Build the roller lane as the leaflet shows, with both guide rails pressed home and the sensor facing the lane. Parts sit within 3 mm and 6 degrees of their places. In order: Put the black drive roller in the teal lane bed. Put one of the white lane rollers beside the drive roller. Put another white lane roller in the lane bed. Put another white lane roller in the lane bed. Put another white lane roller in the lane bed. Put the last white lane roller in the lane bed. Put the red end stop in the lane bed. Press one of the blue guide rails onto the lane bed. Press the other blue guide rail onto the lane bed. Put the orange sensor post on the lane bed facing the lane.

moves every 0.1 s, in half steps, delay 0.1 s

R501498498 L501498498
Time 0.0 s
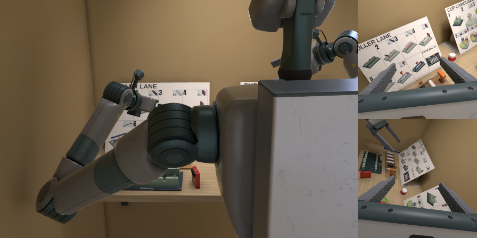C517 R573571581426543552537462585128e663614531 L477601589537541583589511455128e416632483

R501496498 L501494498
R501488498e498492499 L501486498e501490503
R501476496e500480500 L501476498e502478501
R501462496e501466498 L501464498e502466501
R501452496e500456500 L501452496e501456503
R501442498e499448504 L501440496e502448507
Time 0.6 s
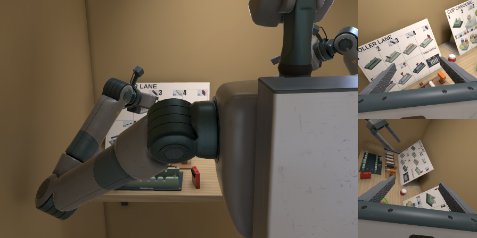C517 R573566581426543552537462585128e663608531 L477596589537541583589511455128e416627483

R501440498e497444503 L501438498e501444509
R501440498e497446503 L501440498e502446507
R501444496e497450501 L501446498e501448503
R501446496e500450500 L501446496e501450503
R501448496e500452500 L501446498e501450503
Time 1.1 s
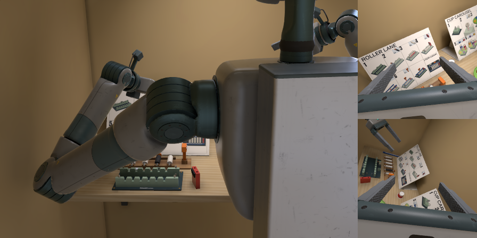C517 R573553581426543552537462585128e663596531 L477584589537541583589511455128e415614484

R501450498e501454498 L501448498e502452501
R503448499e498452499 L501448498e502452501
R501448498e498452499 L501448496e504450501
R501446498e498450499 L501446496e503450503
R501446496e500450500 L501444498e501448503
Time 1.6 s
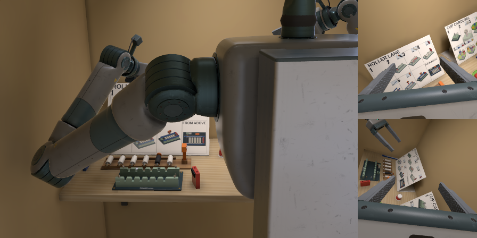C517 R573542581426543552537462585128e663584531 L477572588537541583589511455128e415603484

R501446496e500450500 L501446498e501448503
R503446497e500450500 L501446498e501450503
R501448498e498452499 L501448498e503452503
R501450498e498454499 L501450498e504452501
R501448498e498452499 L501448498e502450501
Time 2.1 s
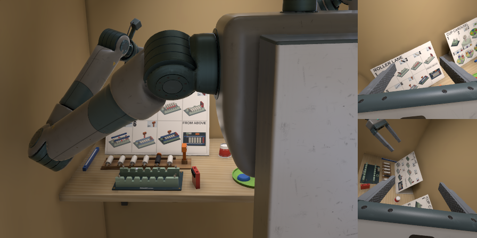C517 R573530581426543552537462585128e663573531 L477560589537541583589511455128e415591484

R501446496e498450499 L501446496e502450501
R501444496e500450500 L501444496e501448503
R501448496e498452499 L503448497e504450501
R501456498e500458496 L503456499e503454497
R501468498e500470494 L501468498e504466495
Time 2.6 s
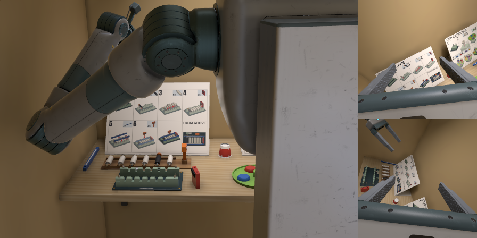C517 R573519581426543552537462585128e663562531 L477549589537541583589511455128e415580484

R501482498 L501482498e503480497
hold
hold
hold
hold
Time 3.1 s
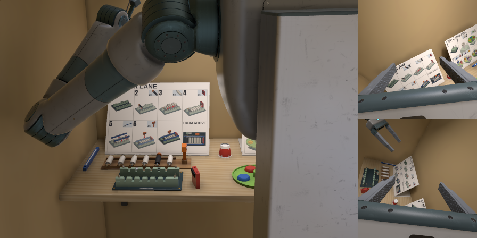C517 R573516581426543552537462585128e663559530 L477546589537541583589511455128e416577483

hold
B500499500
L501496496 B501490501
R503498497 B502476503
B503461505
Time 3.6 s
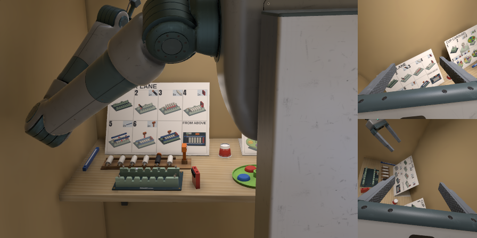C517 R575516581426544552537462585128e668559531 L479547589537541584589511456128e420577483

B504450506
B505444506
B505445506
B504453505
B503466504
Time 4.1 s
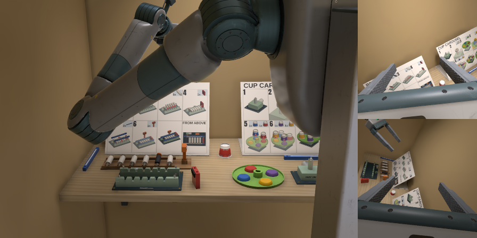C517 R603516586425543550535462586128e692559537 L506546591535541584590512457128e446577484

B502481502
hold
hold
hold
hold
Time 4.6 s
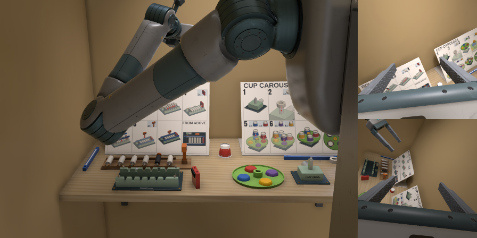C517 R604516587425543550534462586128e697559539 L507546591534541584590511458128e450577484

hold
hold
hold
hold
hold
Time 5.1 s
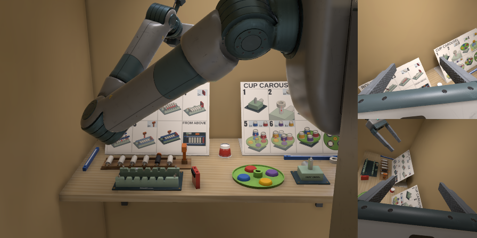C517 R605516587425543550535462586128e697559539 L509546591535541584590511458128e450577484

L500496500497498497500
L499500502490494492500
L498530510475488482500
L494566515461480474500
L491598518448470467500
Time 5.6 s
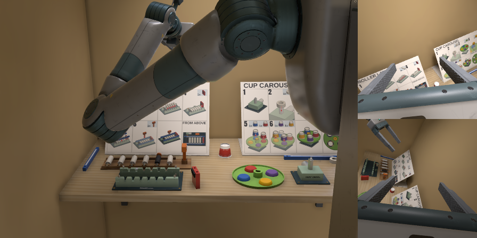C517 R605516587425543550535462586128e697559539 L508551593533549581593497463128e452578488

L487614516442464467485
L484620513441458469500
L482622508442452473500
L479622505445448476500
L476622501445444481500e549522539
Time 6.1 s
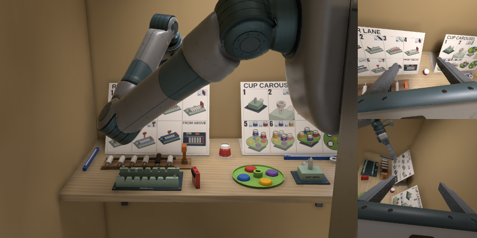C517 R605516587425543550535462586128e697559539 L504578597524574563594466504113e460582495

L471620497447440488500e536510534
L467618496451436494500e522494532
L460614493455434500500e501478526
L455610489460432504500e490466526
L448606486464428510500e486460529
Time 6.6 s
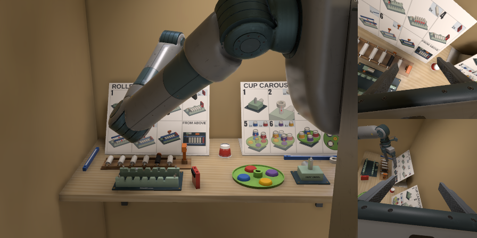C517 R605516587425543550535462586128e697559539 L496605596504593537576473559113e464580501

L444602484471426514500e491458533
L439598485477426521500e499462536
L438594482482428525500e506464541
L436588483486428529500e513466544
L436580483493432529500e519468546
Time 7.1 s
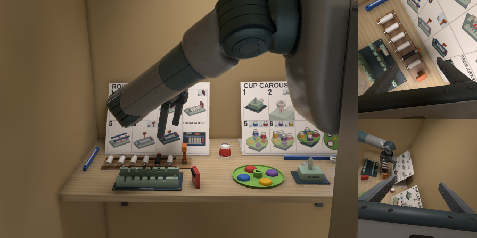C517 R605516587425543550535462586128e697559539 L483628593474596513533496594113e463572508

L445566487498444527500e521476538
L459550488500460522500e520484531
L478528491501478513500
L490510494
hold
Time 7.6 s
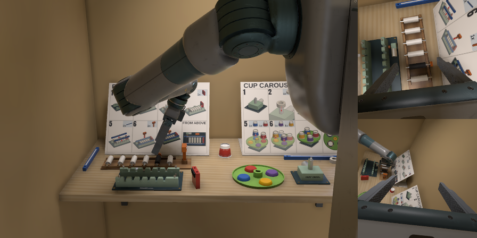C517 R605516587425543550535462586128e697559539 L474639592458591502504500600113e466569513

L501498498500500500500
hold
hold
hold
hold
L501496498
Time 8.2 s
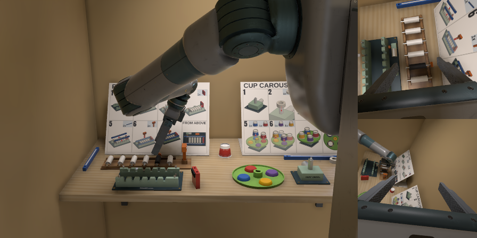C517 R605516587425543550535462586128e697559539 L474639592458591502504500600113e466569513

L501494496
hold
hold
L501498498
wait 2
L497516501
L495534502
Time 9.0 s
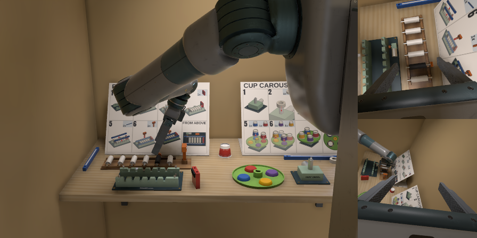C517 R605516587425543550535462586128e697559539 L474640592458591502504500600113e466569513

L496548500
L498546499
L501540498
L501532498
L501526498
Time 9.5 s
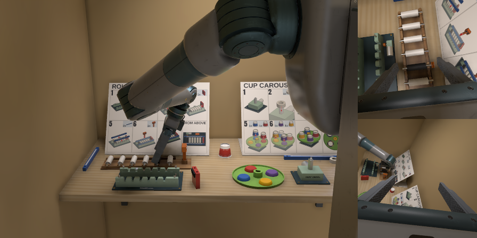C517 R605516587425543550535462586128e697559539 L473649592458591502504500600113e470572513

L501520498
hold
L501504498
hold
L501498498500500500475
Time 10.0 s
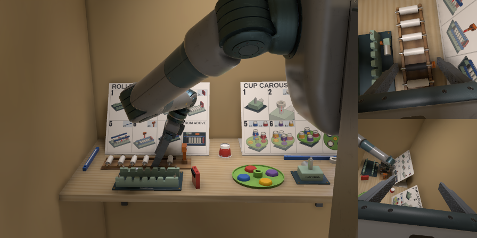C517 R605516587425543550535462586128e697559539 L473652592458591502504500600113e470574513

hold
hold
hold
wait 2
L500472496
L495448490
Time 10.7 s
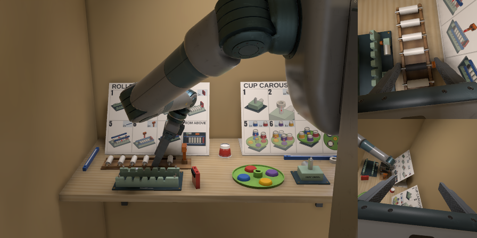C517 R605516587425543550535462586128e697559539 L473651592458591502504500600098e470573513

L483434472
L467438446
L451450423498500499500
L440464406499502497500
L435478397
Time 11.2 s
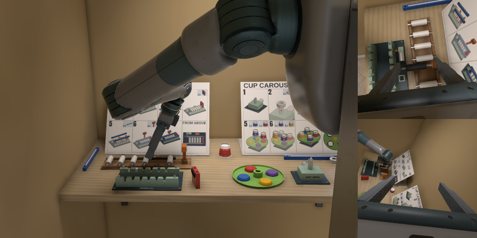C517 R605516587425543550535462586128e697559539 L466639581458591503505500600098e456568503

L434490395
L435500397
L439508403
L451516421
L468520445500502500500
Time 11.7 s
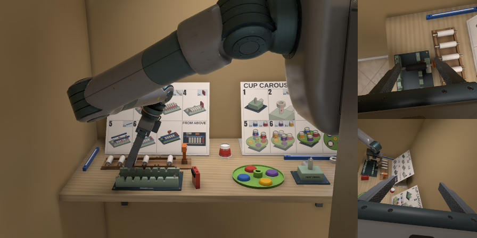C517 R605516587425543550535462586128e697559539 L451640559459591503506500600098e441563483

L484514470
hold
hold
L501498498
hold
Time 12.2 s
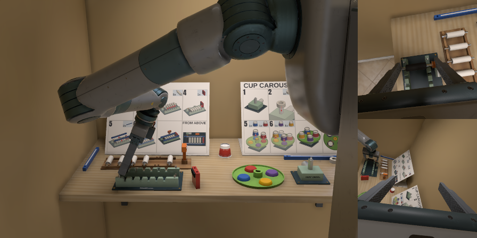C517 R605516587425543550535462586128e697559539 L449642556459591503506500600098e439563479

L501500498
L501514498499498502500
L503530497
L503536497
L503528499
L501518498
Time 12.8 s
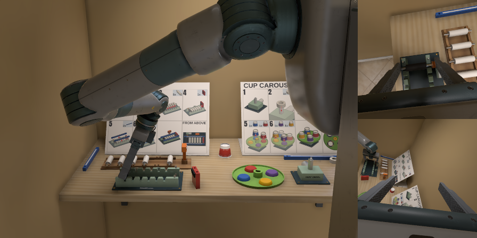C517 R605516587425543550535462586128e697559539 L449648556458591502505500600098e441565480

L501510498
L501506498
hold
hold
hold
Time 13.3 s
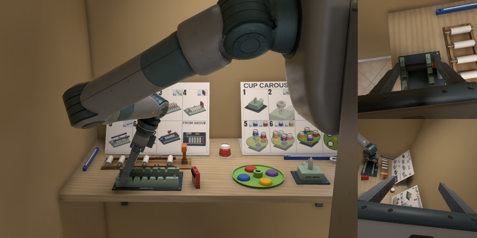C517 R605516587425543550535462586128e697559539 L449649556458591502506500600098e441566480

hold
L501498498
L501498498500500500510
L501498498500500500506
hold
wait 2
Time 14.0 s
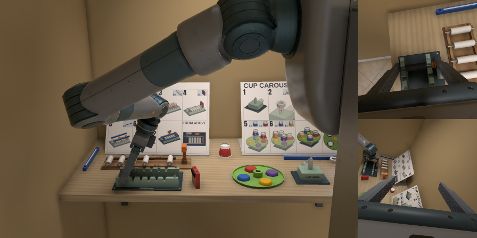C517 R605516587425543550535462586128e697559539 L449649556458591502506500600104e441566480

hold
L501472498
L499448502499500502500e491476507
L488434519500500504500
L477440543501500509503
L460458570501498513500
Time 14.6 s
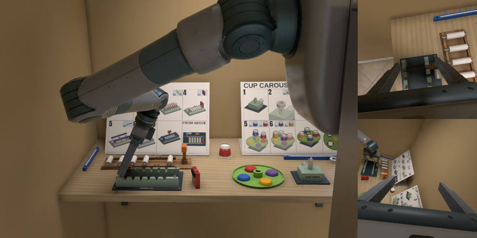C517 R605516587425543550535462586128e697559539 L447640559456590502506500600107e440562482

L447472591500498517500
L440490603501498520500
L439500607503500520500
L440512603503500520500
L441518595503500520500
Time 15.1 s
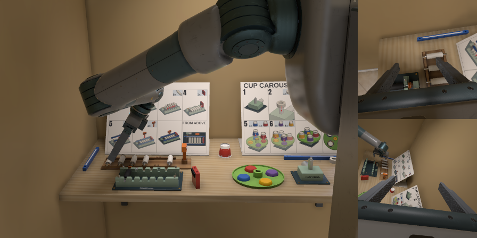C517 R605516587425543550535462586128e697559539 L434638581444583502504501600107e451564499

L456522575502502516500
L469524552502502511500e550502558
L483516528
hold
hold
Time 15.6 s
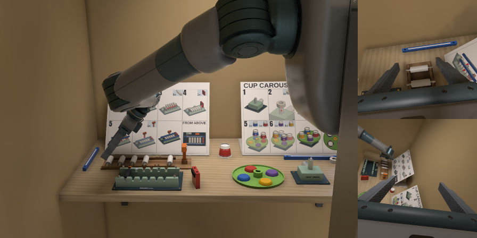C517 R605516587425543550535462586128e697559539 L427643593438579502504500600107e460565510

hold
hold
hold
hold
L502514501
L502530501e521508517
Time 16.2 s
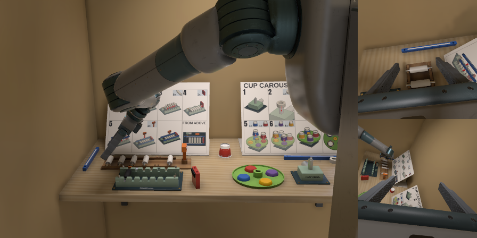C517 R605516587425543550535462586128e697559539 L427644593438578503504500600107e460565510

L503538499501500503500e524508520
L501530498e521504519
L503522499
L501516498
hold
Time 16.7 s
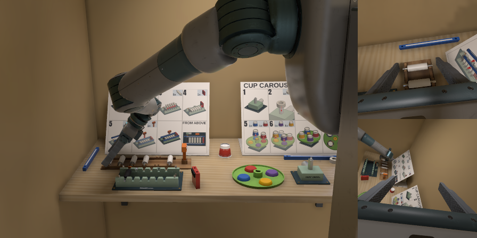C517 R605516587425543550535462586128e697559539 L428650594437578503504500600107e463566512

hold
L501498498
L501498498500500500472
hold
hold
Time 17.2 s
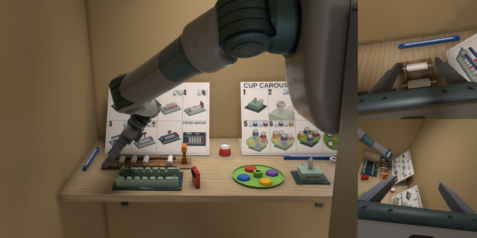C517 R605516587425543550535462586128e697559539 L427652594437578503504500600089e464567512

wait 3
L504472495
L509446488
L526432467501500498500
L542438441500500496500
L561454416498500495500
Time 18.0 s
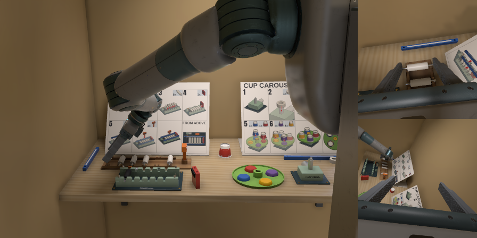C517 R605516587425543550535462586128e697559538 L431642589438578504505499600089e456563506

L571468401498500493500
L579484391498500493500
L579494391498500493500
L579504391496500494500
L574512398496500494500e482508463
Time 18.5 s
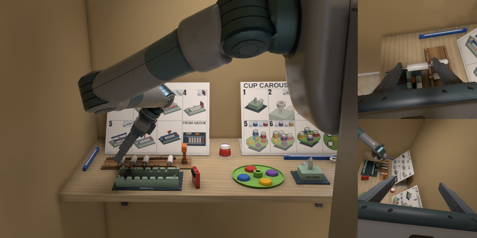C517 R605516587425543550535462586128e697559538 L445638569441581505506499600089e445562492

L560520418
L544524442
L525518469499498497500
hold
L504502495
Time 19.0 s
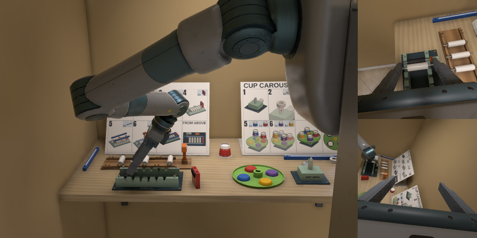C517 R605516587425543550535462586128e697559539 L456642555443582503506500600089e443564487

hold
hold
L499508497500502500500
L499518497
L499524497
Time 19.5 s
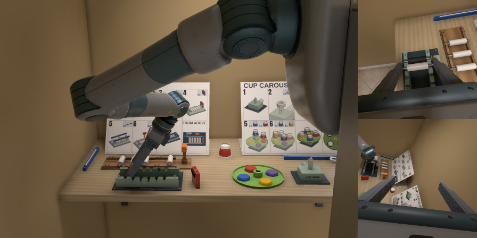C517 R605516587425543550535462586128e697559539 L456644554444583503506500600089e443565487

L501522498
L503516499
L503512499
hold
L501502496
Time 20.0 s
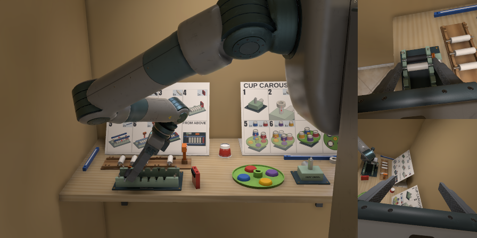C517 R605516587425543550535462586128e697559539 L456648554444583503506500600089e445566487

hold
hold
hold
L501498498500500500510
L501498498500500500506
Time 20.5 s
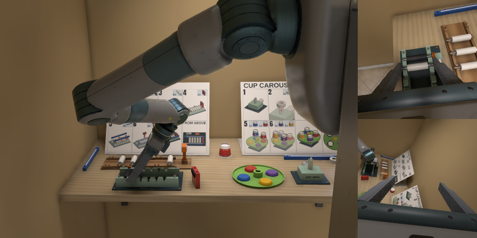C517 R605516587425543550535462586128e697559539 L456649554444583504506500600097e445567487

hold
hold
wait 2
L500472500
L499450504
L491438522
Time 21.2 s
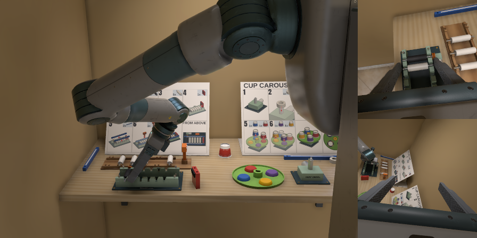C517 R605516587425543550535462586128e697559539 L455645555444583504506500600095e444565487

L481444544501498503511
L466458575500498504500
L458476595500498504500
L454492607500498504500
L453502608500500506500e550500575
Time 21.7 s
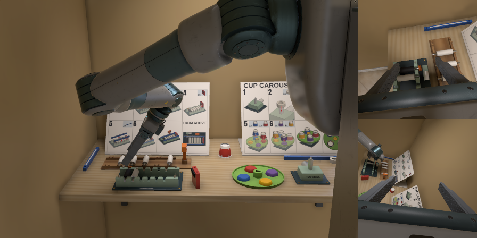C517 R605516587425543550535462586128e697559539 L447637574442581502505501600106e448563496

L452512606502500507500e557502578
L455520598
L465524579502500505500
L477524553
L489516528
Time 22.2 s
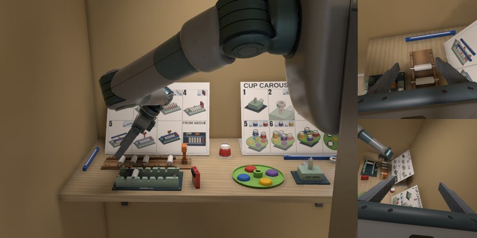C517 R605516587425543550535462586128e697559539 L439642592439579501504501600106e460564511

hold
hold
L501498498502500501500
L501498498
L501502498
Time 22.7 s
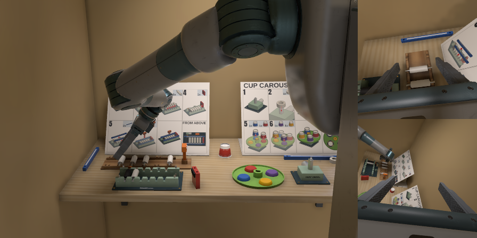C517 R605516587425543550535462586128e697559539 L439643593439579503504500600106e461564512

L501516498
L501530498
L501534498
L503530499502500501500
L501524498
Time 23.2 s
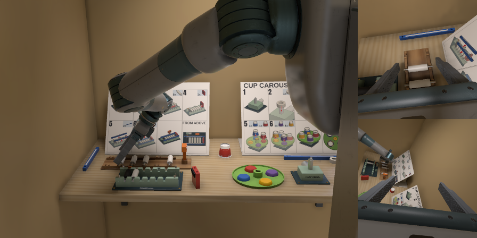C517 R605516587425543550535462586128e697559539 L439649593439579502504500600106e463567512

L501518498
hold
hold
L503498499
L503498497500500500473
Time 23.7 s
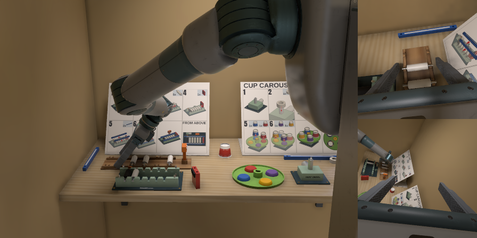C517 R605516587425543550535462586128e697559539 L439652593438579503504500600106e465568512

hold
hold
L501498498
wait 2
L501474496
L506450491
L518434471501500498500
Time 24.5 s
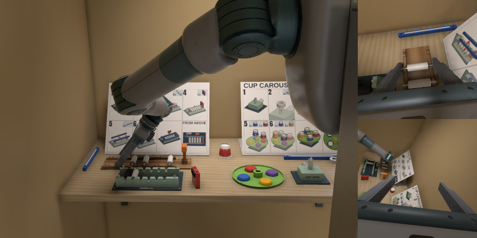C517 R605516587425543550535462586128e697559539 L439650593438579503504500600089e463567512

L533438444499500497500
L549452418500500496500
L558466400498500495500
L564482392498500495500
L566494391498500495500
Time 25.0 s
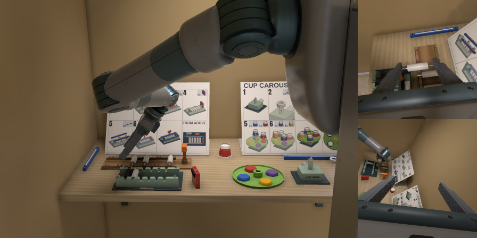C517 R605516587425543550535462586128e697559539 L449638576441581504505499600089e450564499

L566506393498500495500
L562514397498500495500
L550520416e488510470
L535522438497500497500
L519516467
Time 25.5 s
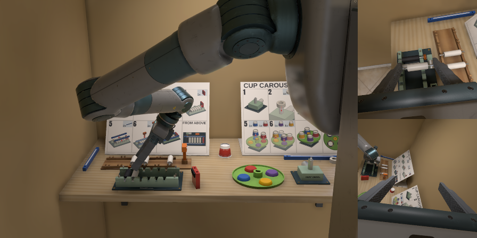C517 R605516587425543550535462586128e697559539 L460641557443582504506499600089e446566490

L510508485
L504502495
hold
hold
L501508498
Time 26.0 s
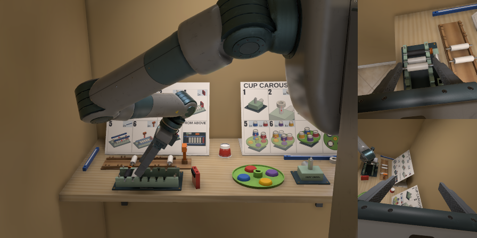C517 R605516587425543550535462586128e697559539 L462643554444583503506500600089e446566489

L501516498
L501522498
L501520498
L501516498
L501512498
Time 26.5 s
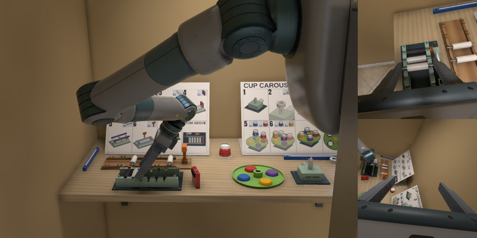C517 R605516587425543550535462586128e697559539 L462647554444583503506500600089e447568489

L501506498
L501502498
hold
hold
L501498498500500500510
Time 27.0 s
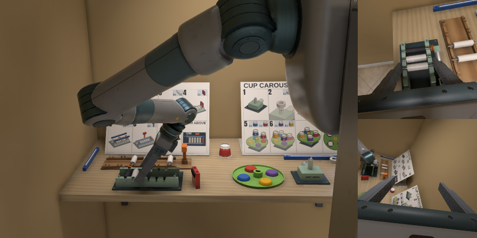C517 R605516587425543550535462586128e697559539 L462648554444583503506500600089e447569489

L501498498500500500506
hold
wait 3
L501474498
L499452502
L494440521
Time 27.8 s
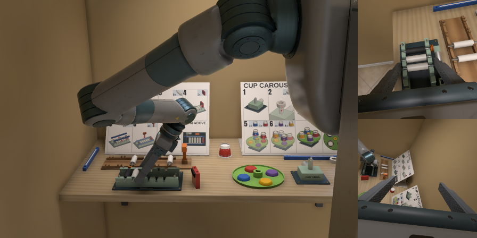C517 R605516587425543550535462586128e697559539 L462645554444583503506500600095e446567489

L487446544501500503511e504474534
L478460573e518476554
L472476594500498504500e530482565
L469492608500498504500
L467502612502498505500
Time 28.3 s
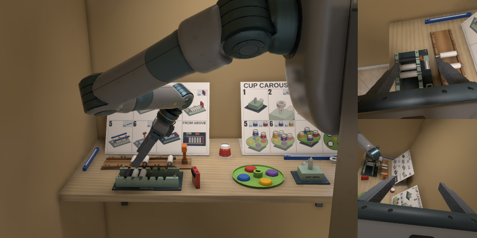C517 R605516587425543550535462586128e697559539 L458638568442582503505500600106e450563500

L467510607502500505500
L470518598502500505500
L476524577
L484524552
L492516527
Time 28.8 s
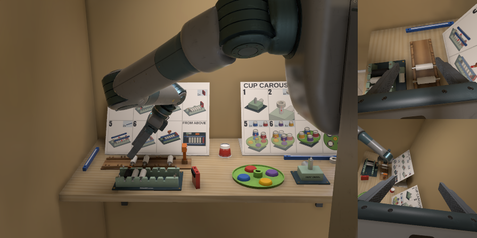C517 R605516587425543550535462586128e697559539 L451641590440580502504500600106e462564512

hold
hold
hold
hold
L499516497499500502500
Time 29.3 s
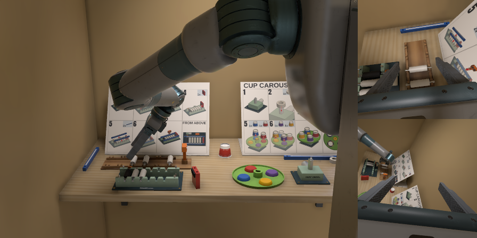C517 R605516587425543550535462586128e697559539 L451643592440580503504499600106e463565513

L499532497
L500538496
L501532498
L501524498
L501518498
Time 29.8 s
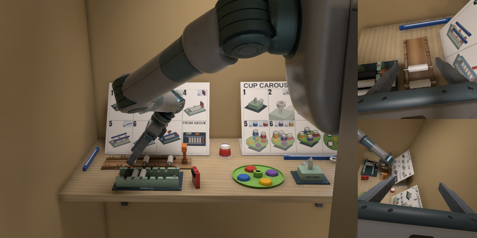C517 R605516587425543550535462586128e697559539 L450650592439579502504500600106e466568514

hold
hold
hold
L501498496500500500473
hold
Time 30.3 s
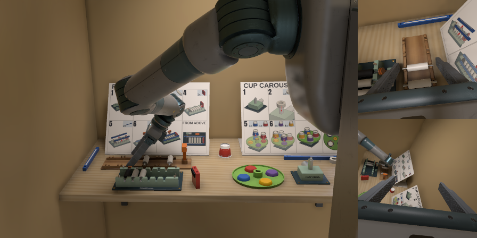C517 R605516587425543550535462586128e697559539 L450652592439579503504500600103e467569514

hold
L501498498
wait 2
L501474496
L506452491
L515436474500500496500
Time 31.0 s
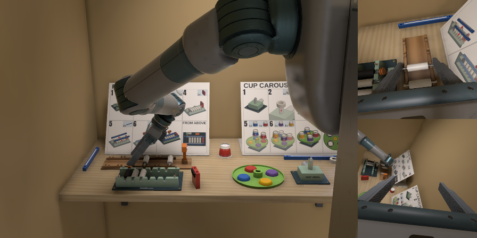C517 R605516587425543550535462586128e697559539 L450648592439579503505500600089e465567513

L525440447499500491500
L538452420499500487500
L547468402500502485500
L551484391498500484500
L553496387498500482500
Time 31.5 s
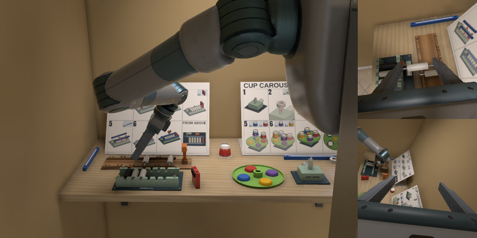C517 R605516587425543550535462586128e697559539 L458639575447584504506499600089e452564501

L554504390497500481500e459496441
L551512397498500484500
L540518419497500486500
L529522443497500490500
L515516467
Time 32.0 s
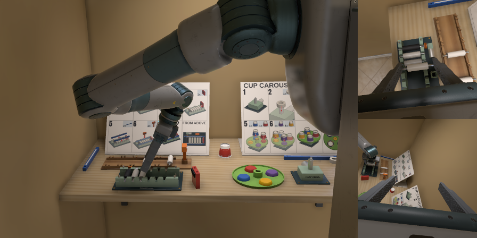C517 R605516587425543550535462586128e697559539 L468642555456590503506500600089e444564489

L508508486499500497500
hold
hold
hold
L501508498
L501518498
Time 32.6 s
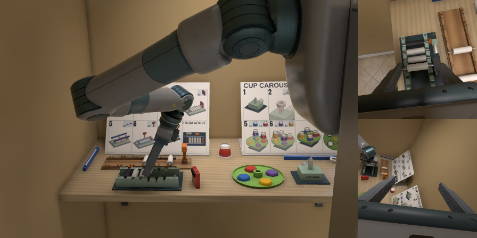C517 R605516587425543550535462586128e697559539 L469643554458591502506500600089e444564488

L501524498
L501522498503500499500
L501516498
L501512498
L501506498500500500500
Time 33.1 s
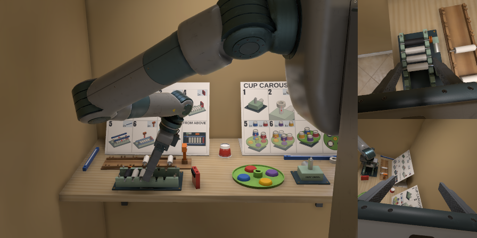C517 R605516587425543550535462586128e697559539 L468648554458591503506499600089e444566487

hold
hold
hold
L501496498500500500510
L501496498500500500506
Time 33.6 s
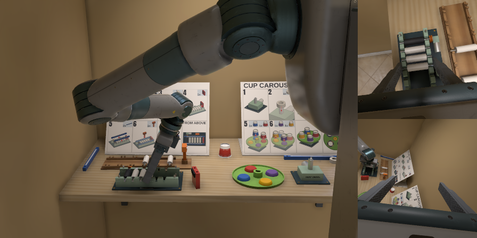C517 R605516587425543550535462586128e697559539 L468649554458591503506500600091e445566488

hold
hold
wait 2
L501476498
L501454503
L496442520500500504500
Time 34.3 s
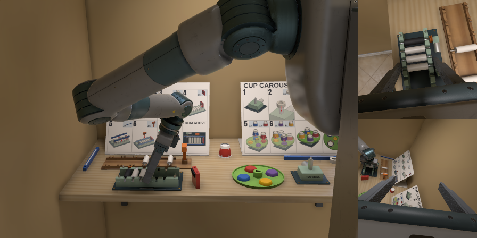C517 R605516587425543550535462586128e697559539 L468647554458591503506500600095e444565487

L494448543500498506511
L489462573499498513500
L484476595500498515500
L482492607502498518500e561504586
L480502610501498520500
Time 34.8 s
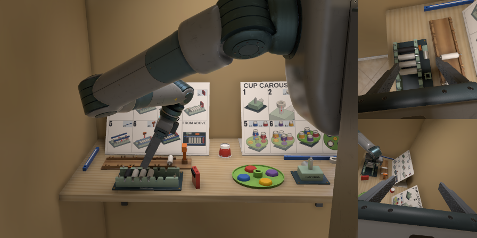C517 R605516587425543550535462586128e697559539 L466638568452588502505500600106e451564500

L480510606501500520500
L483516599502500518500
L487520577503500514500
L490522552503500510500
L494514528
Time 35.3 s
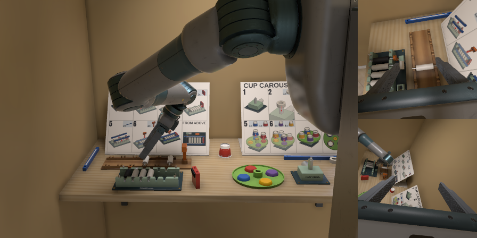C517 R605516587425543550535462586128e697559539 L462642589441581501504501600106e466566515

hold
L500500500
hold
hold
hold
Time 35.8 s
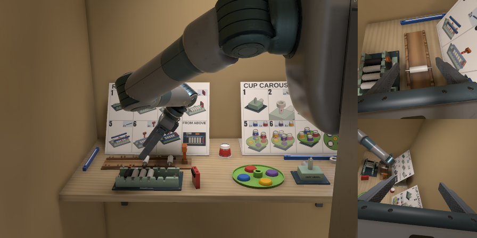C517 R605516587425543550535462586128e697559539 L462643592440580502504500600106e467566516

hold
L501514498
L500528500
L501536498
L500532500502502501500
L501524498
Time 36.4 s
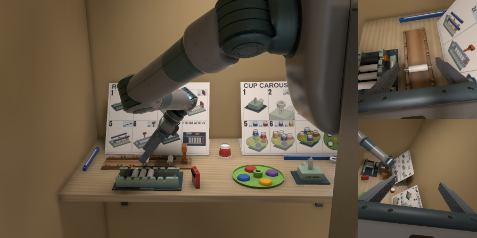C517 R605516587425543550535462586128e697559539 L462648592440580502504500600106e469569516

L501518498
hold
hold
hold
L501498498500500500473
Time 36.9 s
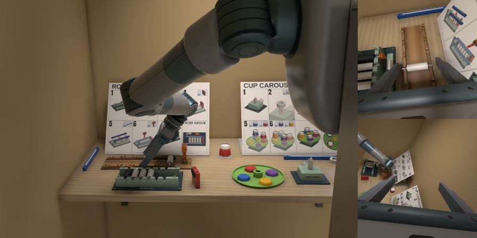C517 R605516587425543550535462586128e697559539 L462652592440580503505500600106e470570516

hold
hold
hold
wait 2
L501474496
L504452491
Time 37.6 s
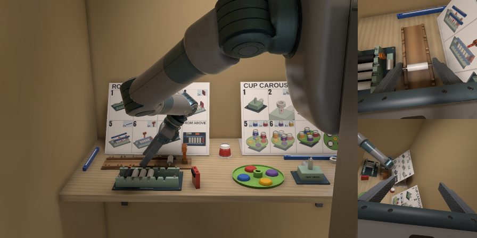C517 R605516587425543550535462586128e697559539 L462651592440580503505500600089e470570515

L509438471500500496500
L517444446499500491500
L527456420499500487500
L534468402500500485500
L538482390498500484500
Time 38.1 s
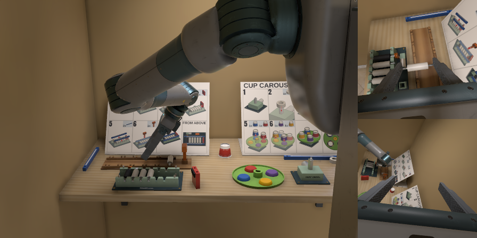C517 R605516587425543550535462586128e697559538 L466640580445584504506499600089e458566507

L540494387497500481500
L539504389496500483500e455498439
L536512396498500484500
L530518417499500487500
L521520442497498490500
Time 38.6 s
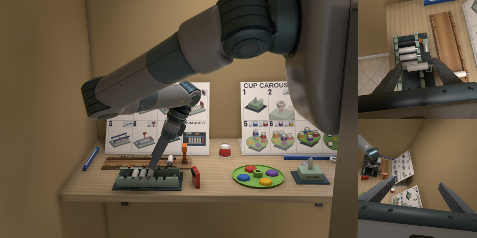C517 R605516587425543550535462586128e697559539 L474641557456590504506499600089e447566492

L511516468
hold
hold
hold
hold
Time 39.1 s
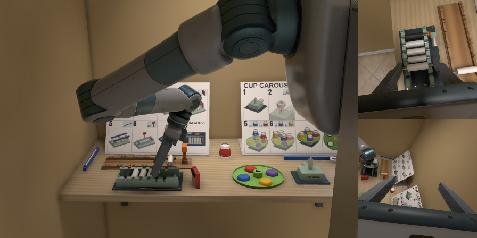C517 R605516587425543550535462586128e697559539 L475643553458591502505500600089e446566490

L501506496500502500500
L501514498
L503520499503502499500
L503520499
L501516498
L501512498
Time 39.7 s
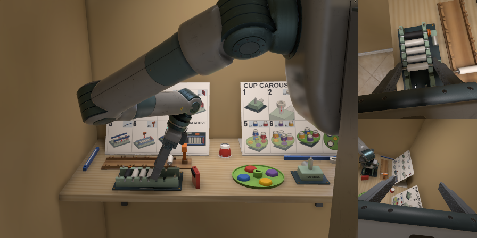C517 R605516587425543550535462586128e697559539 L475647553458591503506499600089e447568490

hold
hold
hold
hold
L501498498500500500510
L501498498500500500506
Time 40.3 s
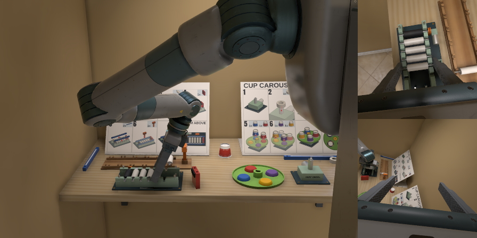C517 R605516587425543550535462586128e697559539 L475648553458591503506499600089e447568490

hold
hold
hold
hold
L501476498
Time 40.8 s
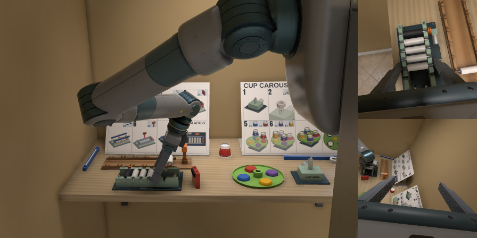C517 R605516587425543550535462586128e697559539 L475648553458591503506499600095e447568490

L503454503
L506444522
L514450546499500502511
L520464574
L526478594497498501500
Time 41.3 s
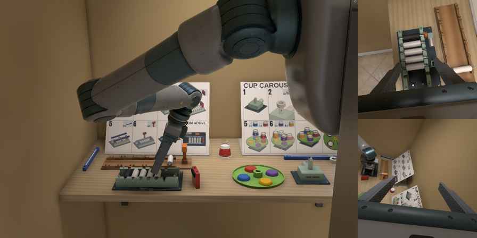C517 R605516587425543550535462586128e697559539 L476640558458591503506499600106e449566495

L528494605
L529504606500498500500e570502585
L528512603
L525518596
L520522574502500501500
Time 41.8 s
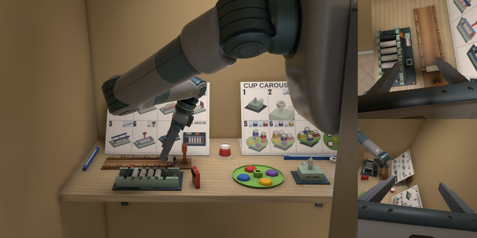C517 R605516587425543550535462586128e697559539 L483640582458591501505501600106e464567513

L513524550
L507516526
hold
hold
hold
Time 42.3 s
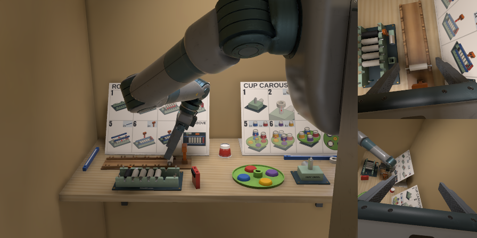C517 R605516587425543550535462586128e697559539 L485644591458591501505501600106e470568517

hold
L501516496
L501530496502498501500
L501538496
L501532498
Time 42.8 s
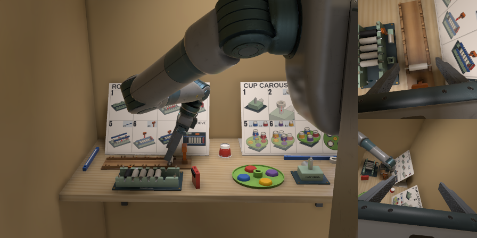C517 R605516587425543550535462586128e697559539 L485648591457590502504500600106e472570517

L499524497
L499518497
hold
hold
hold
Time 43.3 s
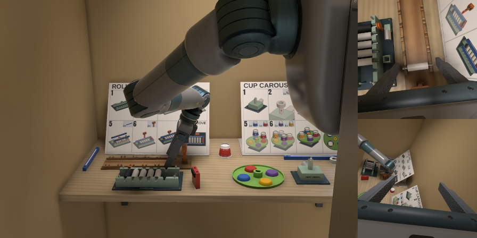C517 R605516587425543550535462586128e697559539 L485652591457590502504500600106e473572517

L501498498500500500473
hold
hold
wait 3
L500472496
L501448487
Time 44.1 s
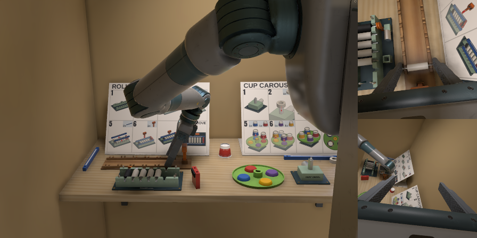C517 R605516587425543550535462586128e697559539 L485652591457590502504500600089e472571517

L496432460
L493440424500502500500
L490458393
L489476373498502499500
L490492367
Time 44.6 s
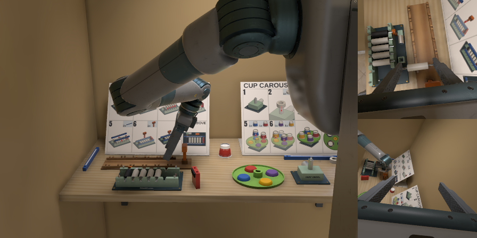C517 R605516587425543550535462586128e697559539 L484640577457590504506498600089e459568506

L490504372496500499500
L492516394496500499500
L494520422
L498516456498500499500
L501508481
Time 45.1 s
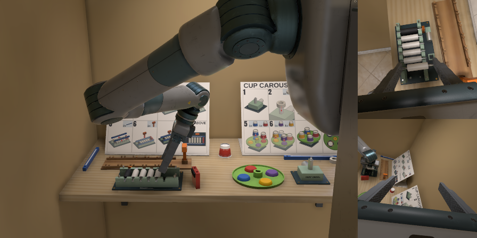C517 R605516587425543550535462586128e697559539 L482643553458591503506500600089e449569493

hold
hold
hold
L499508497
L499518497
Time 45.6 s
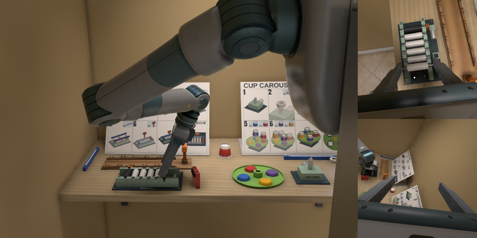C517 R605516587425543550535462586128e697559539 L482644553458591503506500600089e449569492

L499524497
L501520498
L501516498
L501512498e506502507
Le504500506
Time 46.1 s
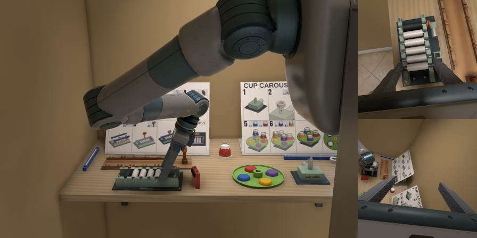C517 R605516587425543550535462586128e697559539 L481648553458591502506500600089e450571492

hold
L501500498
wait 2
L501498498501500503510
L501498498499500502506
hold
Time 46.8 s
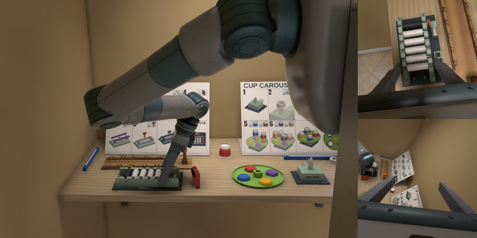C517 R605516587425543550535462586128e697559539 L481649553458591503506500600099e450571492

L501498498500500500500
hold
hold
hold
hold
L503468499500504500500
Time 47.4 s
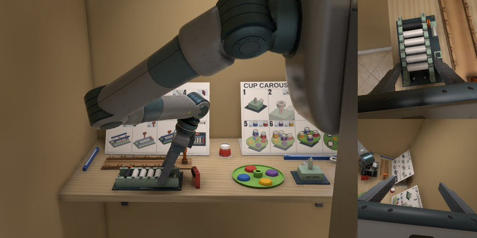C517 R605516587425543550535462586128e697559539 L481649553458591503506500600095e450571492

L507442498500510500500
L520430497500530500500
L534442494500550500500
L544458491499566502500
L550470492501574503460e480472492
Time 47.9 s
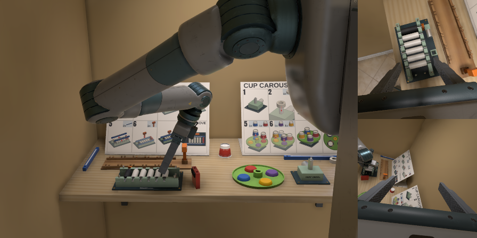C517 R605516587425543550535462586128e697559539 L487637552460590514532500595095e447566492

L555480491502578501460
L557486490500578500460
L557492490500578500483
L557494490500578500500
L558500488500576500500
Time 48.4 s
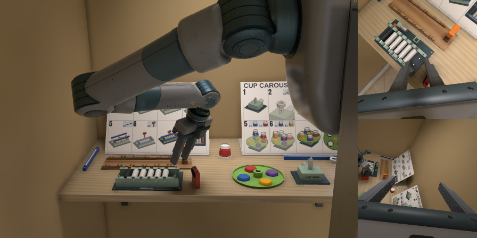C517 R605516587425543550535462586128e697559539 L498635551472590534577500564042e442561488

L556504488500572500500
L547510488500560500500e486486486
L533512492501546498500e489486489
L519510495501526498500
hold
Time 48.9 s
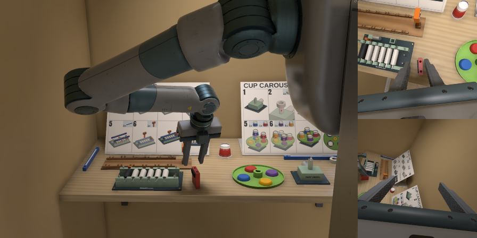C517 R605516587425543550535462586128e697559539 L508637548491590543598500520042e439558485

L503500497
hold
hold
L503514499
L503530499
L503538499
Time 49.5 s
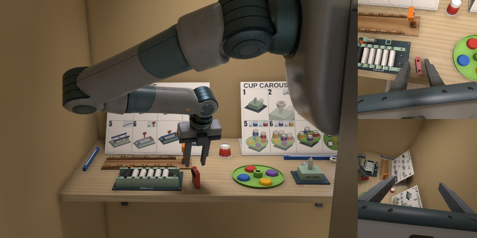C517 R605516587425543550535462586128e697559539 L509639548492590543598500519042e439559484

L501532498
L501524498
L501518498
hold
hold
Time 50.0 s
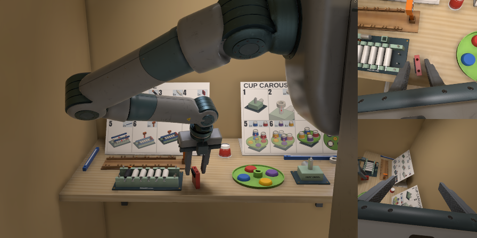C517 R605516587425543550535462586128e697559539 L509645548492590543598500519042e441562484

L501500498
L501500498500500500466
hold
hold
hold
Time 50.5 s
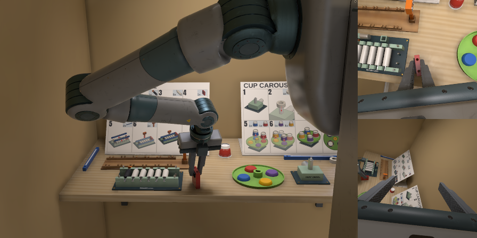C517 R605516587425543550535462586128e697559539 L509645549492590543598500519017e441562484

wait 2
L498476499500502500500
L489454502500506500500
L467436508502514501500e468440483
L446434513500524500500
L431442518500530500500
L429452517500530500500
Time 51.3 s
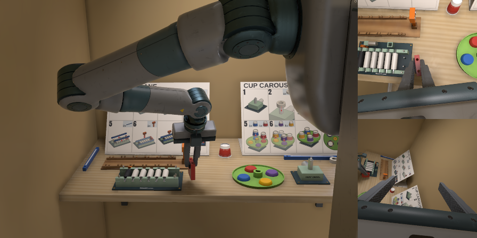C517 R605516587425543550535462586128e697559539 L502635551496590544600500509017e433550478

L441472513502524501500
L460492510502518501500
L479512505500510500500
L490524503
L501520498
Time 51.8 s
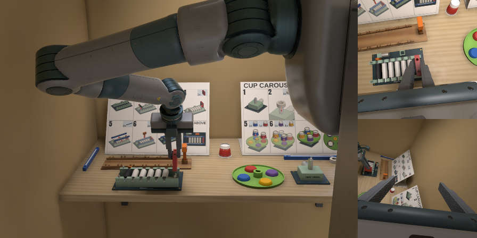C517 R605516587425543550535462586128e697559539 L491632553503590544600500494017e429543471

hold
hold
hold
L501498498
hold
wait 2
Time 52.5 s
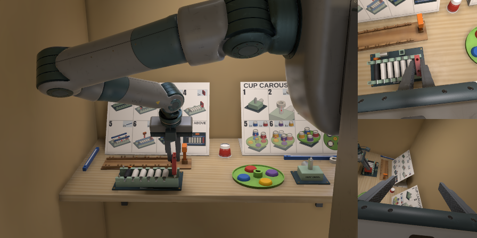C517 R605516587425543550535462586128e697559539 L491634554503590544600500494017e429544472

L501500498
L501504498
L501508498
L501510498
L501512498
L501512496
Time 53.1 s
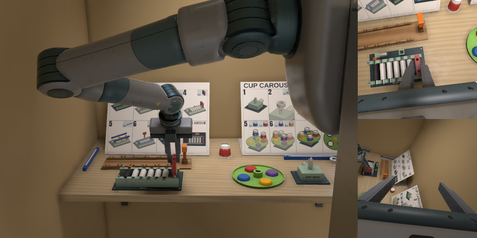C517 R605516587425543550535462586128e697559539 L491636554503590544600500494017e430545472

L501512498
L503510499
L503510499
L503512499
L501512498
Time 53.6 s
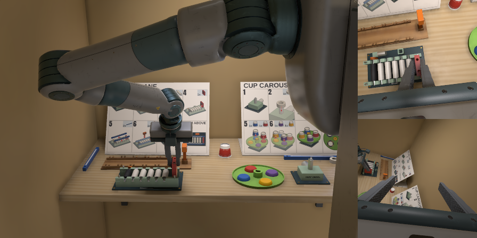C517 R605516587425543550535462586128e697559539 L491639554503590544600500494017e430546472

L501512498
L501512498
L501512498
L501510498
L501510498
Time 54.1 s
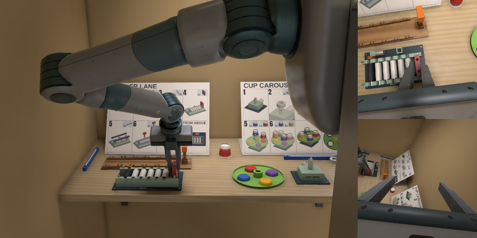C517 R605516587425543550535462586128e697559539 L491643554503590544600500494017e431548473

L501508498
hold
hold
L501500498500500500513
hold
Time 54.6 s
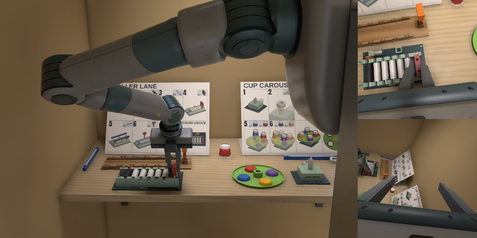C517 R605516587425543550535462586128e697559539 L491644554503590544600500494019e431549473

hold
hold
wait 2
L501470498e495482502
L498446499e492472499
L482434514502500501500e487462495
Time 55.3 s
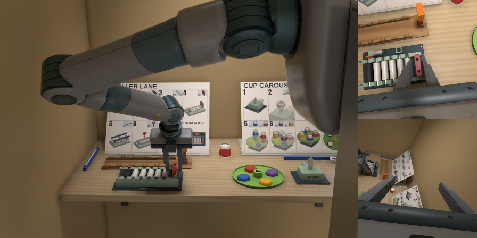C517 R605516587425543550535462586128e697559539 L491642554503590544600500494030e430546472

L460444530504498500540
L431460550506496500540
L412474566506494500540
L397490576506494500516
L396498580509492499500
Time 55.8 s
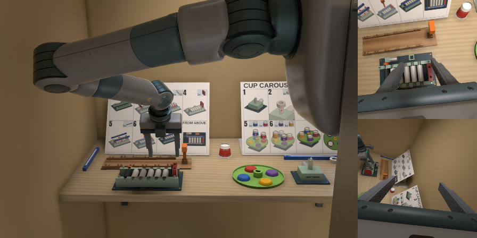C517 R605516587425543550535462586128e697559539 L479632563502588547600500496085e428540470

L395506577509492499500
L397510576510492502500e508502524
L395512575510494502500
L397512578510494502500
L395514577508492501500
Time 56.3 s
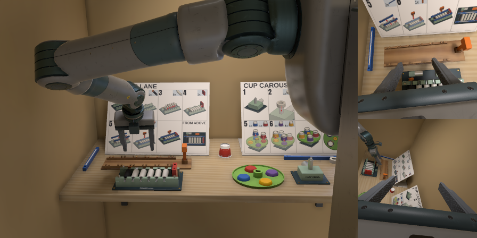C517 R605516587425543550535462586128e697559539 L455635582499585552600500502084e429540474

L397514578508492501500
L395514575509492504500
L397516576509492504500
L401522573509492504500
L407526569508494501500
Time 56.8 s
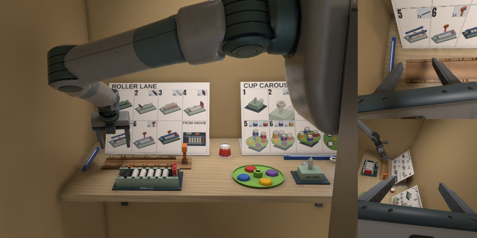C517 R605516587425543550535462586128e697559539 L429639601496582557600500508084e435546486

L427528555506494502500
L449526538506496502500
L475518520
hold
L500500500
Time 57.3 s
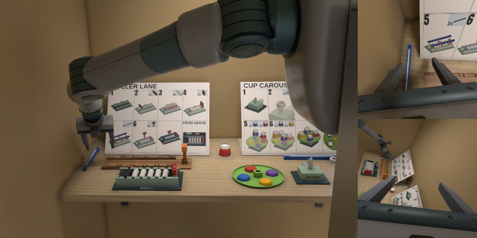C517 R605516587425543550535462586128e697559539 L418644610494580560599499510084e442553495

hold
hold
L500512500499498502500
L497524501
L498534499
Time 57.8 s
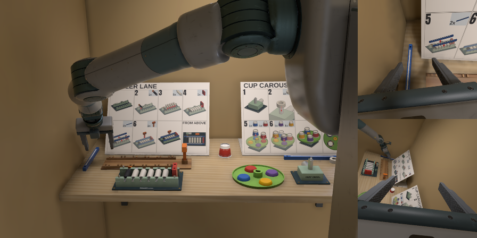C517 R605516587425543550535462586128e697559539 L417646610493580560599500511084e444555496

L501532498
L501528496
L503520497500500500500
hold
hold
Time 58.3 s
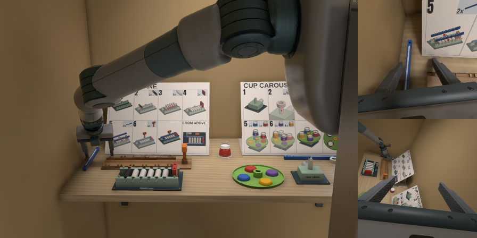C517 R605516587425543550535462586128e697559539 L417653610493580560599500511084e448559498

hold
L503496499500500500460
L503496499500500500460
L503496497500500500460
L503496497500500500460
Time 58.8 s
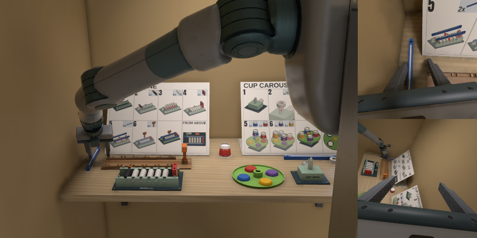C517 R605516587425543550535462586128e697559539 L417653611493580560599500511044e448560499

L503496497500500500460
L503496497500500500487
hold
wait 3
L505494498
L505492498
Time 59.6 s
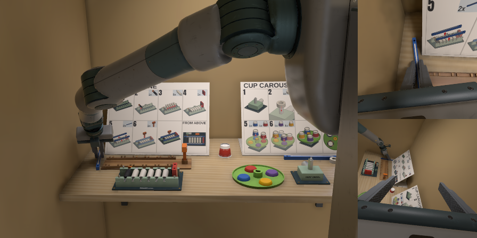C517 R605516587425543550535462586128e697559539 L417653610493580560599500511010e448560499

hold
hold
hold
L503468497
L503438497
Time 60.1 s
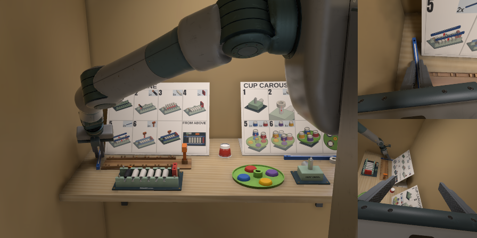C517 R605516587425543550535462586128e697559539 L417651611493580560599500511010e447559498

L504412495500498500500
L509408493500496500500
L519426484500488500500
L529448475500480500500
L540468464500472500500
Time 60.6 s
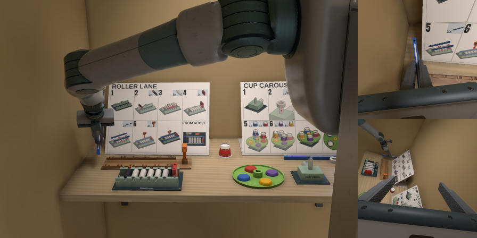C517 R605516587425543550535462586128e697559539 L420635607488580559598501520010e438546491

L544476459500466500500
L549480457501460498500
L552484456501458498500
L551486451500456500500
L554490450500456500500
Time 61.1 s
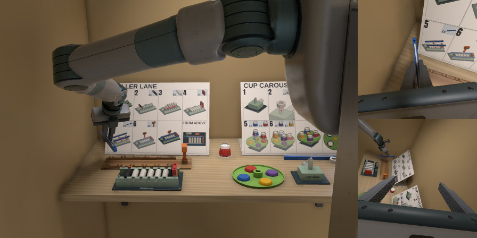C517 R605516587425543550535462586128e697559539 L431632597471580552587500549010e434544485

L554492450502456501500
L554496450502456501500
L555498448500456500500
L555498448500456500500
L555500446500456500500e523520535
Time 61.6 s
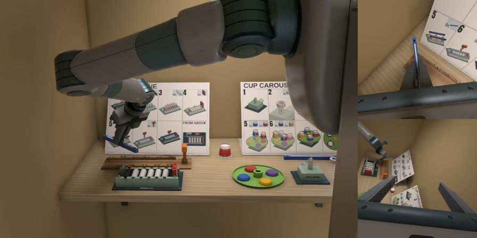C517 R605516587425543550535462586128e697559539 L441631587456580542569500573010e436548486

L557502447498456499500
L557500447498456499500
L557502447498456499500
L558504445499456502500
L558508445497456501500
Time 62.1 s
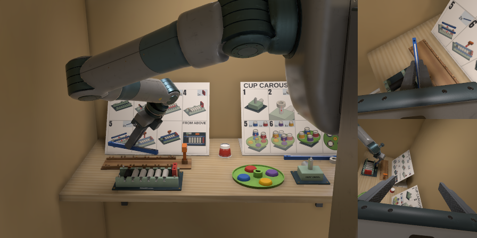C517 R605516587425543550535462586128e697559539 L453632576445580525541499591010e442553493

L558510445497456501500
L557510447498456499500
L553512452500460500500e534520539
L541516460500468500500e528504539
L528516472500478500500e519494533
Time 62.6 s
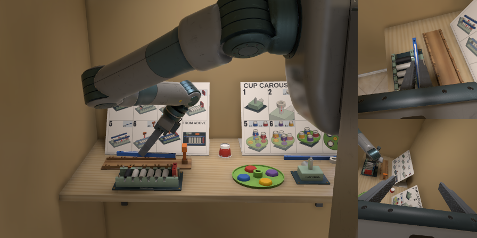C517 R605516587425543550535462586128e697559539 L465635565440580507511499599010e449559500

L515510484
hold
hold
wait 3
L500498500
L500500500
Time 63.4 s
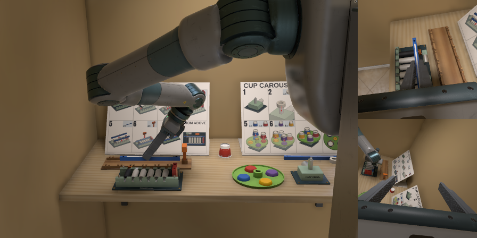C517 R605516587425543550535462586128e697559539 L467636563440580504506500600010e450558502

hold
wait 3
L499498497
L498498495498502499500
L498502495
L500506496
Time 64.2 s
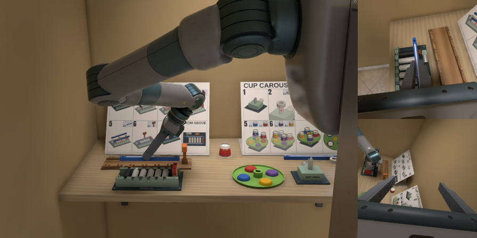C517 R605516587425543550535462586128e697559539 L466637563440580504507500600010e449558502

L501508498
L501510498
L501510498
L501510498
L501510498
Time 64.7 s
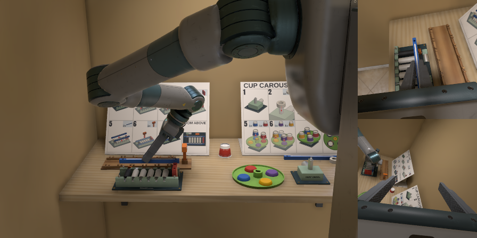C517 R605516587425543550535462586128e697559539 L466640563440580503507501600010e450560502

L501510498
L501512498
L501512498
L501510498
L501510498
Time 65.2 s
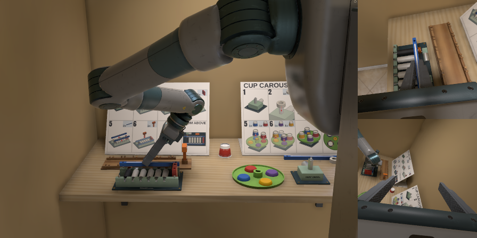C517 R605516587425543550535462586128e697559539 L466642563440580503507501600010e451561502

L501510498
L501510498
L501512496
L501516496
L501520496
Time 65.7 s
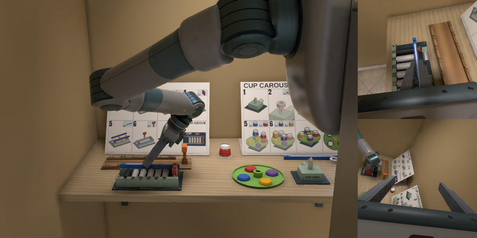C517 R606516586425543550535462586128e697559539 L466644563440580504507500600010e451562502

L501526496
L500500500500500500500
L501498498
hold
hold
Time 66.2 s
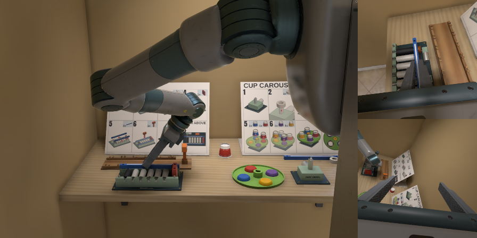C517 R605516587425543550535462586128e697559539 L466644563439579504506500600010e452562502

hold
hold
L503496497499500497500
L503492497
hold
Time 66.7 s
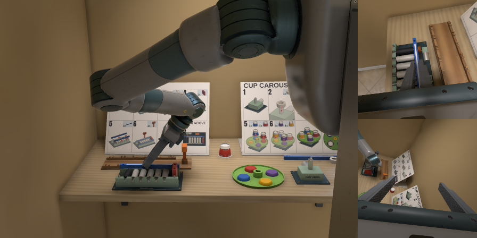C517 R605516587425543550535462586128e697559539 L466644563439579504506500600010e452562502

hold
L503492497501500498500
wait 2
L503494497
L503496497501500498510
hold
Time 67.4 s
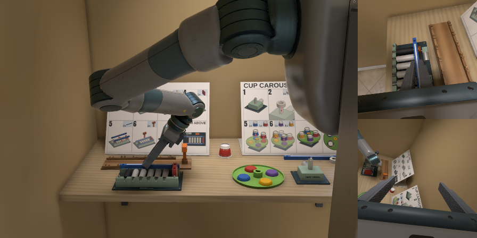C517 R605516587425543550535462586128e697559539 L466644563440580504506500600010e451562502

L503498497
hold
hold
hold
L501498498
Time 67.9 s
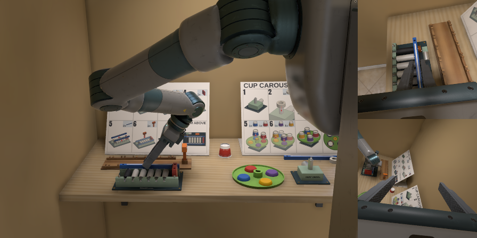C517 R605516587425543550535462586128e697559539 L466644563440580504506500600020e451562502

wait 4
L499498497
hold
hold
hold
L506472500500504500500
L517450505500510500500
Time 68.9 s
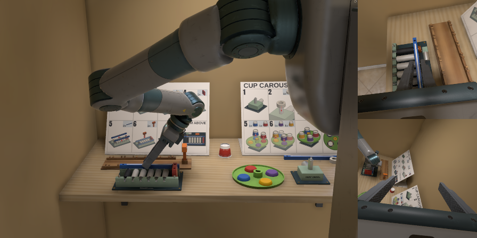C517 R605516587425543550535462586128e697559539 L466643563440580504507500600020e451561502

L550440515501528498500
L585450525499548497507
L615466534497566497500
L632478541497576497500e521490534
L641492540498580495500e525494535
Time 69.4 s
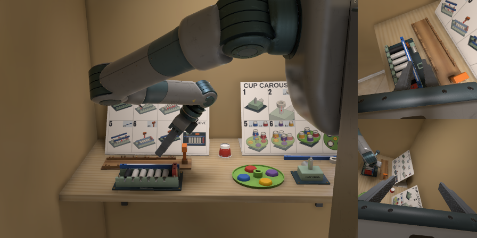C517 R605516587425543550535462586128e697559539 L485633569447581525543501590027e452558506

L644500539498582495500e527496534
L644506537498582495500e528500532
L644506537497582497500e529498535
L645506535497582497500e531496536
L648508534495584496500e532490538
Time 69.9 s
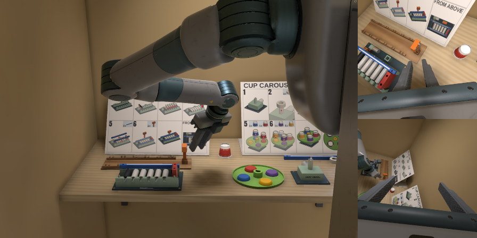C517 R605516587425543550535462586128e697559539 L517634577474583548588501547027e459558513

L648506532495584496500e536488540
L647508530494584498500e539486543
L648506528494582498500e544484547
L646508527494582498500e551478552
L646506527496582499500e556474554
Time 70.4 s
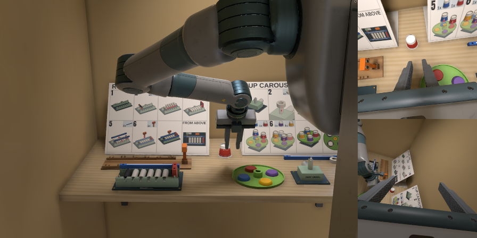C517 R605516587425543550535462586128e697559539 L551637584507586551599501484027e468554524

L645506524496582499500e567470559
L644506522496582500500e581460566
L644506522496582500500
L642506521495582502500
L638506520495582502500e626444568
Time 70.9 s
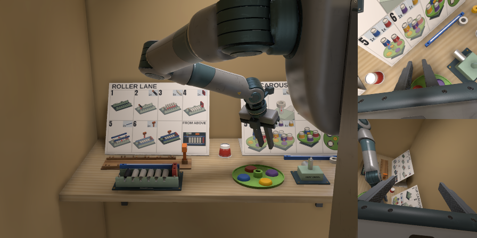C517 R605516587425543550535462586128e697559539 L583639589534588533570501428027e487546538

L628504520497576501500e629454559
L615502519499570502500
L607506516499564502500
L604510513499564502500
L603516510499564502500
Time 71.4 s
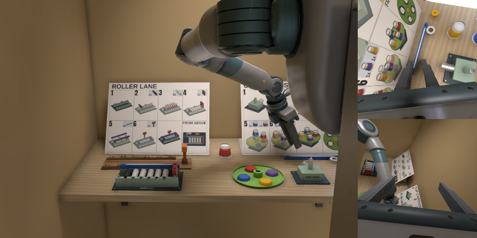C517 R606516587425543550535462586128e697559539 L610641593544589510522500403027e514543546

L587522508501556503500e624570490
L568524503501542503500
L537518499502524501500
hold
hold
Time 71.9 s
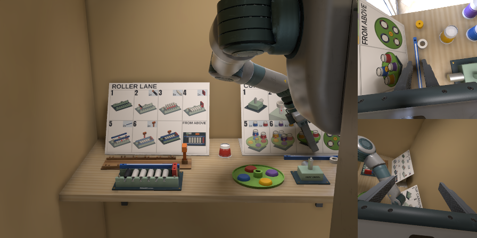C517 R606516587425543550535462586128e697559539 L624646595544590496493499400027e534553544

hold
hold
L501498498
hold
L499508497
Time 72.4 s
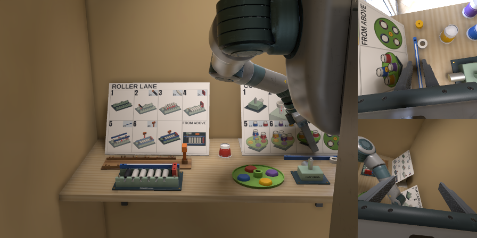C517 R606516587425543550535462586128e697559539 L624646595544590497493500400027e534553544

L495524496500502500500
L495536496
L498534495
L497524497
L497516497
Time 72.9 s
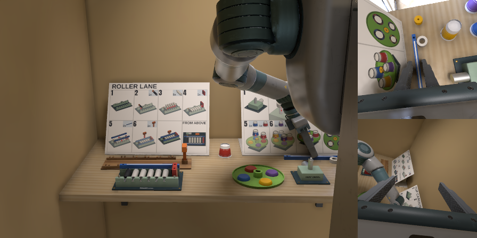C517 R606516587425543550535462586128e697559539 L623652595544590496492500400027e537558543

L497510497
hold
hold
hold
L499496497500500500472
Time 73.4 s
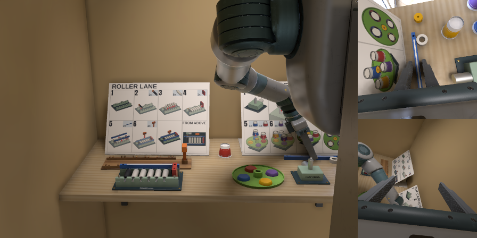C517 R606516587425543550535462586128e697559539 L623654595544590496492500400027e537559542

hold
hold
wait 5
L495496496
hold
hold
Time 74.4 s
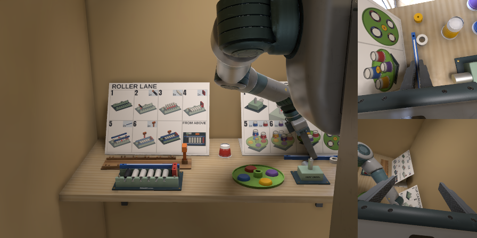C517 R606516587425543550535462586128e697559539 L623653594544590496492500400011e537559542

hold
hold
L499460497
L497422497
L493392497502498501500
L483394493500492500500
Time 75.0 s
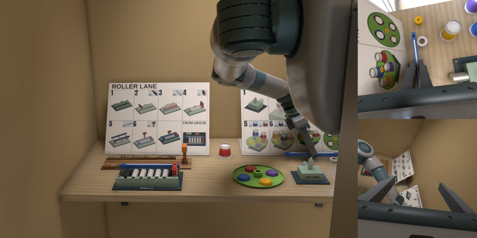C517 R606516587425543550535462586128e697559539 L623646595544590497492500400011e532552545

L456412485500474500500
L423434476498454499500
L398458469498440499500
L390472463499436497500e377452486
L384486461499432497500e376496471
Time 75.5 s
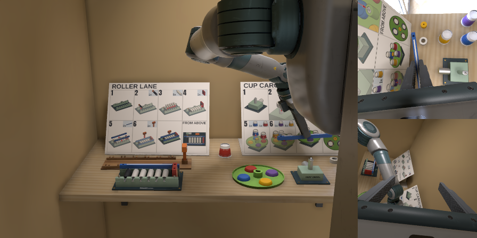C517 R606516587425543550535462586128e697559539 L609630591542590510521501402011e508535547

L378492461498428499500e374532455
L367498461498422499500e379544446
L361500461500418500500e389536444
L357502459500416500500e399534441
L358502457500416500500e410536439
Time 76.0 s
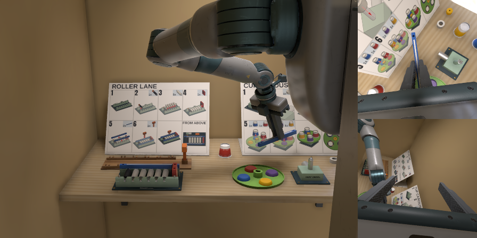C517 R606516587425543550535462586128e697559539 L580629583531590531571500430011e480542536

L356502457500416500500e419534438
L355504454500416500500e427530439
L354506451500416500500e433528440
L354504451499416502500e441514447
L353504449499416502500e447508449
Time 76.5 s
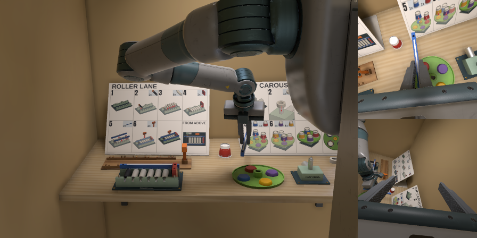C517 R605516587425543550535462586128e697559539 L545630573504590544600499494010e463548521

L353504449499416502500e452504451
L353506447499414502500e452510447
L354504445499414502500e453508445
L355504443497416501500e453504443
L355504441499416502500e455498444
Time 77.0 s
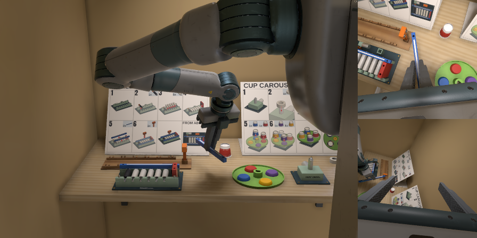C517 R605516587425543550535462586128e697559539 L515630563478590539586499551010e450549508

L355506441499416502500
L358506440499416502500
L361508439497418501500
L366512441500420500500e462488442
L383518448500428500500
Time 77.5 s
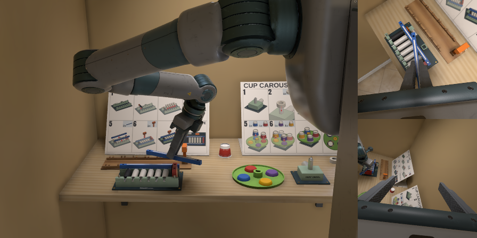C517 R605516587425543550535462586128e697559539 L483632550460590517538500592010e440548494

L410524461500444500500
L444522474499464502500
L474512485
hold
hold
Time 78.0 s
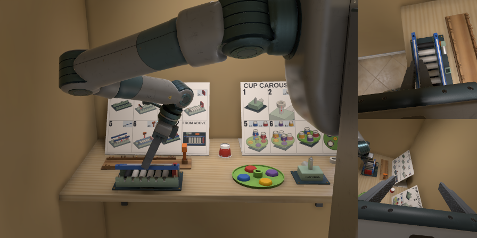C517 R605516587425543550535462586128e697559539 L467637544456590503506500600010e437548488

hold
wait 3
L504500500
hold
L504498500
hold
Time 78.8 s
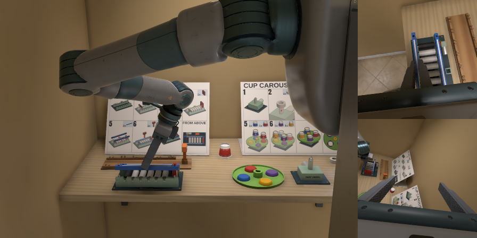C517 R605516587425543550535462586128e697559539 L467637544456590503506500600010e437548489

hold
L500498500
L499498502
L499500502501500498500
L500504500
L499508497
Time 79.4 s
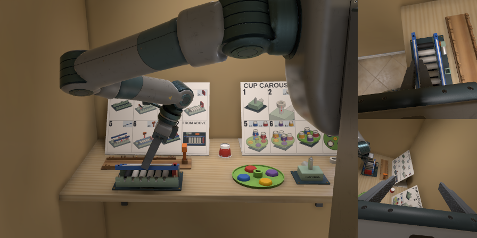C517 R605516587425543550535462586128e697559539 L467637545457590503506500600010e437548489

L501510498
L501512498
L503512499
L503512499
L503510499
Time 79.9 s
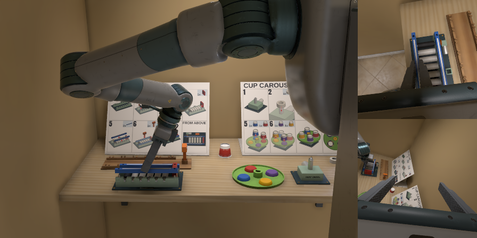C517 R605516587425543550535462586128e697559539 L467640545457590503506500600010e438549489

L501510498
L501510498
L501512498
L503512499
L503512499
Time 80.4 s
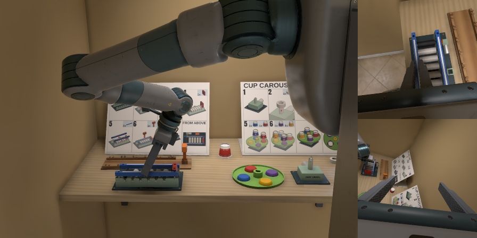C517 R605516587425543550535462586128e697559539 L467643545456590503506500600010e438551489

L503510499
L503510499
L503514499
L503520499
L503524499
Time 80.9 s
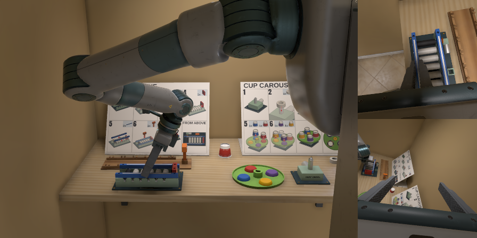C517 R605516586425543550535462586128e697559539 L467644545456590503506500600010e439551489

L500500500
hold
hold
hold
L502498501
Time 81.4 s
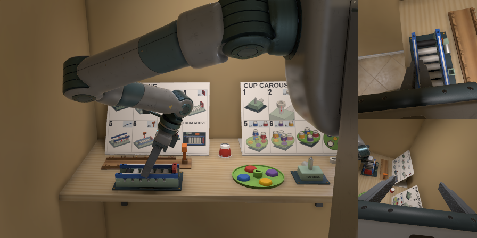C517 R605516587425543550535462586128e697559539 L467644544456590503506500600010e439552489

hold
hold
L504494500
L504492500
hold
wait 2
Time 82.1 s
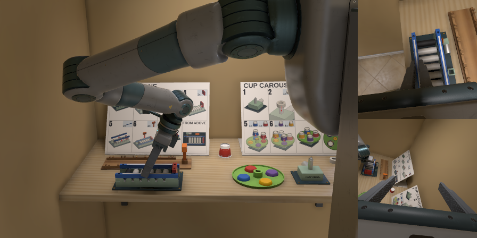C517 R605516587425543550535462586128e697559539 L467644544456590503506500600010e439552489

hold
L504496500501500498510
hold
hold
hold
hold
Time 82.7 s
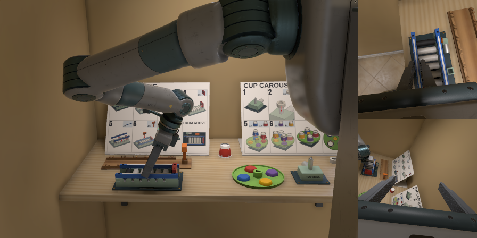C517 R605516587425543550535462586128e697559539 L467644545456590503506500600020e439551489

hold
hold
L502474501
L508452507
L523438530
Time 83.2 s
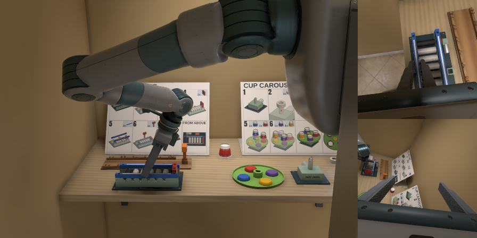C517 R605516587425543550535462586128e697559539 L468639546457590503506499600020e438550489

L540442552497500501539
L554450577
L564460589e557502591
L570470596500498500500e566504595
L572478597e573506593
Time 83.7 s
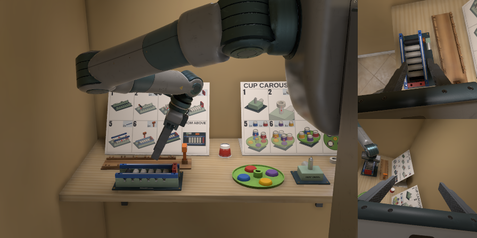C517 R605516587425543550535462586128e697559539 L479630562456590502506501600059e447550504

L572486597e579510589
L572492597
L568498595
L564502589502500501500
L551508572
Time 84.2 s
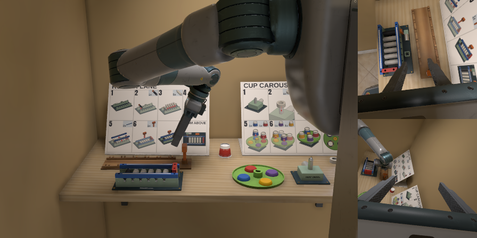C517 R605516587425543550535462586128e697559539 L496629585456590501505501600059e466552522

L536512551502500501500
L518510526
hold
hold
hold
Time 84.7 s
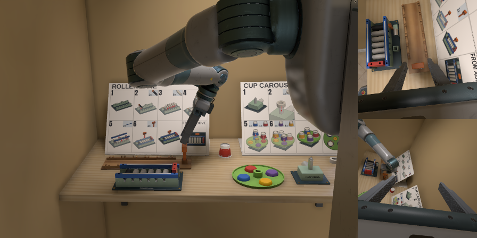C517 R605516587425543550535462586128e697559539 L499631590456590501505501600059e473553527

hold
hold
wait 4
L500512496
L500526496
L500534496
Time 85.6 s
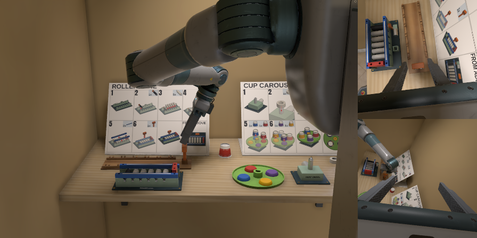C517 R605516587425543550535462586128e697559539 L499633590456590501505501600059e473554527

L501532498502500501500
L501526498
L501518498
L499510497
hold
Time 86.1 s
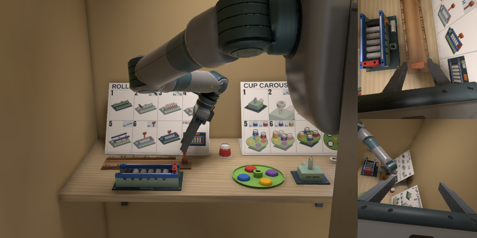C517 R605516587425543550535462586128e697559539 L499639590456590502505500600059e474557526

hold
L501498498500500500469
hold
hold
hold
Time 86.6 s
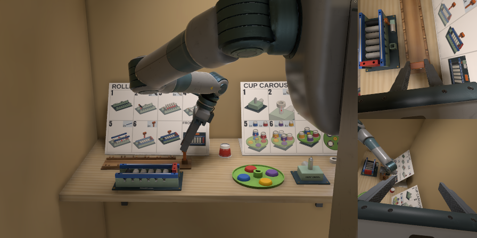C517 R605516587425543550535462586128e697559539 L499639590456590502505500600039e474557526

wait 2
L499466497
L497436497500504500500
L487424490501522498500
L476438480500542500500
L464458471500562500500
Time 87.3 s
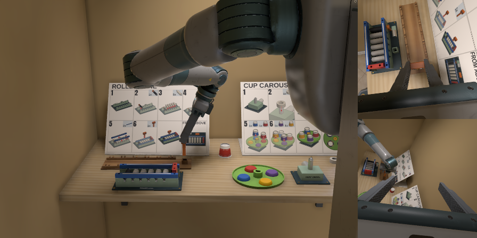C517 R606516587425543550535462586128e697559539 L498629589457590508516500599039e467551524

L459474467500574500500e413460438
L457488466498580499500
L460496465498582499500
L463502464500582500500
L463506464501582498500
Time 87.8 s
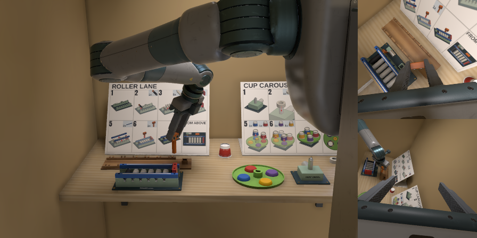C517 R605516587425543550535462586128e697559539 L488626581470590533574500567039e447544507

L464510460501582498500e427466401
L464512460501582498500
L466516461500580500500
L468522462500578500500
L474524466500564500500
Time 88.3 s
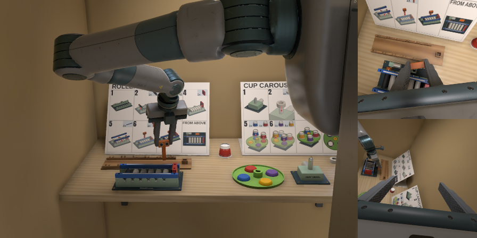C517 R605516587425543550535462586128e697559539 L480630573495590544599500511039e433537485

L480524475500548500500
L489516485500528500500
hold
hold
hold
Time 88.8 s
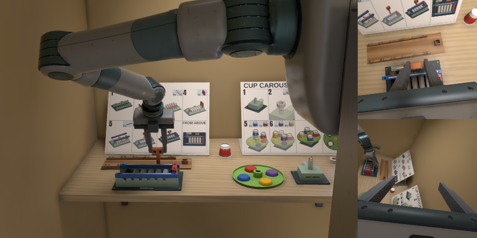C517 R605516587425543550535462586128e697559539 L477633570503590544600500494039e430535479

hold
hold
hold
L505496498
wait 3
L501498498
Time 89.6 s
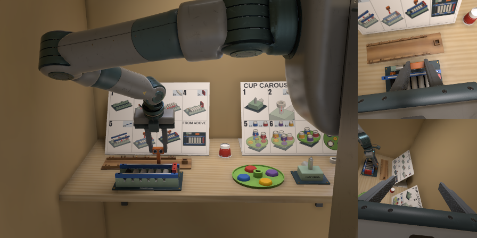C517 R605516587425543550535462586128e697559539 L478633570503590544600500494039e430535479

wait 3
L502498501500502500500
L502502501
L503506499
L503508499
L501508496
L501510498
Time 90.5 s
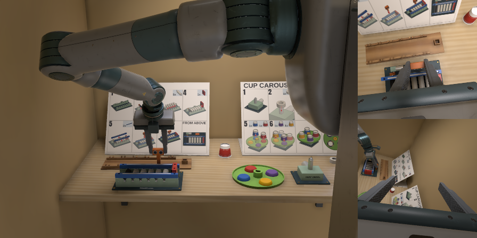C517 R605516587425543550535462586128e697559539 L478635571503590544600500493039e430536479

L501510496
L503510499
L503508499
L503508499
L501508498
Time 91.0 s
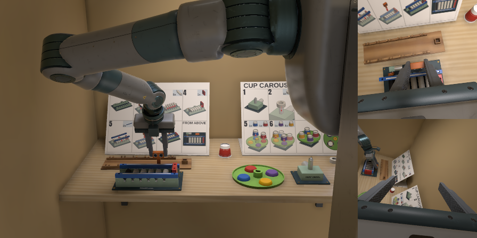C517 R605516587425543550535462586128e697559539 L478637571503590544600500494039e431538480

L501510498
L501510498
Le505502510
hold
hold
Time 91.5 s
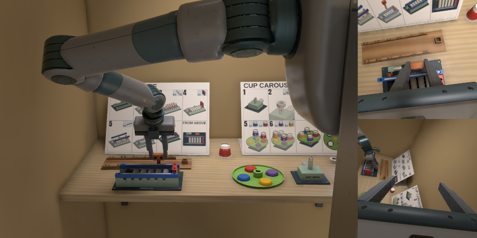C517 R605516587425543550535462586128e697559539 L478639571503590544600500494039e431538481

hold
hold
L501498496500500500511
hold
hold
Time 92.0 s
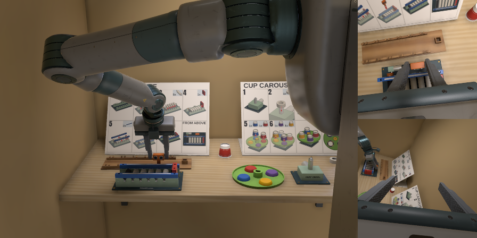C517 R605516587425543550535462586128e697559539 L478639571503590544600500494050e431538481

hold
L501494498
L501474498
L503448499
L503418499
L503400499e487456484
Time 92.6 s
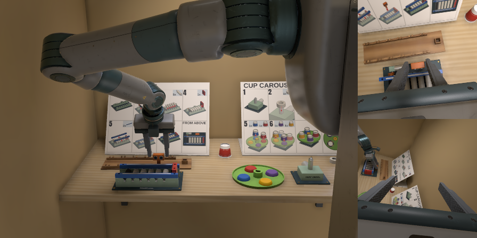C517 R605516587425543550535462586128e697559539 L478634571503590544600500494050e430535479

L503392499
L501396498500500500540
L503412499500500500540
L501434498500500500540
L503462499500500500539
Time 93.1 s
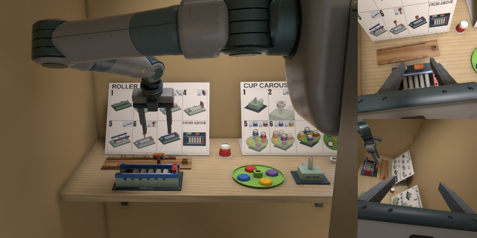C517 R605516587425543550535462586128e697559539 L478611570503590544600500494098e427527474

hold
hold
hold
hold
hold
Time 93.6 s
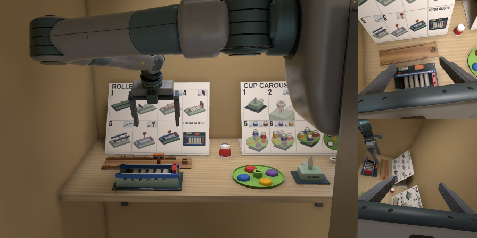C517 R605516587425543550535462586128e697559539 L478609571503590544600500494127e427526474

hold
hold
hold
hold
hold
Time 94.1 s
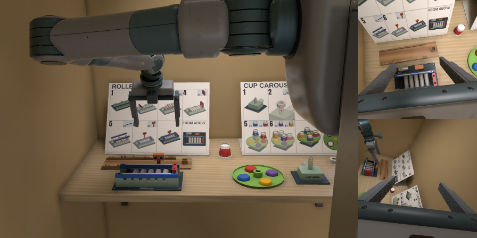C517 R605516587425543550535462586128e697559539 L478609571503590544600500494127e427526474

done
